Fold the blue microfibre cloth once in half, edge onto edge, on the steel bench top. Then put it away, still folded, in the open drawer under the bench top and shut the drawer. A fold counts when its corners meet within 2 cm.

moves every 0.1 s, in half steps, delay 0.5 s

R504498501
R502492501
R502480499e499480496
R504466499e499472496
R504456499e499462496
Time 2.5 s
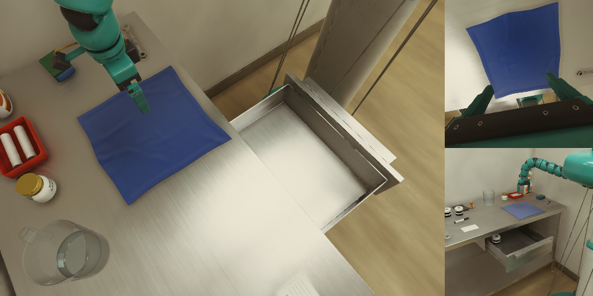C566 R442634342500600500442500581110e470564390

R504452499e499456498
R504454501e499454498
R504462501e499458498
R502478501e500472494
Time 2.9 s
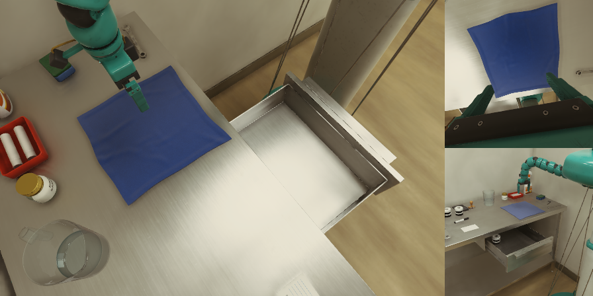C566 R442630342500600500442500581110e470561390

hold
hold
R504498499
hold
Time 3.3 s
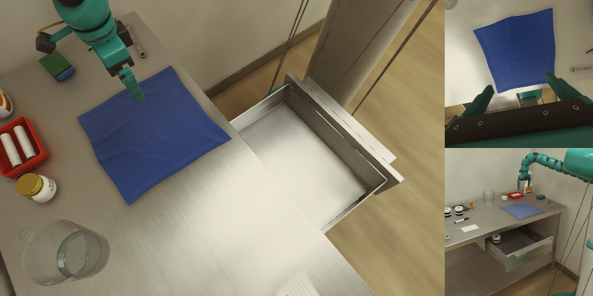C566 R442620342500600500442500581110e470552390

hold
hold
R506502500
R512512495
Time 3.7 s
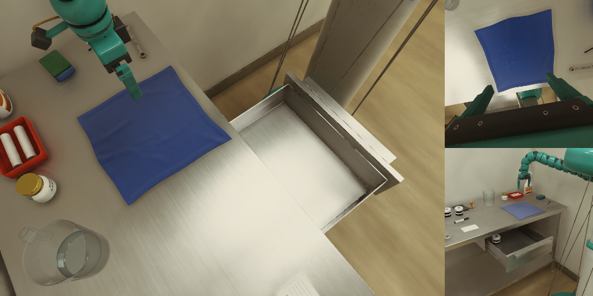C566 R442620342500600500442500581110e470551390

R517526490
R525538486502500501500
R533550485
R543558481501498502500
R548566478
R555568476
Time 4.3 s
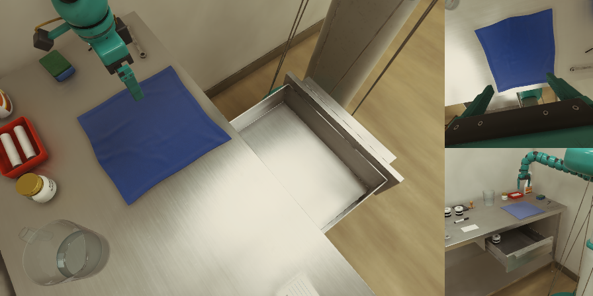C566 R443622341500600500442500581110e471553389

R561572476
R567574477
R569574482
R568570482
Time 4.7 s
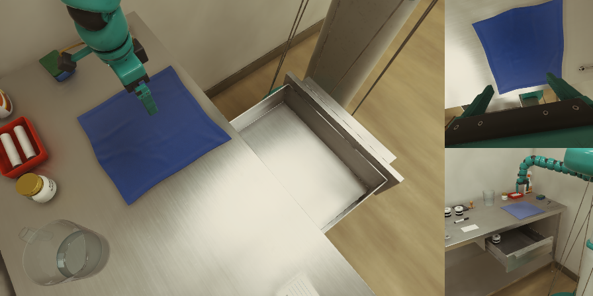C566 R450634338500600501441499581110e475559385

R569564484e573648500
R566556488e576648509
R566558496498504499500e576636511
R565562504e569602507
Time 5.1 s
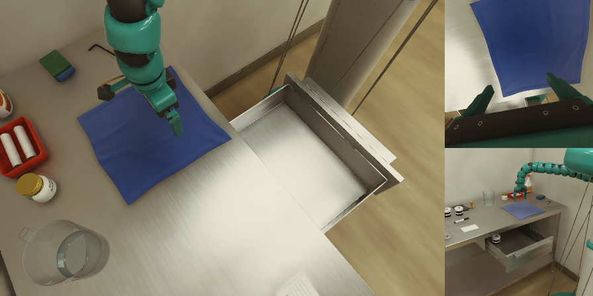C566 R462649333500600501441499581110e483568380

R551548502498506499500e547562503
R532526499e525528501
R517514499e511514499
hold
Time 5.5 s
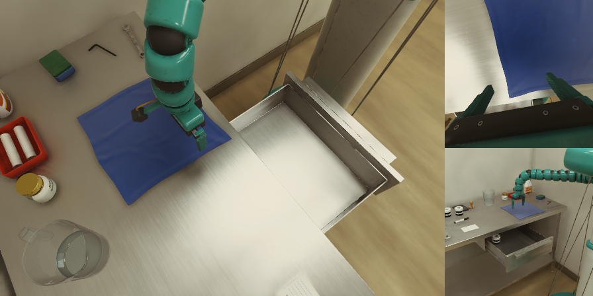C566 R474660329499600501440499580110e494586380

hold
hold
hold
hold
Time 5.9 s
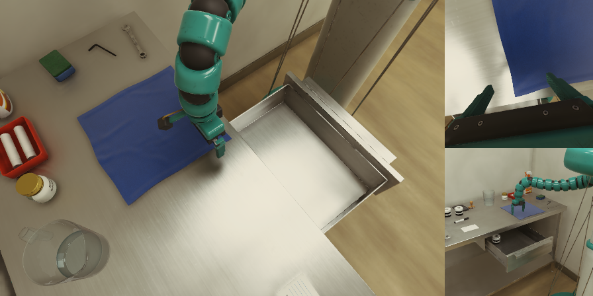C566 R483669328500600500442500582110e501595380

R504496501
hold
R504498501
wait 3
R504500501500500500460
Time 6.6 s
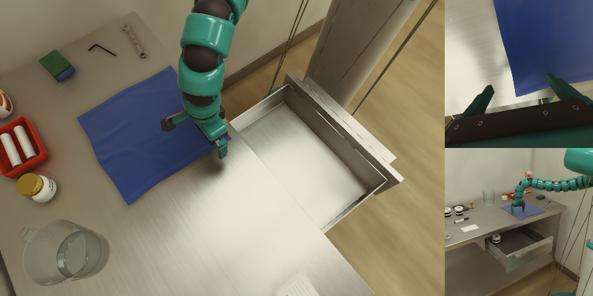C566 R483669328500600500442500582110e501595380

R504504501500500500460
R504508501500500500460
R504510501
R501510502
R501510502500498500460
R502510501500498500466
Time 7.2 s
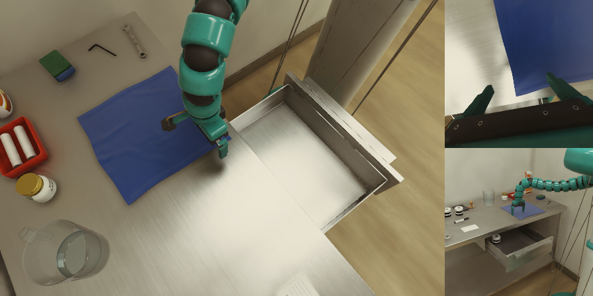C566 R484670328500600500442500582110e501595380

R502510501
R502510501
R504510501
R504508499
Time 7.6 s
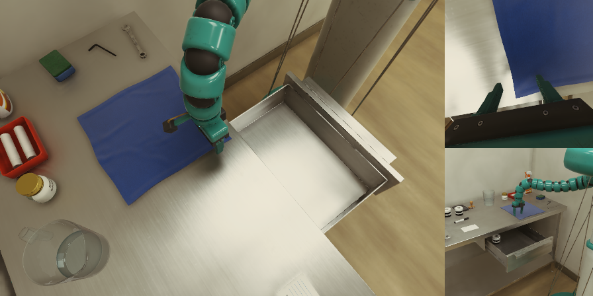C566 R484672329500600500442500581049e501596380

R504508499
R502510501
R502510501
R504510501
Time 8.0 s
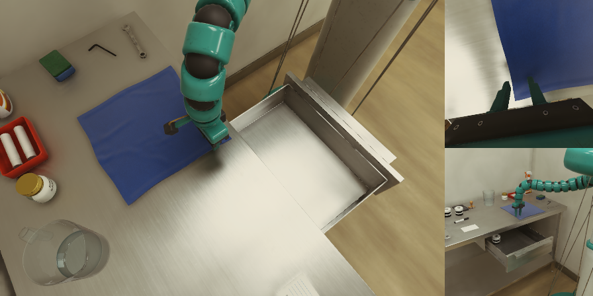C566 R484675329500600500441500581036e501597380

R503510503
R501512502
R502498501
hold
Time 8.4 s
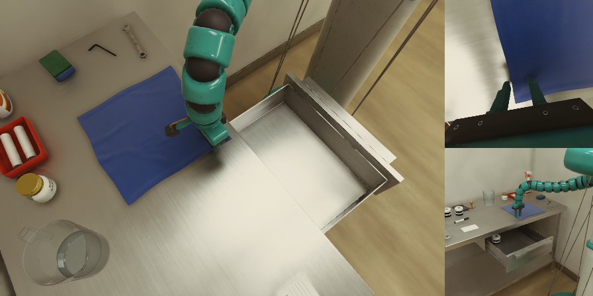C566 R484677328500600500441500581036e501598380

hold
R503500503
hold
hold
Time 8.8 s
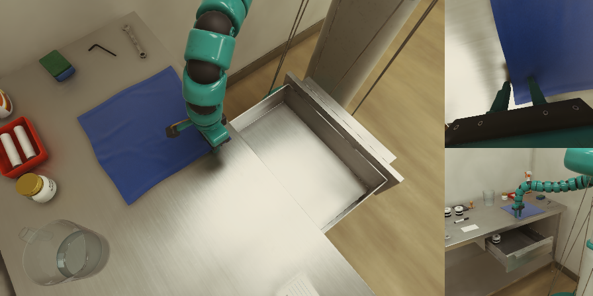C566 R484677328500600500441500581036e501598379

R501500504500500500490
R498502508500500500490
R495502509500500500490
R497502510500500500490
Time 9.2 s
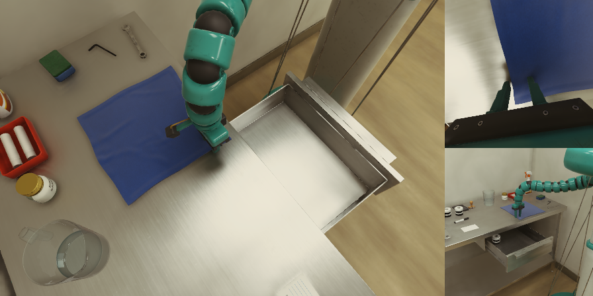C566 R484677328500600500441500581036e501598379

R497502510500500500490
R495502509500500500492
R496502507500500500492
R499502504500500500495
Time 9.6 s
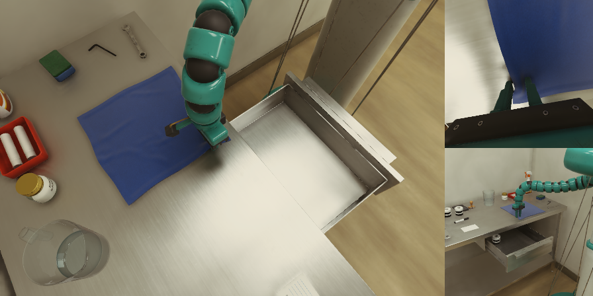C566 R483677330500600500441500581026e501599380

hold
hold
R494488515493500504500
R485472529486502506500
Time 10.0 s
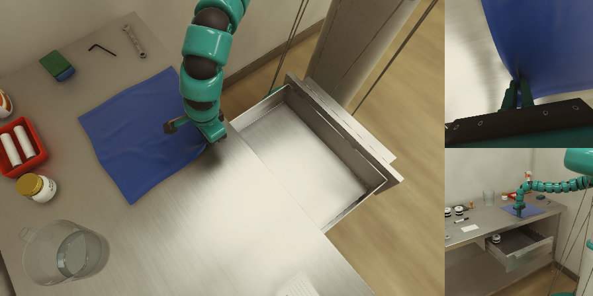C566 R482677331500600500441500581009e500599382

R481462532484502506500
R482466526490500507500e527498537
R481472522492500506500e544512513
R481476524495502505500e557518504
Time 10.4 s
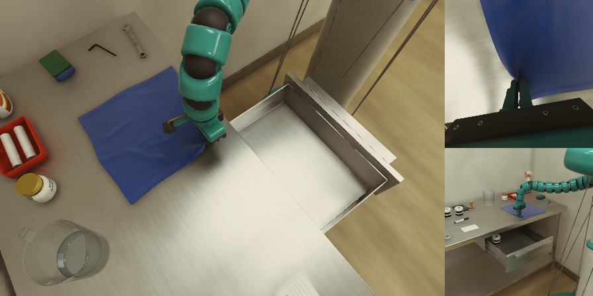C566 R482677333499600499441500581005e501600384

R481480536496502505500e555518497
R474476549496500507500e551512502
R465472559493500509500e539506509
R460474568496500507500
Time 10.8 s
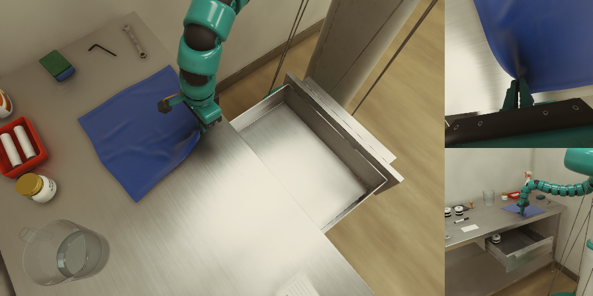C566 R478670338495599490441505581005e509601392

R457476571498502506500
R454480574500502506500
R452486574502500507500
R450494573
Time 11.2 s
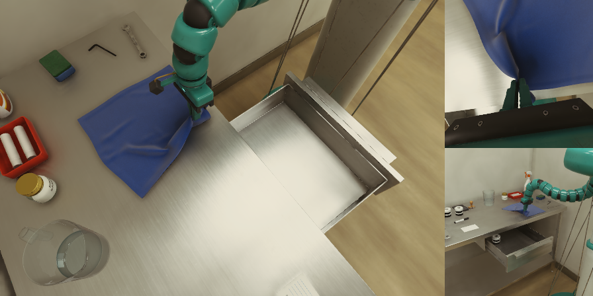C566 R470664350491598484442507581005e519604393

R456502567503500503500
R473502542
R492500514504500501500
Re490534499
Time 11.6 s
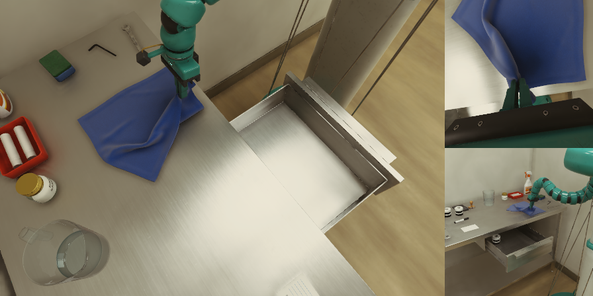C566 R462661363488598484442506581005e520604396

hold
hold
R504500499
hold
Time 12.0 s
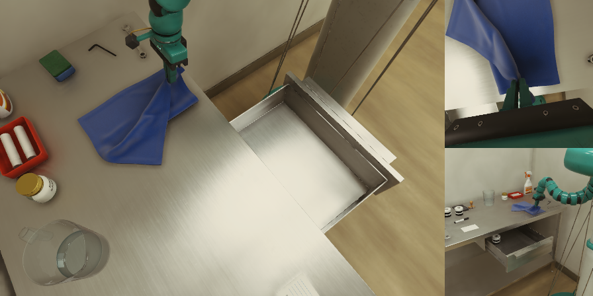C566 R456662373487598486442504581005e517605399

R502498501
hold
hold
R504498499
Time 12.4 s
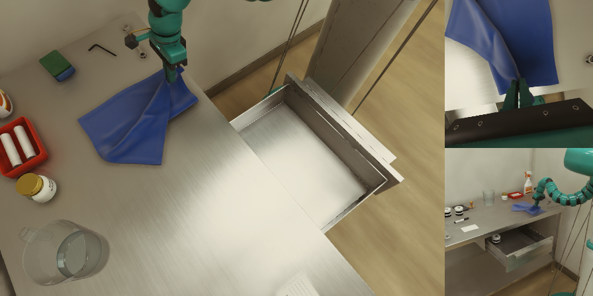C566 R456662372486598486442503581005e516609399

R497506512502500499500
R479520536509500492500
R469530551514500487500e443502519
R466532553514500487500e440500522
R476532541509500492500e459506521
R484532529503500497500e476518518
R493526517e490516512
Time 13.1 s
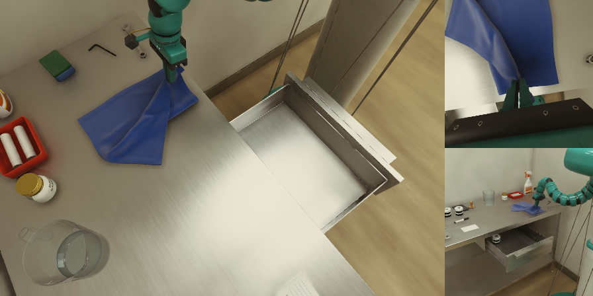C566 R455663374487598488442503581005e512610400

R498518506e496510505
R502508501500500500526e497502503
hold
hold
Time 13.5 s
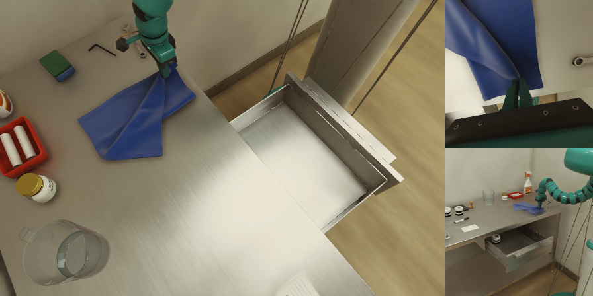C566 R448671384495600496442501581005e503612405

R502498501
hold
hold
R503480497
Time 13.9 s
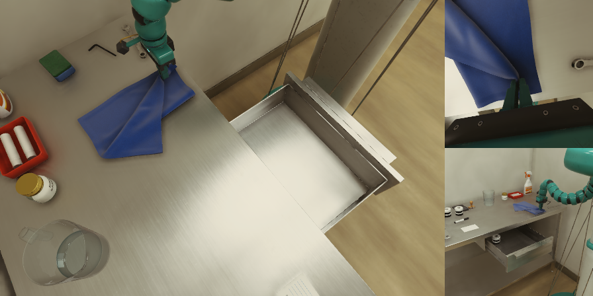C566 R448674385495600496442501581006e503613406

R503446497
R504432478497496503500
R504442449494488507500
R502460420489482509503
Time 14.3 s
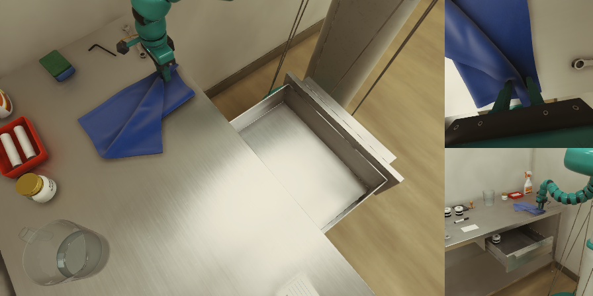C566 R448674386495600496442501581031e503613406

R501476402486480513500
R505488395486478513500
R508492392484476514500
R506492391482476513500
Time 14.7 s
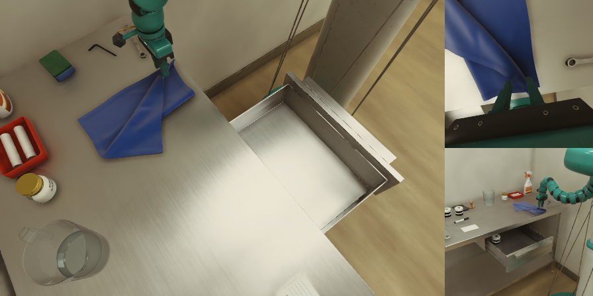C566 R448664382494600494440501580031e504607402

R506494391482476513500e491506489
R503500393484476514500e481510486
R502508390481476515500e472508488
R503518395482478513500e462500493
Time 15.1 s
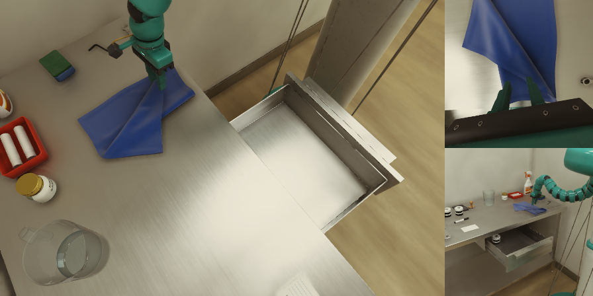C566 R447660362487598484429502570034e503605399

R502524399482478513500e456500487
R502522421487484511500e469504483
R503510461e487506488
R503498488496498501500e498504499
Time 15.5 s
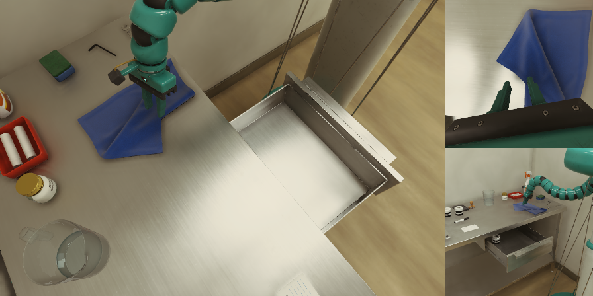C566 R448660340482594471418502557034e499605396

hold
R502498501
R499504502
R494520513502496499500
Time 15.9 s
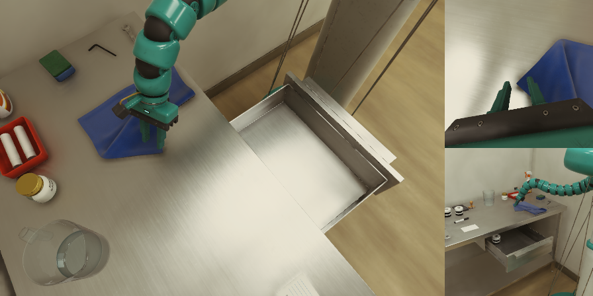C566 R447665321480590461411500545034e492605393

R490536522507492498500
R490538522507494498500
R496536515504496499500
R502530507
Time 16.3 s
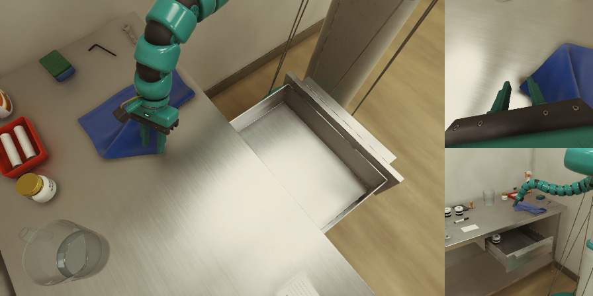C566 R448665321480589459411501545034e492605393

R503522503
R504512501
hold
hold
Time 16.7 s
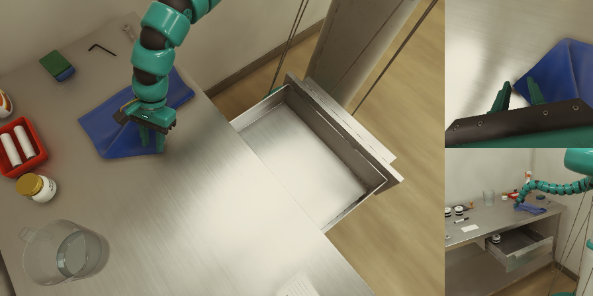C566 R445672325483591462409500541034e487606395

R502500501500500500490
R499502502
R495502505500500500490
R492502506
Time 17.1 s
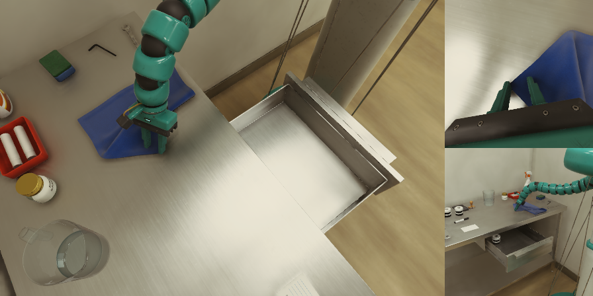C566 R445676325483591462409500541034e487607395

R490504506
R493504504502500501490
R491502504502500501490
R495502503500500500493
R498502501500500500493
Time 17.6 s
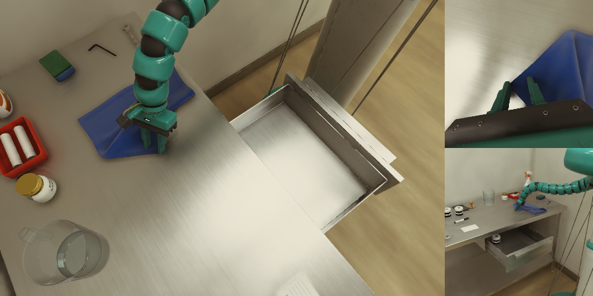C566 R444676326483591462409500541027e486607396

hold
hold
R488472505503502505500
R474444511507502510500
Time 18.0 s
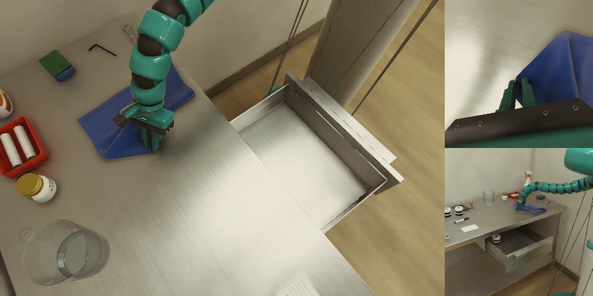C566 R442676327483591462409500541006e484606396

R465426513508504515500
R462428518508504515500
R453426518505502512500
R445432524504502509500
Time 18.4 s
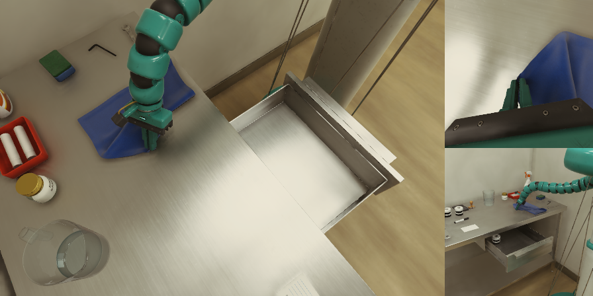C566 R442676327483591463409500541005e484606396

R434438527502502509500
R427450531500502508500
R424472533494502515500
R422494534487502523500
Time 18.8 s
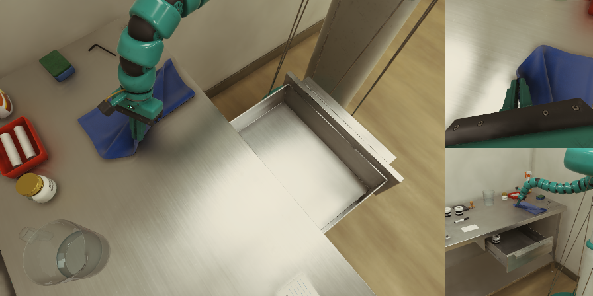C566 R434662330474591467410489543005e484601396

R419512535481502530500
R426522535484502529500
R452516524488502520500
hold
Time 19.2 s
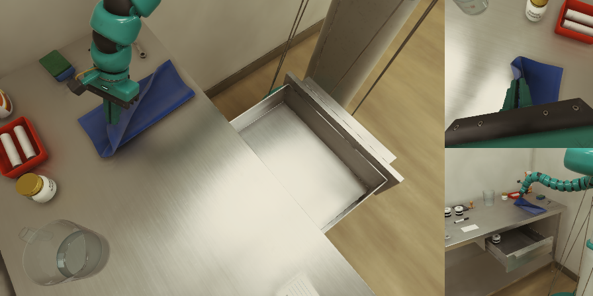C566 R420651336468589468412484544005e477596400

R504500499499500504500
hold
R502498499
hold
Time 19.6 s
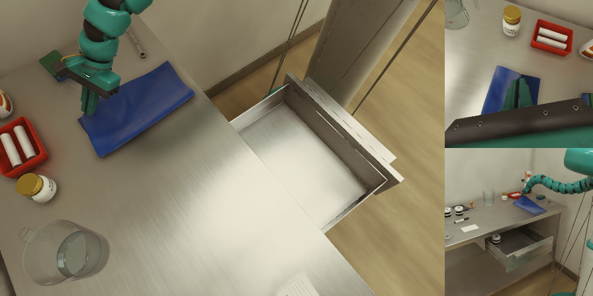C566 R403654344452578460416473547005e476606407

hold
R503498497
hold
hold
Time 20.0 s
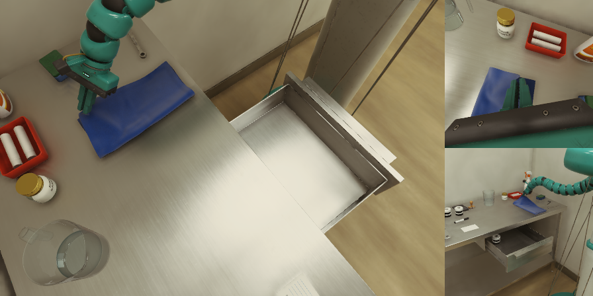C566 R403654344450577459417472548005e477607407

hold
R490524506496500507500
R476550512492500514500
R471562515491502516500
R473556515492502514500
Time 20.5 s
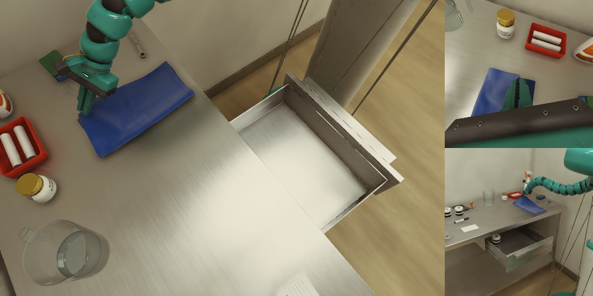C566 R403654344450577459417472548005e477607406

R480546511493500510500
R485540510
R494526507
R497512503500500500526
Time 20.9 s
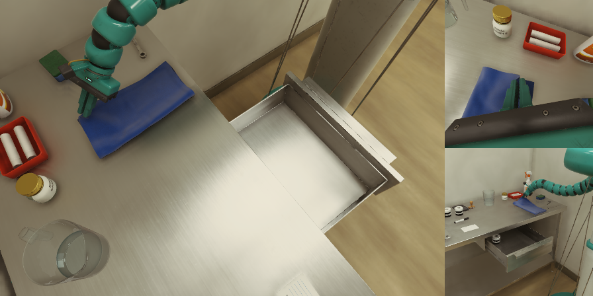C566 R398663345445571457419468549005e477613409

hold
hold
hold
hold
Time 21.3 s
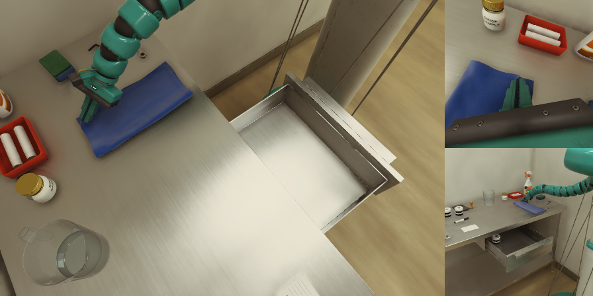C566 R394671347442567454421465550005e474616412

hold
hold
hold
hold
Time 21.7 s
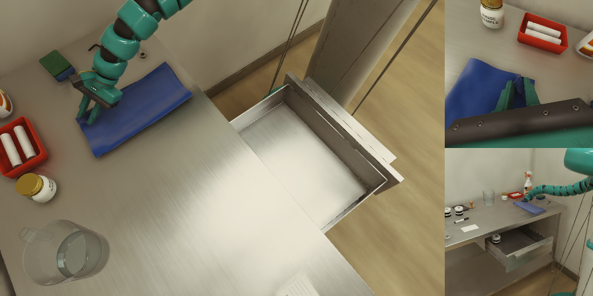C566 R394672347442568455421466550031e473616412

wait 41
R504492499
R510462503
R515434506500504500500
R518438511497516495500
R523470515495528488500
R527490516494534484500
R530494519494536484500
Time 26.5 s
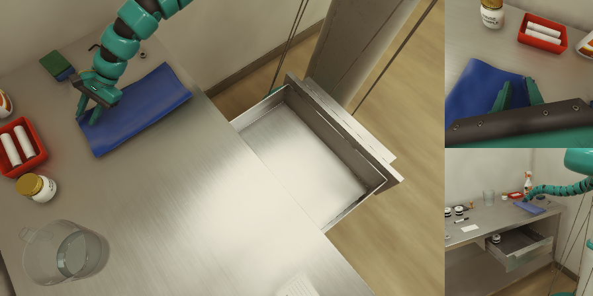C566 R395668348442568455421466550031e475616412

R536496521494536484500
R540498522494536484503
R538500521494538484500
R537498523494538484500
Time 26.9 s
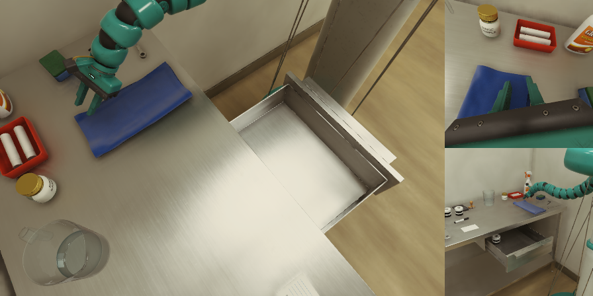C566 R399662351441571462427474563031e483617409

R537498523495536482500
R537498523495536482500
R538496521496536484500
R538498521496538484500
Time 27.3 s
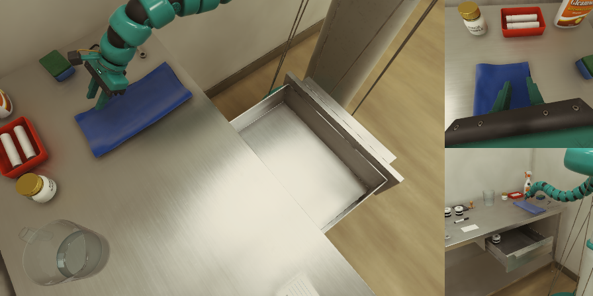C566 R406662355441576473443485581034e490618405

R540500522495538482500
R540498522495536482500
R542498522495536482500
R540496522494536484500
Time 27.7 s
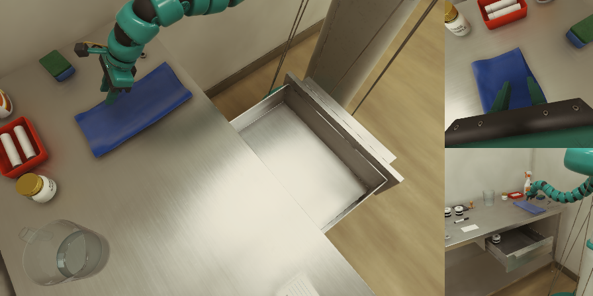C566 R414661360446582484464495593034e494617402

R540498522494536484500
R540498520495536482503
R542500520495536482500
R540498520495536482500
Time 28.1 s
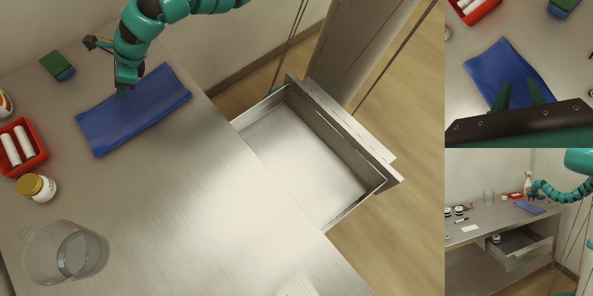C566 R422662365453588493489502599034e497616399

R542498520495536482500
R539498517495536482500e499480496
R539500517495538482500
R537500517495538482500
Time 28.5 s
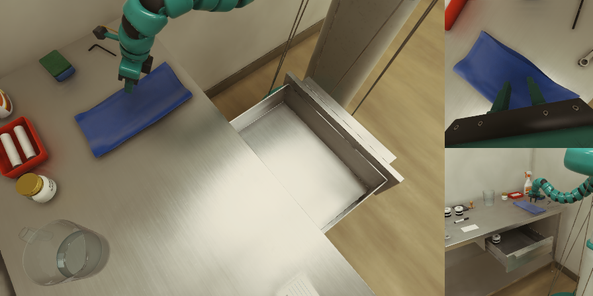C566 R429662369463593499515507599034e499614398

R539500517495536482500
R540502520495536482500
R543506523494536484500
R547512526494536484500
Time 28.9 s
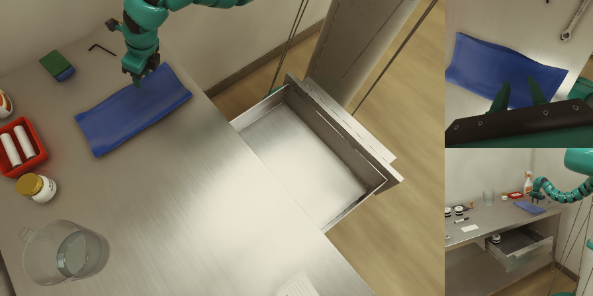C566 R437662373476597503541507591037e500611398

R547516524495536482500
R538514519494534484500e511474512
R523508513495520488500
R513502506497508495500
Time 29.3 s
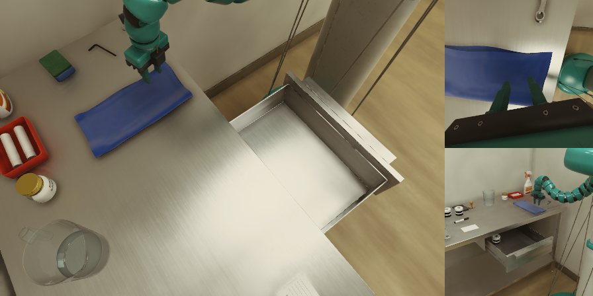C566 R445663377488599503563505577037e500611399

hold
R502500499
R502498499
R498512501
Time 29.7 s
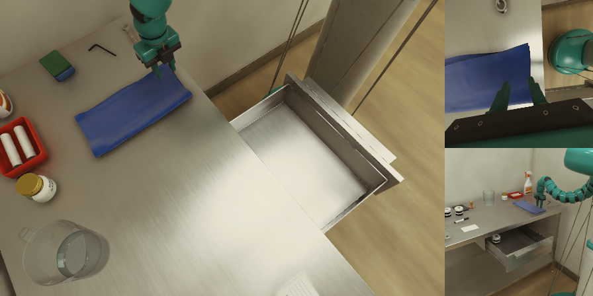C566 R452666381499600500579500562037e503607401

R489538501
R485552500501502498500
R490544499
R498528499
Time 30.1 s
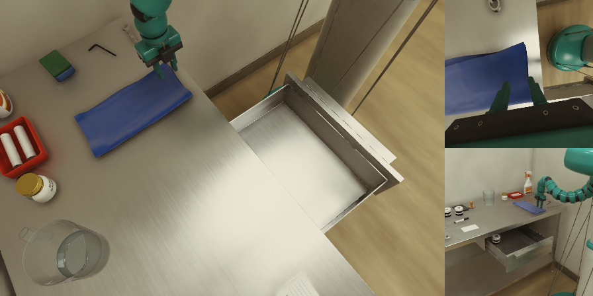C566 R452666382500600500579500561037e503608402

hold
hold
R502500499
hold
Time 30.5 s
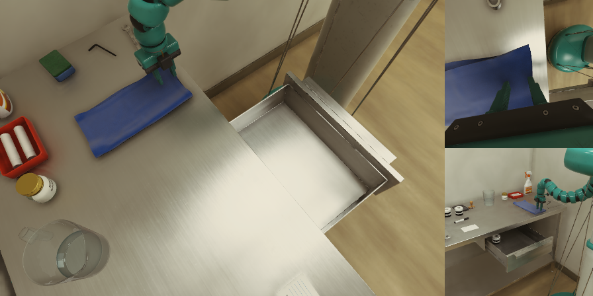C566 R450676382501600501580499560037e499612404

R502500499499500502490
R499500496499500502490
R495500495500500500490
R491500493
R491502493500500500490
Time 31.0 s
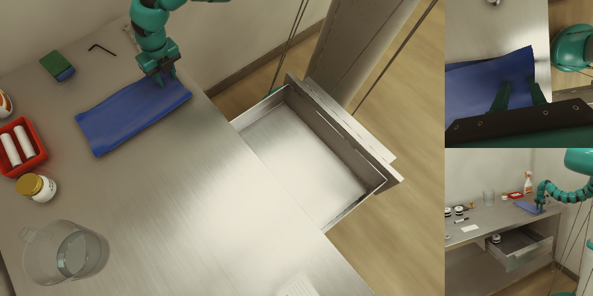C566 R450676382501600500580499560037e499613405

R492502491500498500490
R494502492500500500490
R497502495499500502491
R499502498499500502491
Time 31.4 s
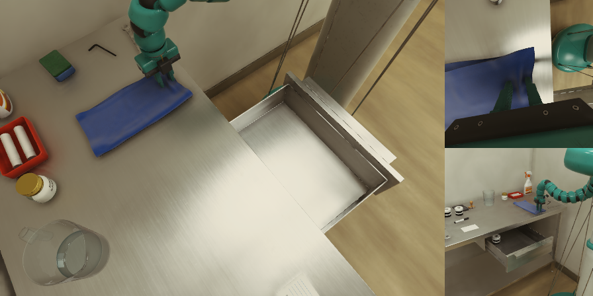C566 R449676381500600500580499560027e498612405

R501502498499500502491
hold
hold
R502504499500500500495
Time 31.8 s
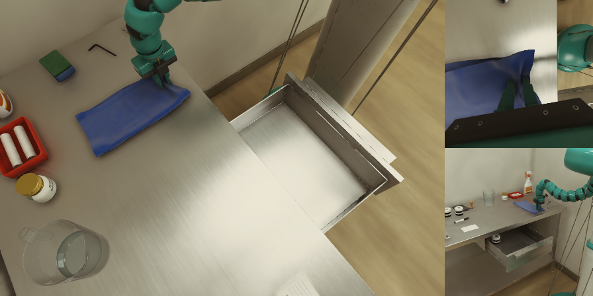C566 R447676380501600501580499560018e495612405

R502504499500500500495
R502504499500500500495
hold
R502504501
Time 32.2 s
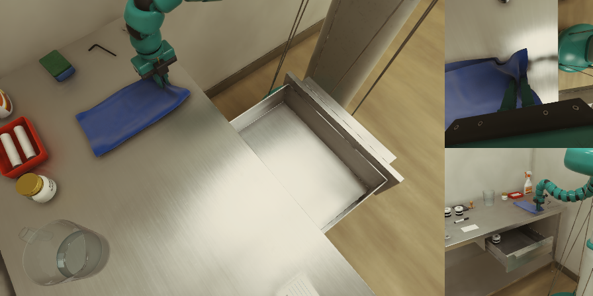C566 R447676380500600500580500560010e495612405

hold
hold
R497478495491500508500
R492456491485500517500
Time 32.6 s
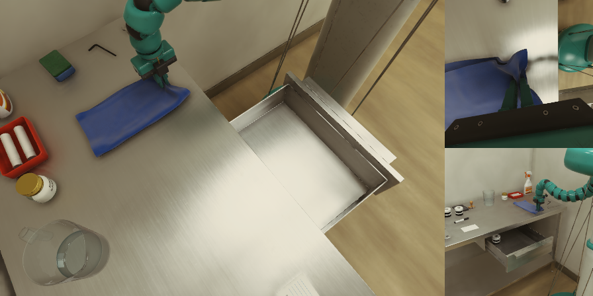C566 R447676380500600500580499560008e495612405

R487440486484500520500
R480432482486500519500
R473426478487500517500
R473432478489498516500
R483456485493500510500
hold
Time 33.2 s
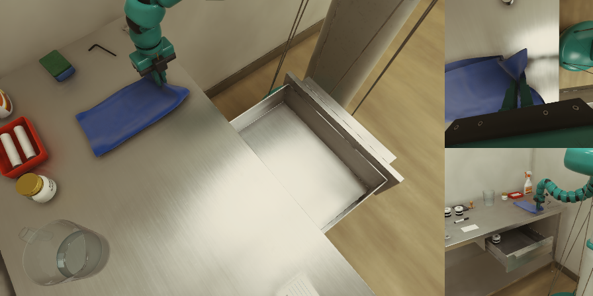C566 R446671379494600494580509560008e501610404

R502496499
hold
hold
hold
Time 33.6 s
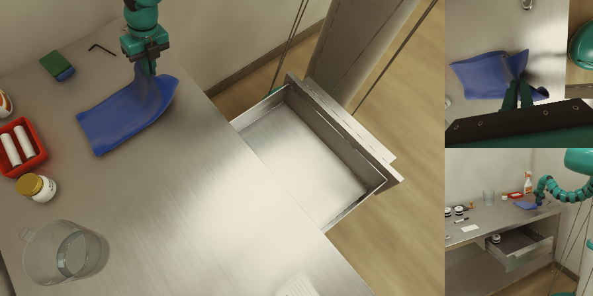C566 R440657375483597485577523559008e502605402

hold
R504500501
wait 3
R478462481496500505500
R457426463491500510500
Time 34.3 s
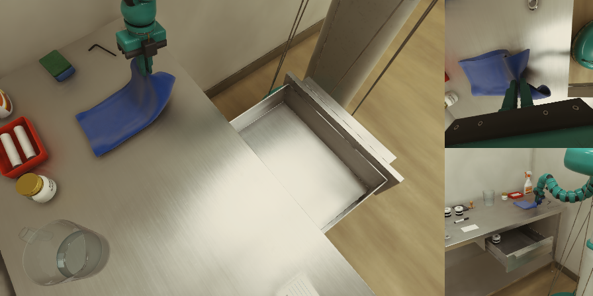C566 R440656374482597485578524558008e503605402

R443408453490500514500
R442408454490498514500
R443410453490498514500
R439410451488498513500
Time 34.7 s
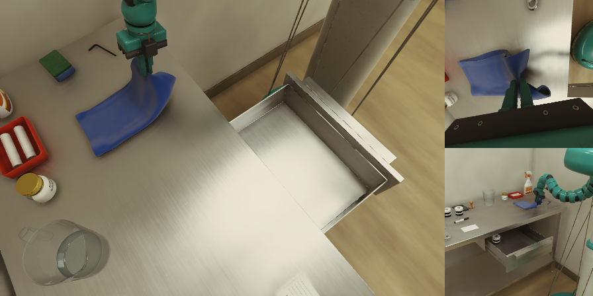C566 R438654373481597484577525558008e501604402

R440416448490494514500
R440418448494490513500
R443420444496488513500
R450422440496486513500
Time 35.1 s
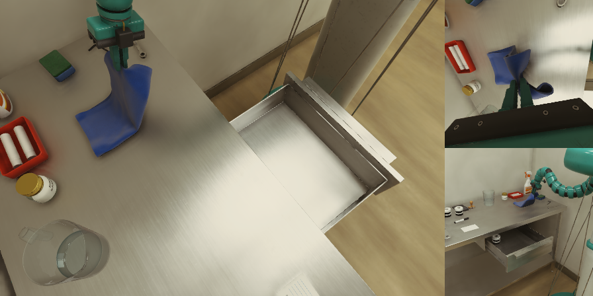C566 R426635364472594478574535557007e490593401

R491434431497480512500e461430497
R534446424497474510500
R575466428498470508500
R595484436501472504500
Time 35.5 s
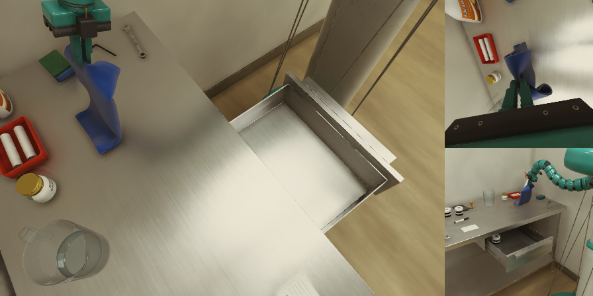C566 R412619353466590473568543559007e474580404

R604496440503472503500
R603496444503474503500e565514462
R605496447503474503500e572524450
R608498443503474503500e573522448
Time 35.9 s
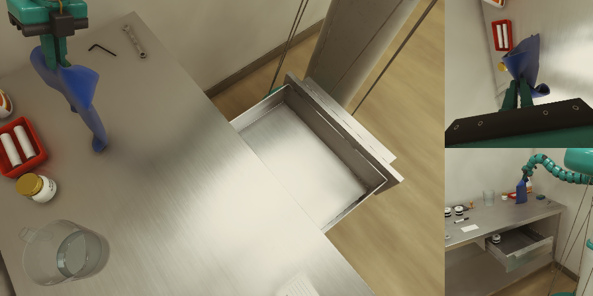C566 R416608339465588467554548569007e472569401

R607500445503476503500e569516453
R604498448503476503500e566512456
R606498449503474503500e565510460
R607498451503474503500e561504467
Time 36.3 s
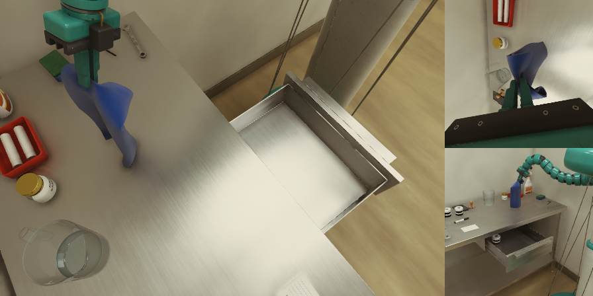C566 R437608327470588462539547579007e486571393

R610500456503474503500e565506469
R611500461503476505500e568504472
R612498463501476504500e572508473
R612496465501476504500e571506477
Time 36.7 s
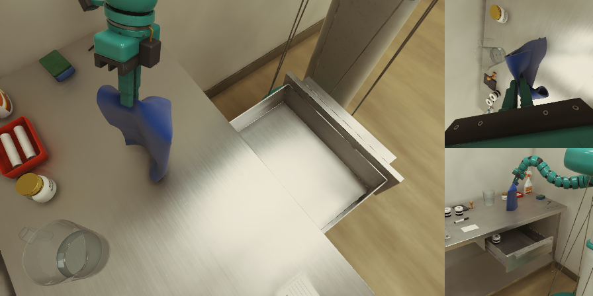C566 R458607315475588459524546585007e500574384

R611496467501474502500e564504479
R611498467501474502500e560504478
R613498468501476504500e560500478
R613500468501476504500e555496489
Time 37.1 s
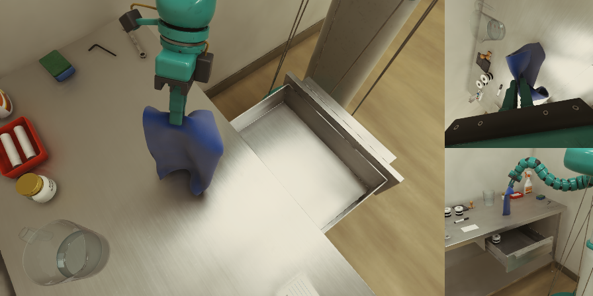C566 R480608307481588457508545589007e515575378

R613498470501474504500e548492491
R611498473501474502500e548496486
R614500478501474502500e558502487
R615506485499474502500
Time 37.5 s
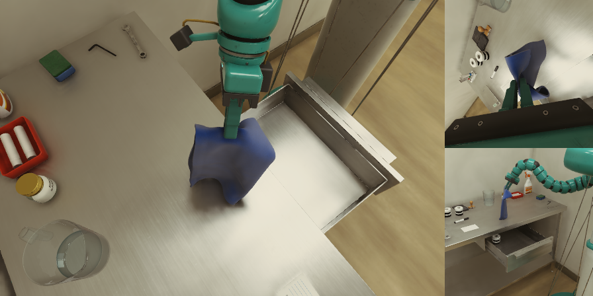C566 R503607299487588455491545589007e529576374

R614514495499474504500
R613518505499474504500e574520509
R614524516501472504500e587532508
R610532521501472504500e585536516
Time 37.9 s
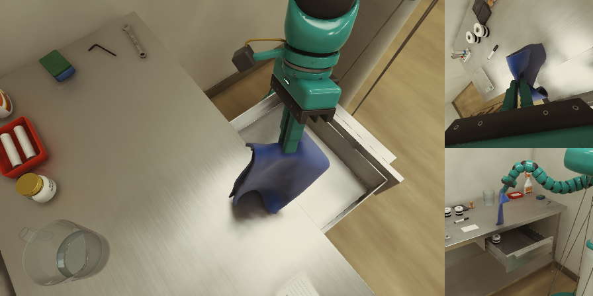C566 R526608293493588454474543586007e540575371

R605544517500472506500e572534518
R595550510502474507500
R577562499509484505500
R562570486514492502500
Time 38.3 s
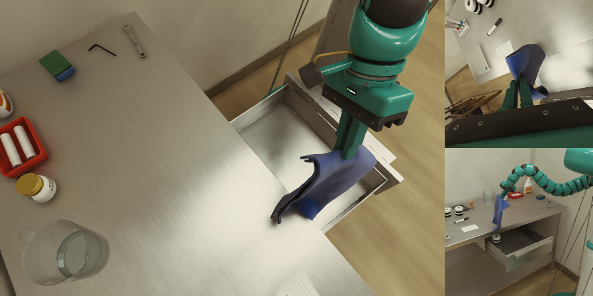C566 R550611293500588453457543580007e556579372

R544576477515498500500
R527578477515498500500
R505584497516500501500e465500469
R483582522516502501500e470516489
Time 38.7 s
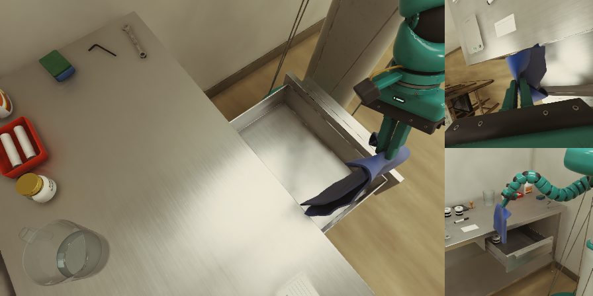C566 R569622294504590456443538573007e567585374

R470578546515500500500
R461570556512500501500
R458570561514500502500
R456572560513500504500
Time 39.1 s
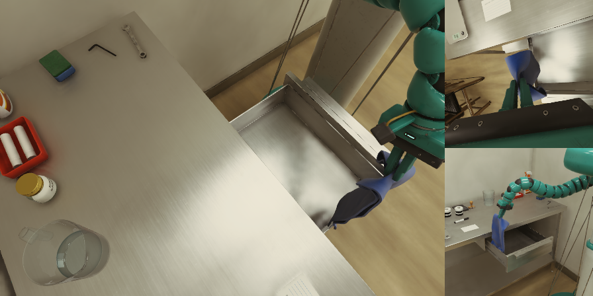C566 R575639290503594467442529576007e561585365

R458574561515500504500
R458574561516500502500
R456572558516500502500
R458576561516500502500
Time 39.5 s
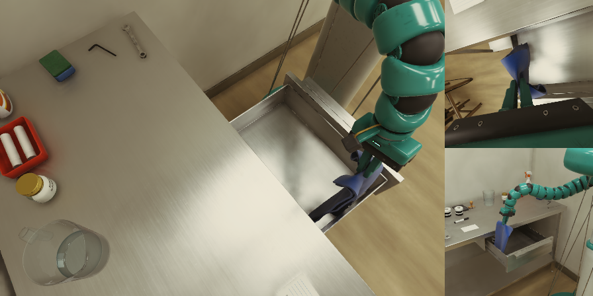C566 R568655300503597476442521579007e559594370

R458574561516500502500
R457574563516500502500
R457572563514500502500
R458568561510500501500
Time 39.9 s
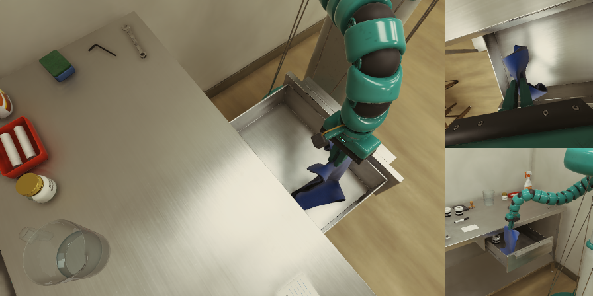C566 R559670313502599487441512580007e558605377

R460566561506500502500
R456562560
R457562565
R457562563
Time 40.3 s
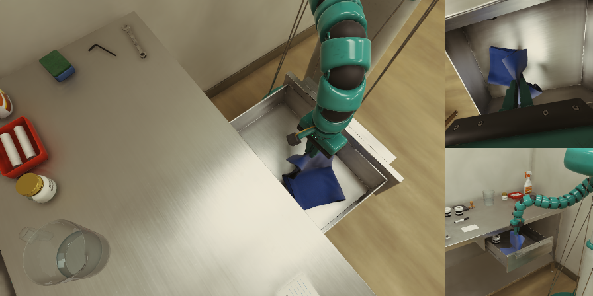C566 R550686325501600497441503581007e555615382

R461564557
R465564548
R476562535
R489556518
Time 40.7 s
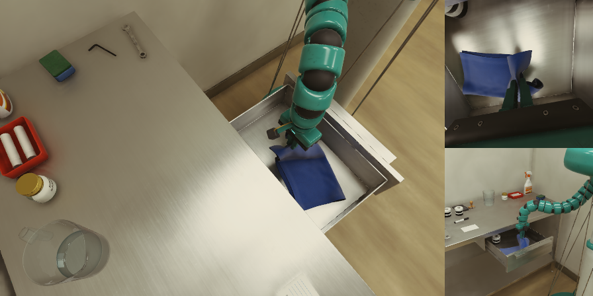C566 R541699338500600499441501581007e556626391

R498546508
R499536504
R500520500
hold
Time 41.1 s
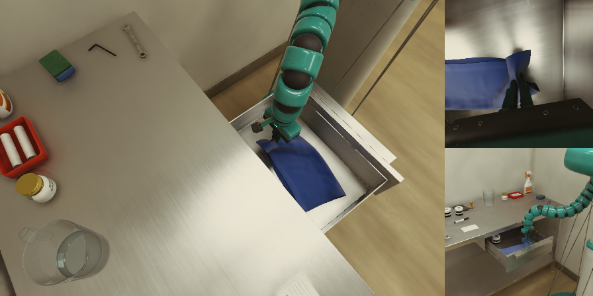C566 R534715349500600500441500581007e554635398

hold
R500508506500502500508
R499510510502504501517
R496510513
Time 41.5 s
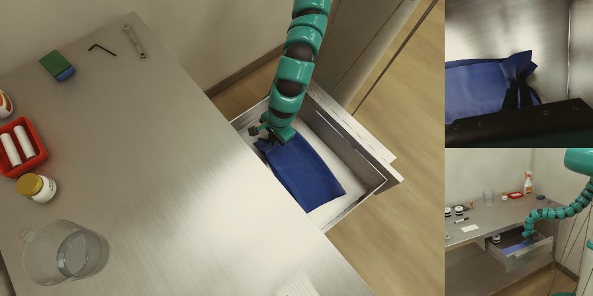C566 R533721349500600500441500581007e551638398

R494508515502500501524
R494504515
R494504513500500500510
hold
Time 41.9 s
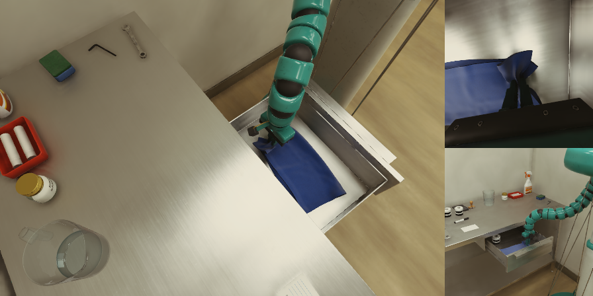C566 R533721350500600499442500582009e551638399

R499496504
R499468502
R499440502
R504424501
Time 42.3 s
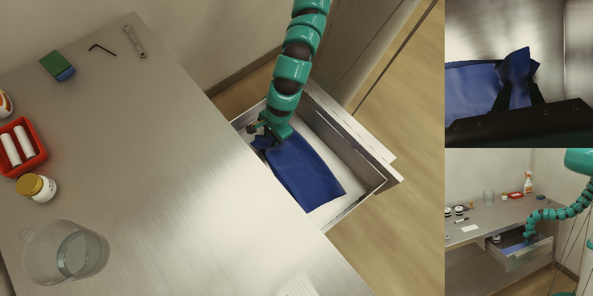C566 R532722352500600500442500582043e551639401

R508420500
R517420499
R527420499
R538418496e545448488
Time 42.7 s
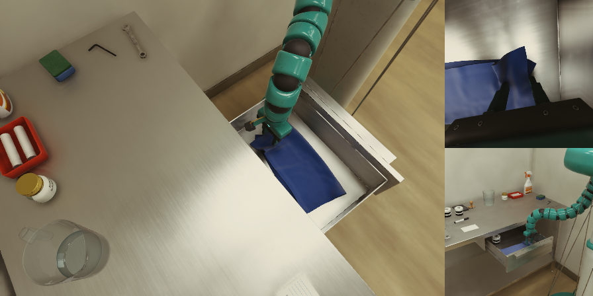C566 R531716352500600499442501582043e554637401

R547426497e549440487
R532452497
hold
hold
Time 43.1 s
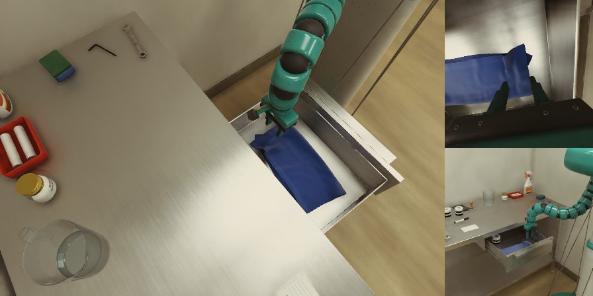C566 R534699352500600499443501582043e561630401

R502498501
hold
hold
R504530507503500497500
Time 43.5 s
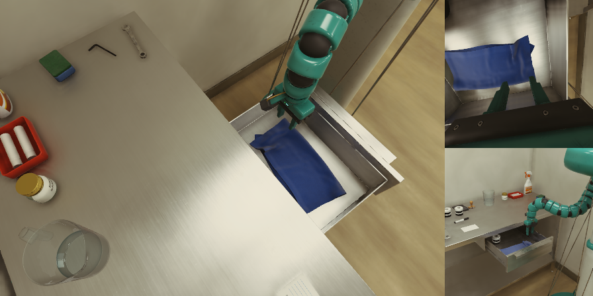C566 R540689351500600500443500582043e568622399

R505558512504502495497
R504572514504502493500
R504570514504502493500
R504570514504502493500
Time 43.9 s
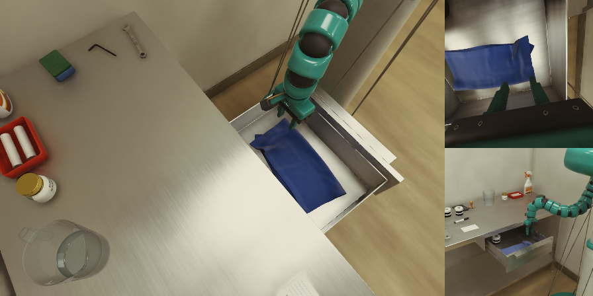C566 R540689351500600500443500582043e568622399

R505570512502502492500
R504566509502502494500
R504558509501502496500
R503544505
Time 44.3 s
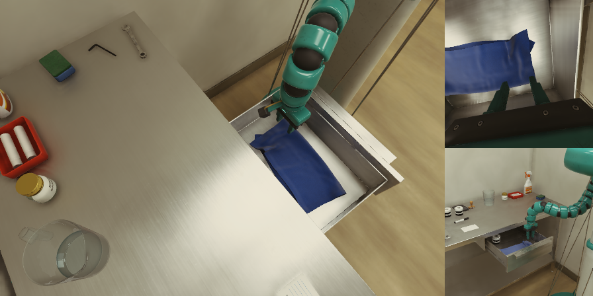C566 R541704354505600504444499583040e563628400

R501534502499500498497
R499518502
R499506502500502500497
hold
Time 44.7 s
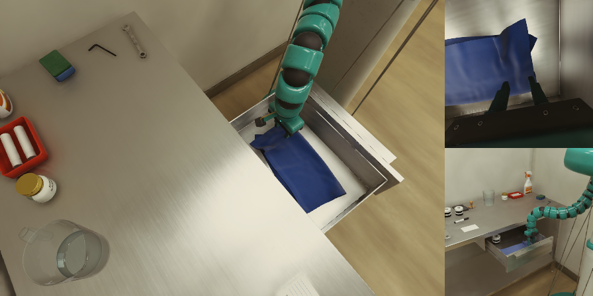C566 R541716356508599507445499583040e556635400

R502500501500500500500
hold
hold
hold
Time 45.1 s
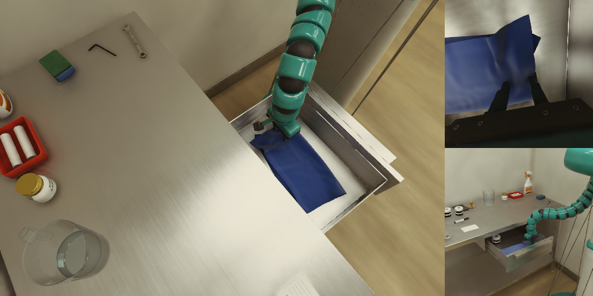C566 R541721356509599506445500584037e554637400

R504500499500500500490
R506502493500500500490
R507502491500500500490
R507502490500500500490
R509502490498500499490
R507500490498500501490
R505500491499500502491
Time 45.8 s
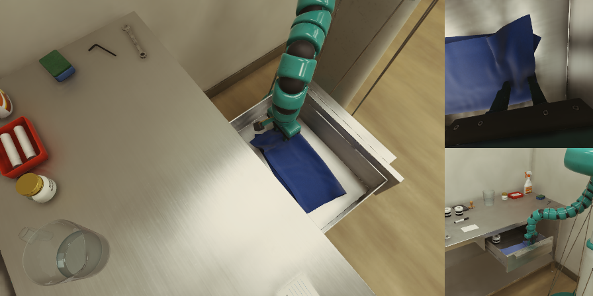C566 R542721356509599506445500584031e553637400

R502502494500500500494
hold
hold
hold
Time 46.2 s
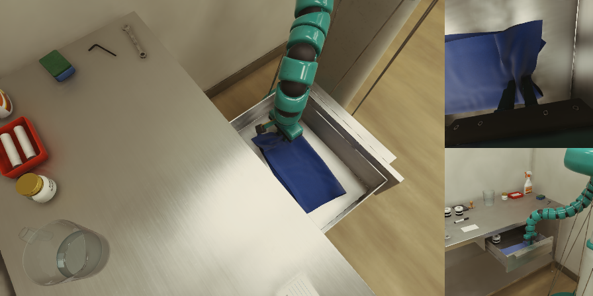C566 R543721354509599506445500583012e553636399

R504478495
R507454491499500502500
R509440484
R511436482
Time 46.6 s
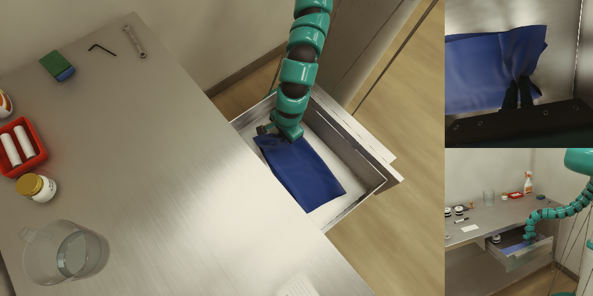C566 R543721353509599506445500584007e552636398

R513432477
R514430473
R514430473
R514436473
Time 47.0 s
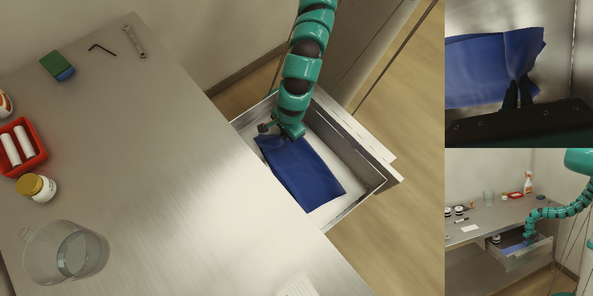C566 R544714352509599506445500584007e556633398

R511460484
R505484495
hold
hold
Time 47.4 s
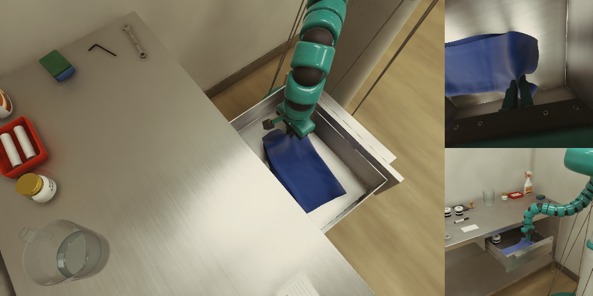C566 R546700346509599505445500583007e559625394

hold
hold
hold
R499500502
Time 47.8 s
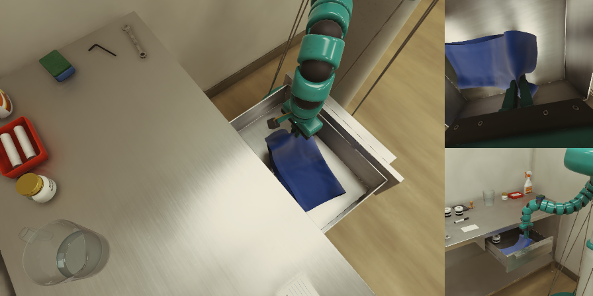C566 R548695344509599506445500583007e559622392

hold
hold
hold
hold
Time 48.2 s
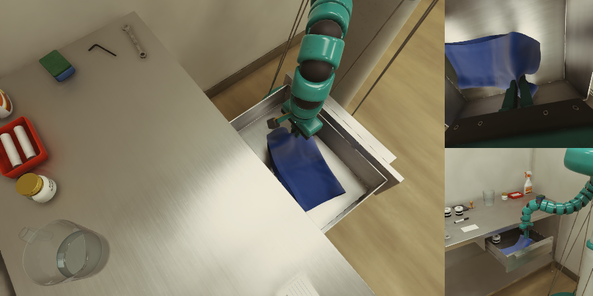C566 R548695344509599506445500583007e559622392

hold
hold
R490518512500504500500
R478538525501508498500
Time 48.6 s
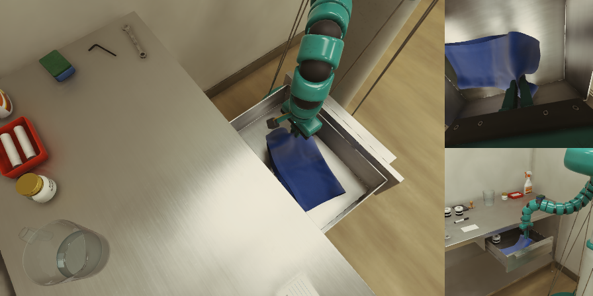C566 R547695344509599506445500583007e559622392

R474550532501510496500
R479550531501510496500
R491546531501510496500
R500544529501510498500
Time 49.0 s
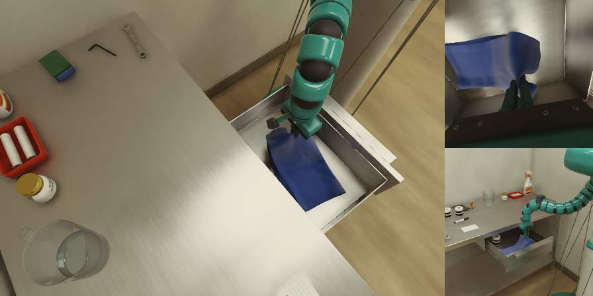C566 R547696345509599506446500584007e559623392

R506542529501510498500
R513542529501508498500
R515538527501506498500
R517532521
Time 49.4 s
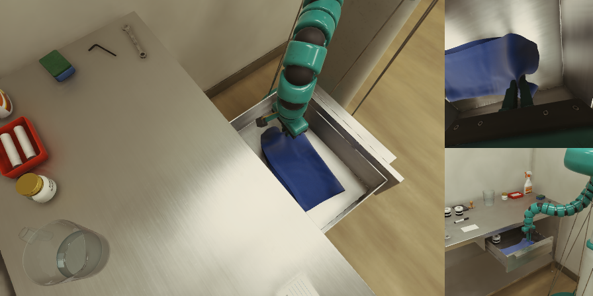C566 R542707351512599506452500588007e555630397

R513526514
R510522509
R505514504
hold
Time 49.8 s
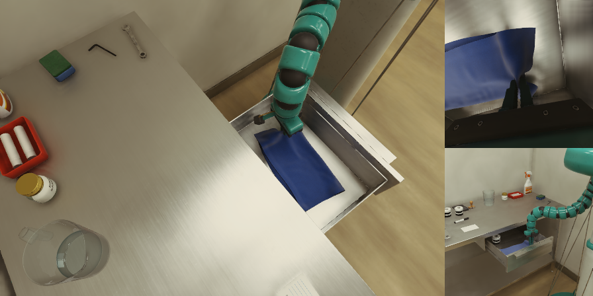C566 R544716357514599506457500590007e557635401

hold
R500502506502500501508
R497502510502500499517
R497502512
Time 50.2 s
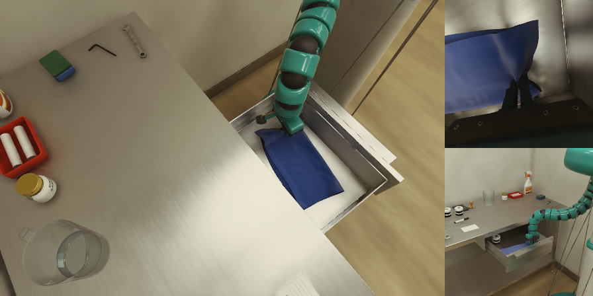C566 R546720359514599506457501590007e557637403

R496502513500500500526
R496500513
R495500511500500500510
R496500507
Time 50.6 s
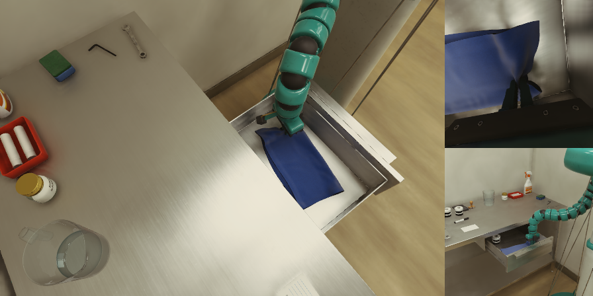C566 R546721360514599507457500590007e557637403

R499496502
R499466498
R497434497
R497416495
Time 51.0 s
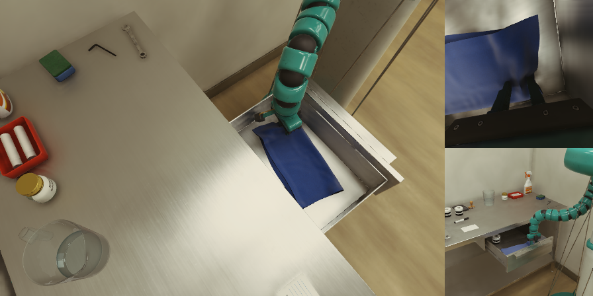C566 R545721362515599507457500590043e558638405

R499414489501498502500
R503420482498492508500
R506426473494484513500e537458488
R510428465491476518500e543460487
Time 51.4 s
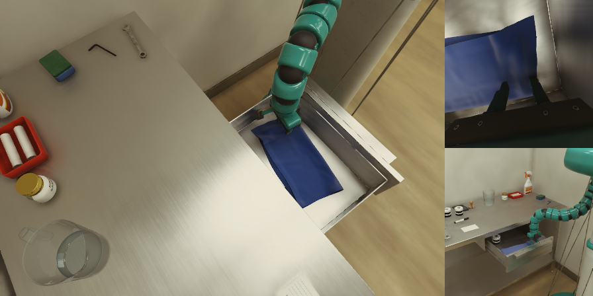C566 R544714362515599507457500590043e560635405

R511434462490476520500
R509458476494484513500
hold
R502498499
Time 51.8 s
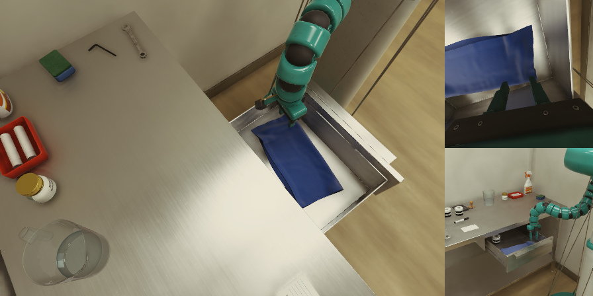C566 R543697359510599504452501588043e566627402

hold
hold
R483524501499498502489
R465548500499498502477
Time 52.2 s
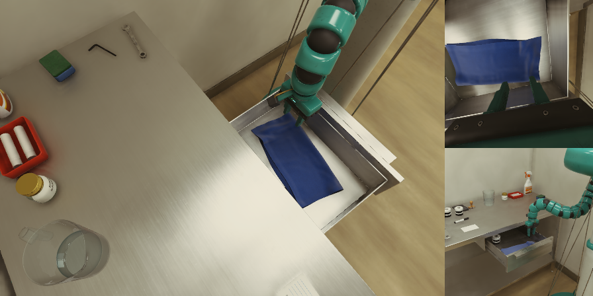C566 R545688354500600500442500582043e572622401

R454558501
R454556500498500499467
R452556499
R456558502498500499497
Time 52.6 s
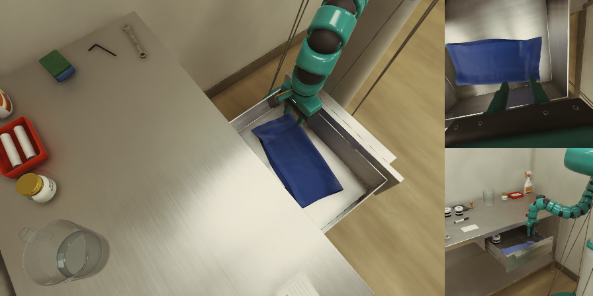C566 R543690353500600500442500582043e570623401

R463554500
R473550499
R485546500
R494540500
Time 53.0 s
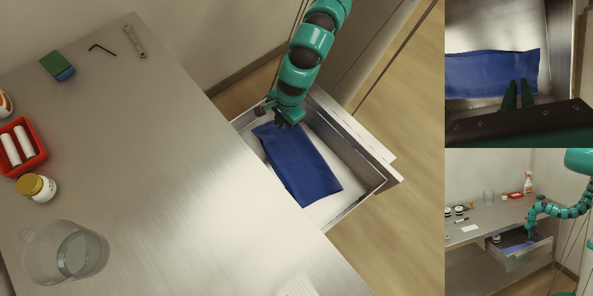C566 R534703354500600501442499581010e561630401

R502534501
R502526501
R502520501
R502516501500500500497
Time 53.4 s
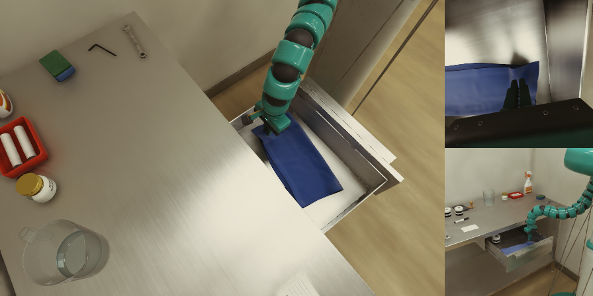C566 R527713354500600501442499581004e553635401

R502508501
hold
R502498501498500499506
hold
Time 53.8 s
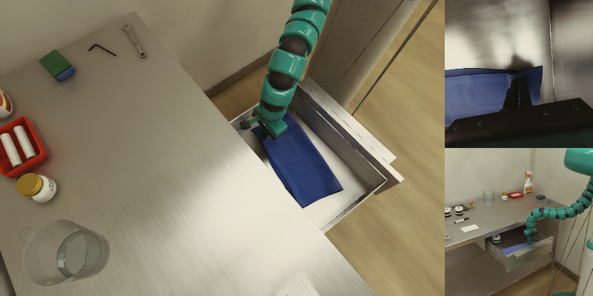C566 R527720354500600500442500581004e550638401

hold
hold
hold
hold
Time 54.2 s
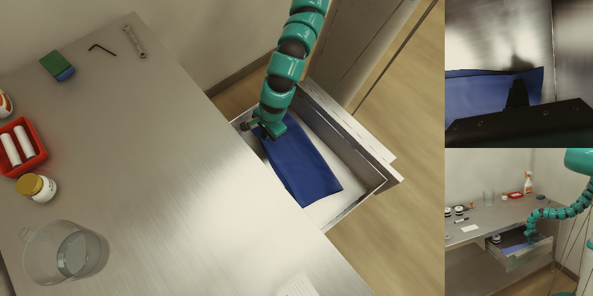C566 R527721354500600500442500581000e550638401

hold
R502462501
R504422499
R513402498
R522400496501500502500
R534396489
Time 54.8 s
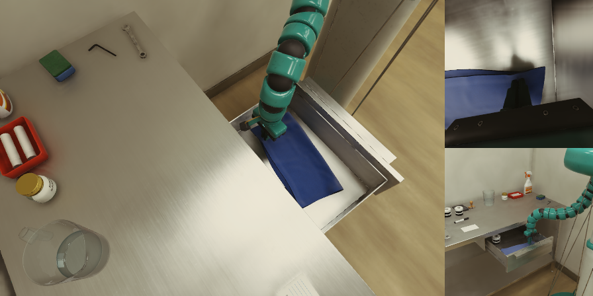C566 R527721354500600500442500581004e550639401

R539402486e547440480
R531438492e532454484
hold
hold
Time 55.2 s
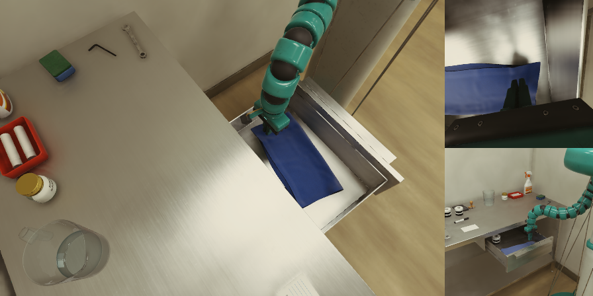C566 R529705354500600499442501581004e558631401

hold
hold
R505528512503502497506
R507556525506504493513
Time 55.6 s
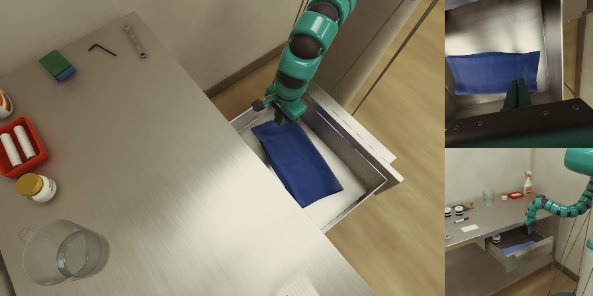C566 R535690352499600499442500581004e565623398

R508572531507506491500
R508570529505504491518
R509566526505504491500
R507562521505504491500
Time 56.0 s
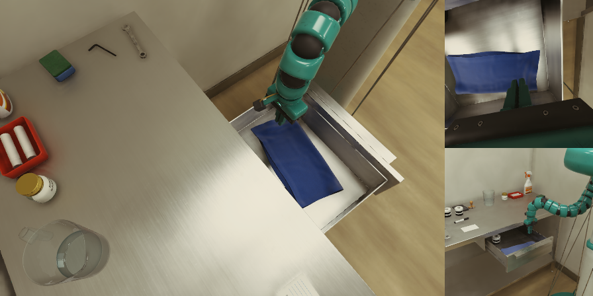C566 R535690352500600500442500581004e564624399

R504554514
R502544507
R504534501
R504526501
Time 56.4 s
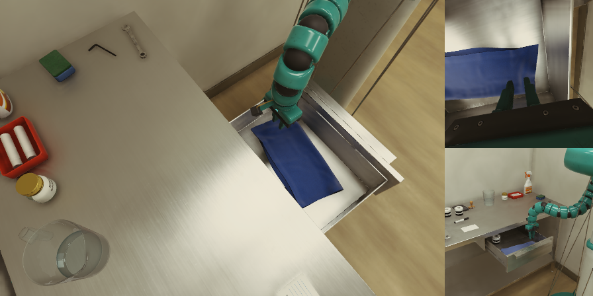C566 R537705358506600505444499583022e560631402

R500520500
R498516499
R500510500
hold
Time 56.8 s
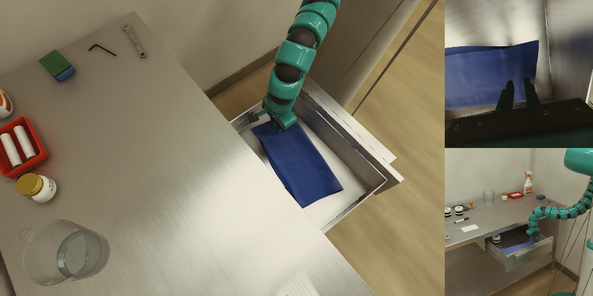C566 R537716360509599507446499584022e556636403

hold
R502470501
R502442501500498500500
R505428497498498501500
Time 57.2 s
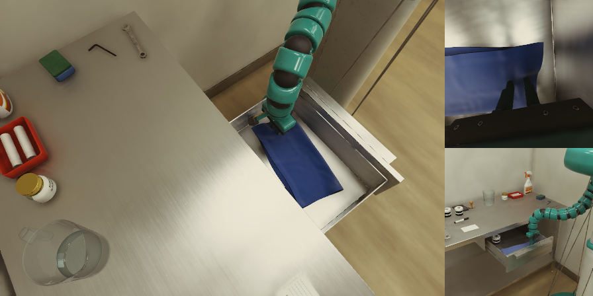C566 R537720360509599506446499584022e554637403

R510428494
R510422486496498505500
R514420481495496509500
R517418478494494513500
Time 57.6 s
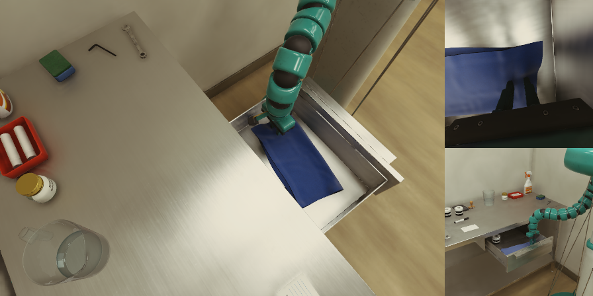C566 R537717360509599506445500584022e557635403

R517422476492494512500
R513450485
hold
R500496500
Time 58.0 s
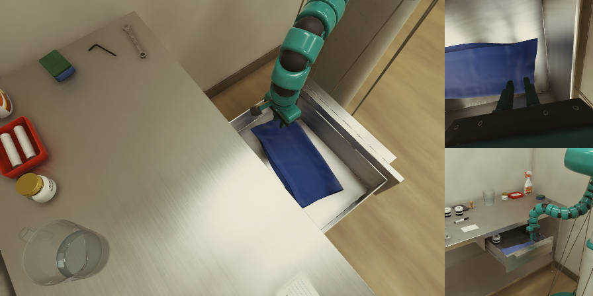C566 R538701358507600503444501583022e564628402

R500498500
hold
R523492494
R561478482
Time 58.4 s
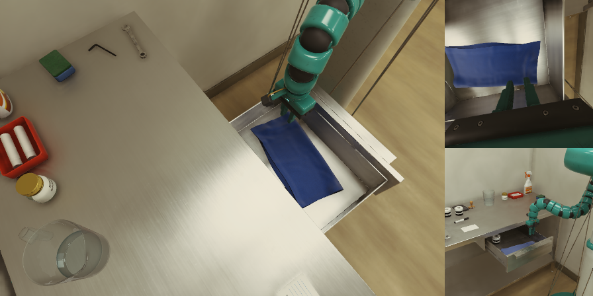C566 R541688355500600499442501581022e570623401

R593470474
R603468473501500502500
R603472481499500504500
R605478490493500509500
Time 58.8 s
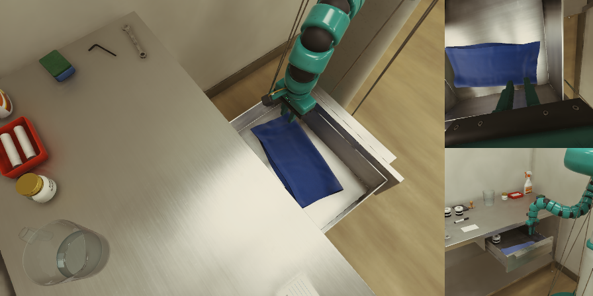C566 R541688355500600500442500581022e571622401

R603486502490502514500
R602492512487500517500
R600496520484500518500
R602500523484500518500e573518564
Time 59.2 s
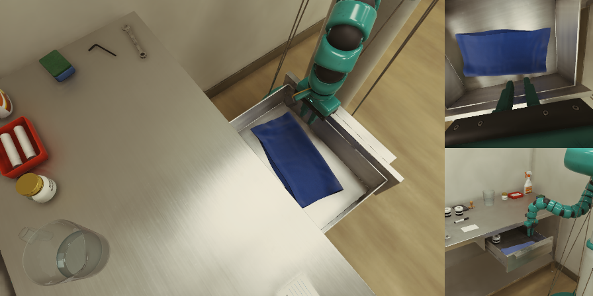C566 R559682349499600500442499581022e581617400

R601504525486500521500e566528560
R598508522483500522500e559522554
R579528516486500519500
R550558508491498510500
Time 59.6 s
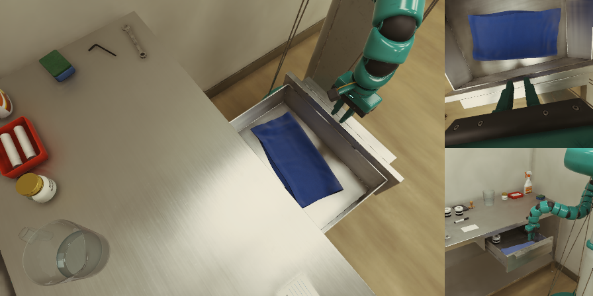C566 R580680350489599493442499581022e598615410

R514572496
R488572490
R474554482501500498500
R467528478
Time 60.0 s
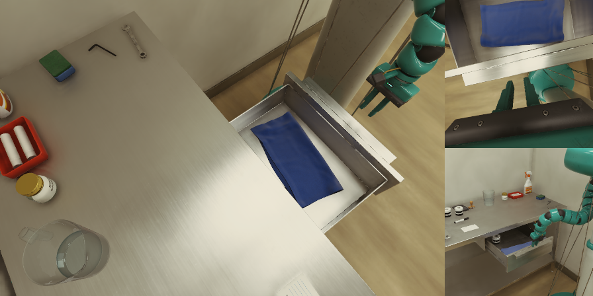C566 R601681354474595483443499582022e610620420

R460508472
R456502471498500499500
R446500462494500500500
R427500448487500501500
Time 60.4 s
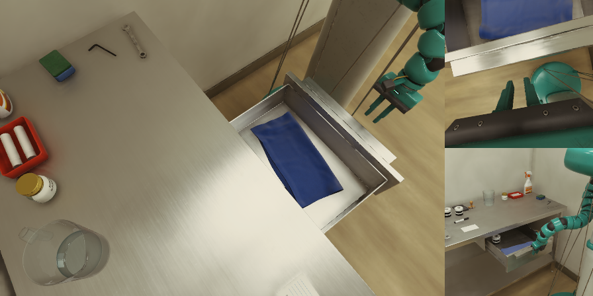C566 R603695353471594480442499582022e606627418

R417500441483500501500
R412500438482500503500
R413500440482502503500
R415498441482500503500
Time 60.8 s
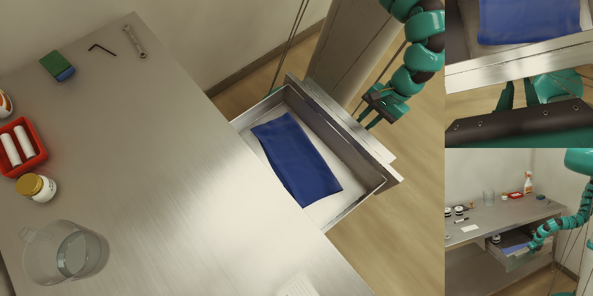C566 R596697348471594480442500581022e601629414

R417498441482500503500
R415498441482500503500
R415498441483500501500
R417498441483500501500
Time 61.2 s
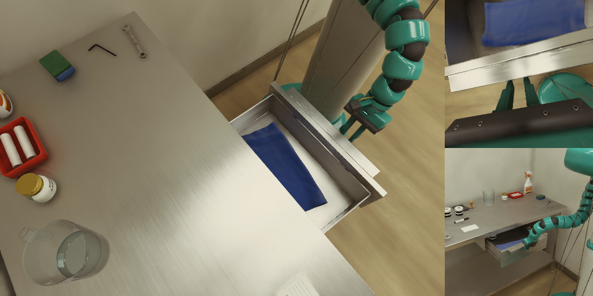C566 R580697336471591470442508581022e593632410

R420500444483500501500
R427500450487500502500
R437500457491500502500
R448498464
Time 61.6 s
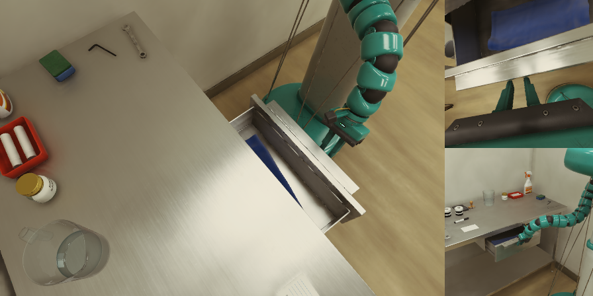C566 R563697325470586459442517580021e582636405

R463498475
hold
R494498498498500501500
hold
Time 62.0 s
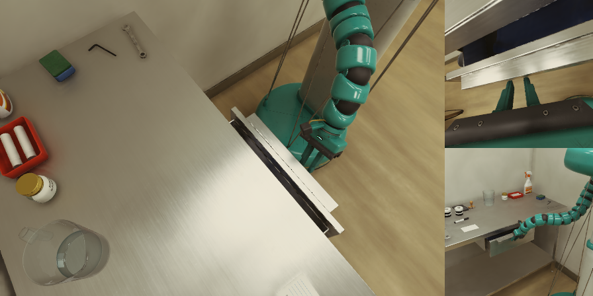C566 R548697314468581451442524578021e571637399

R500498500
hold
R497498497
R491498493
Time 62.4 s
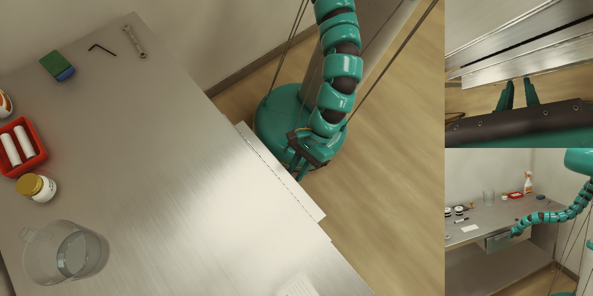C566 R542697310469581450442525578022e567637397

R488498490
R488498490
R490498493
R490498493
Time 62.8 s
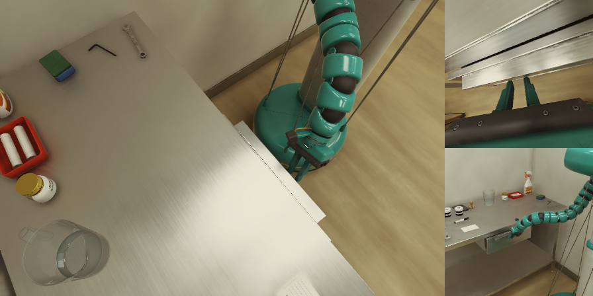C566 R542697310468581450442525578022e567637397

R490500493
R490500493
R491500493
R493500494
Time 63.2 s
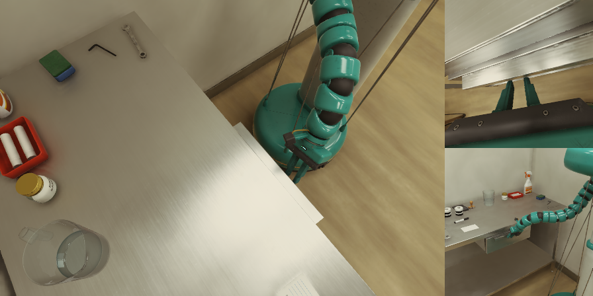C566 R540697308468581450442525578022e565636395

R493498494
R491498493
R490498493
R484498489
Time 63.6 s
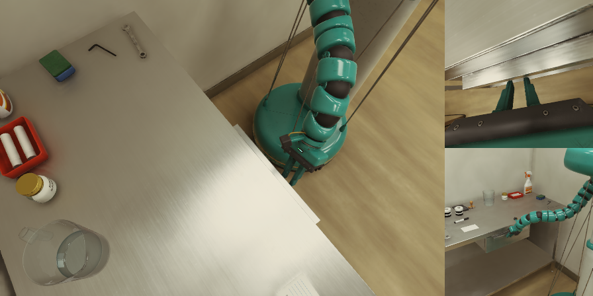C566 R537697306468580450442525577022e563636393

R500500500500500500500
hold
hold
hold
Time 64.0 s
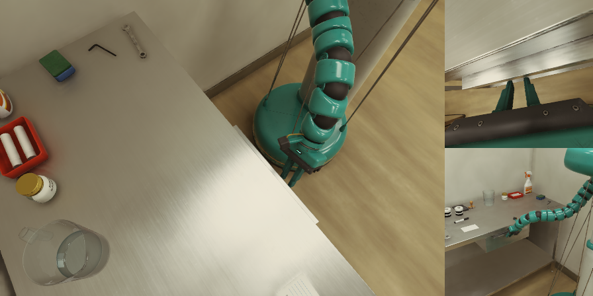C566 R537697306469581450442525578022e562635392

R500496500
hold
R507496504498500501523
R526494520
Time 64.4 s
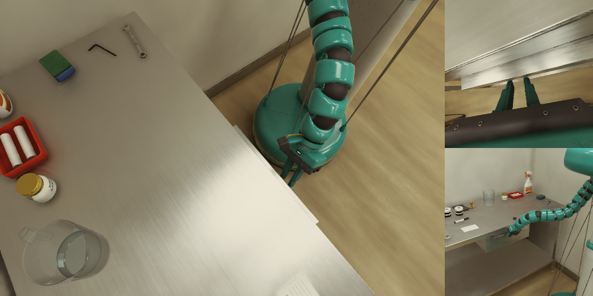C566 R537697306469581451442525578022e562635392

R548492535499500502540
R562482545499500502540
R565464548499500502540
R567448548500500500540
R560448544502500501540
R536466527501502502540
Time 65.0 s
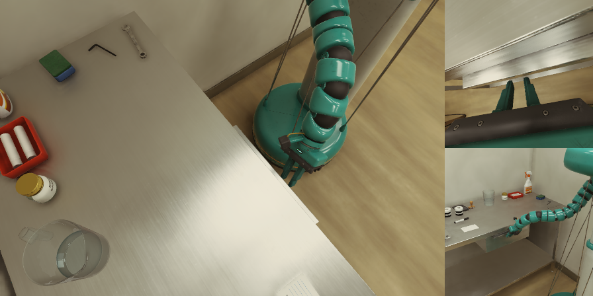C566 R540696308469581450442526577027e567636396

R514488510501502502540
R500500500499500502527
R500500500500500500500
hold
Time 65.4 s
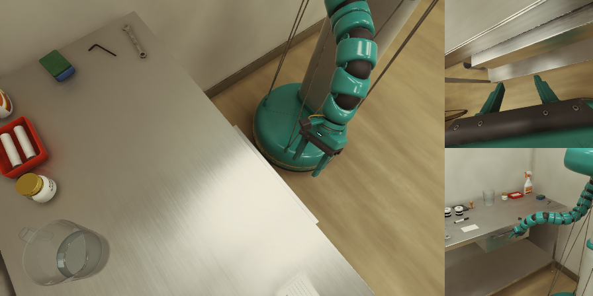C566 R553688318469581449442526577062e581634406

hold
hold
hold
hold
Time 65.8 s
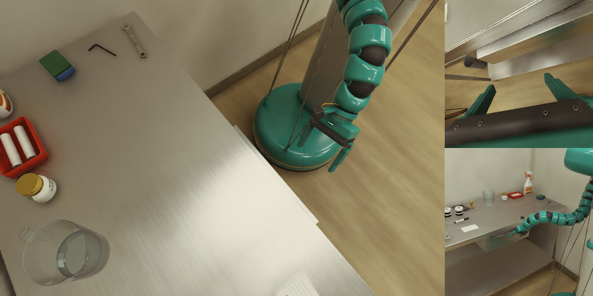C566 R556686320468580450441525577102e582634407

hold
hold
hold
hold
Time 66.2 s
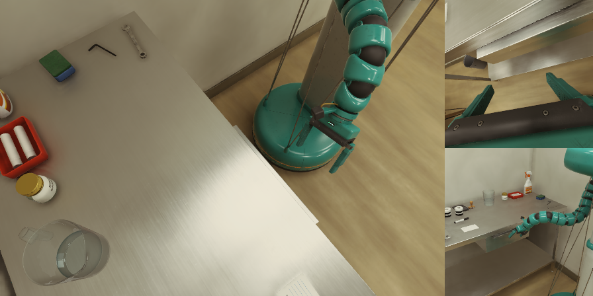C566 R556686320468581450442525577110e582634407

hold
hold
hold
hold
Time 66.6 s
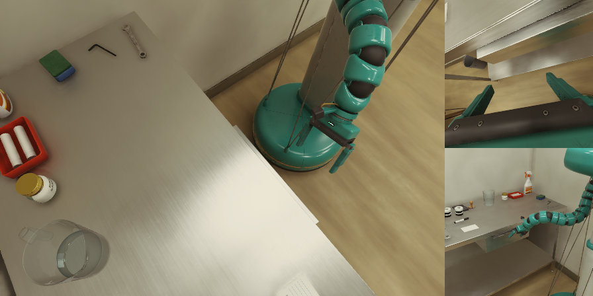C566 R556686320468581450442525577110e582634407

hold
hold
hold
hold
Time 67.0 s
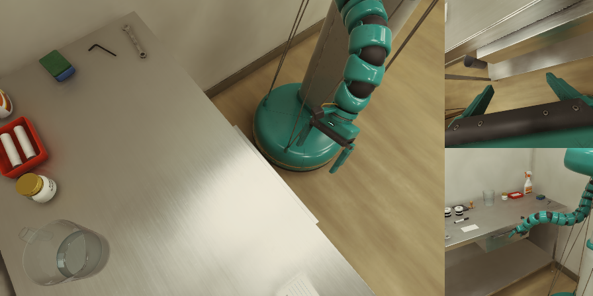C566 R556686320468581450442525577110e582634407

done
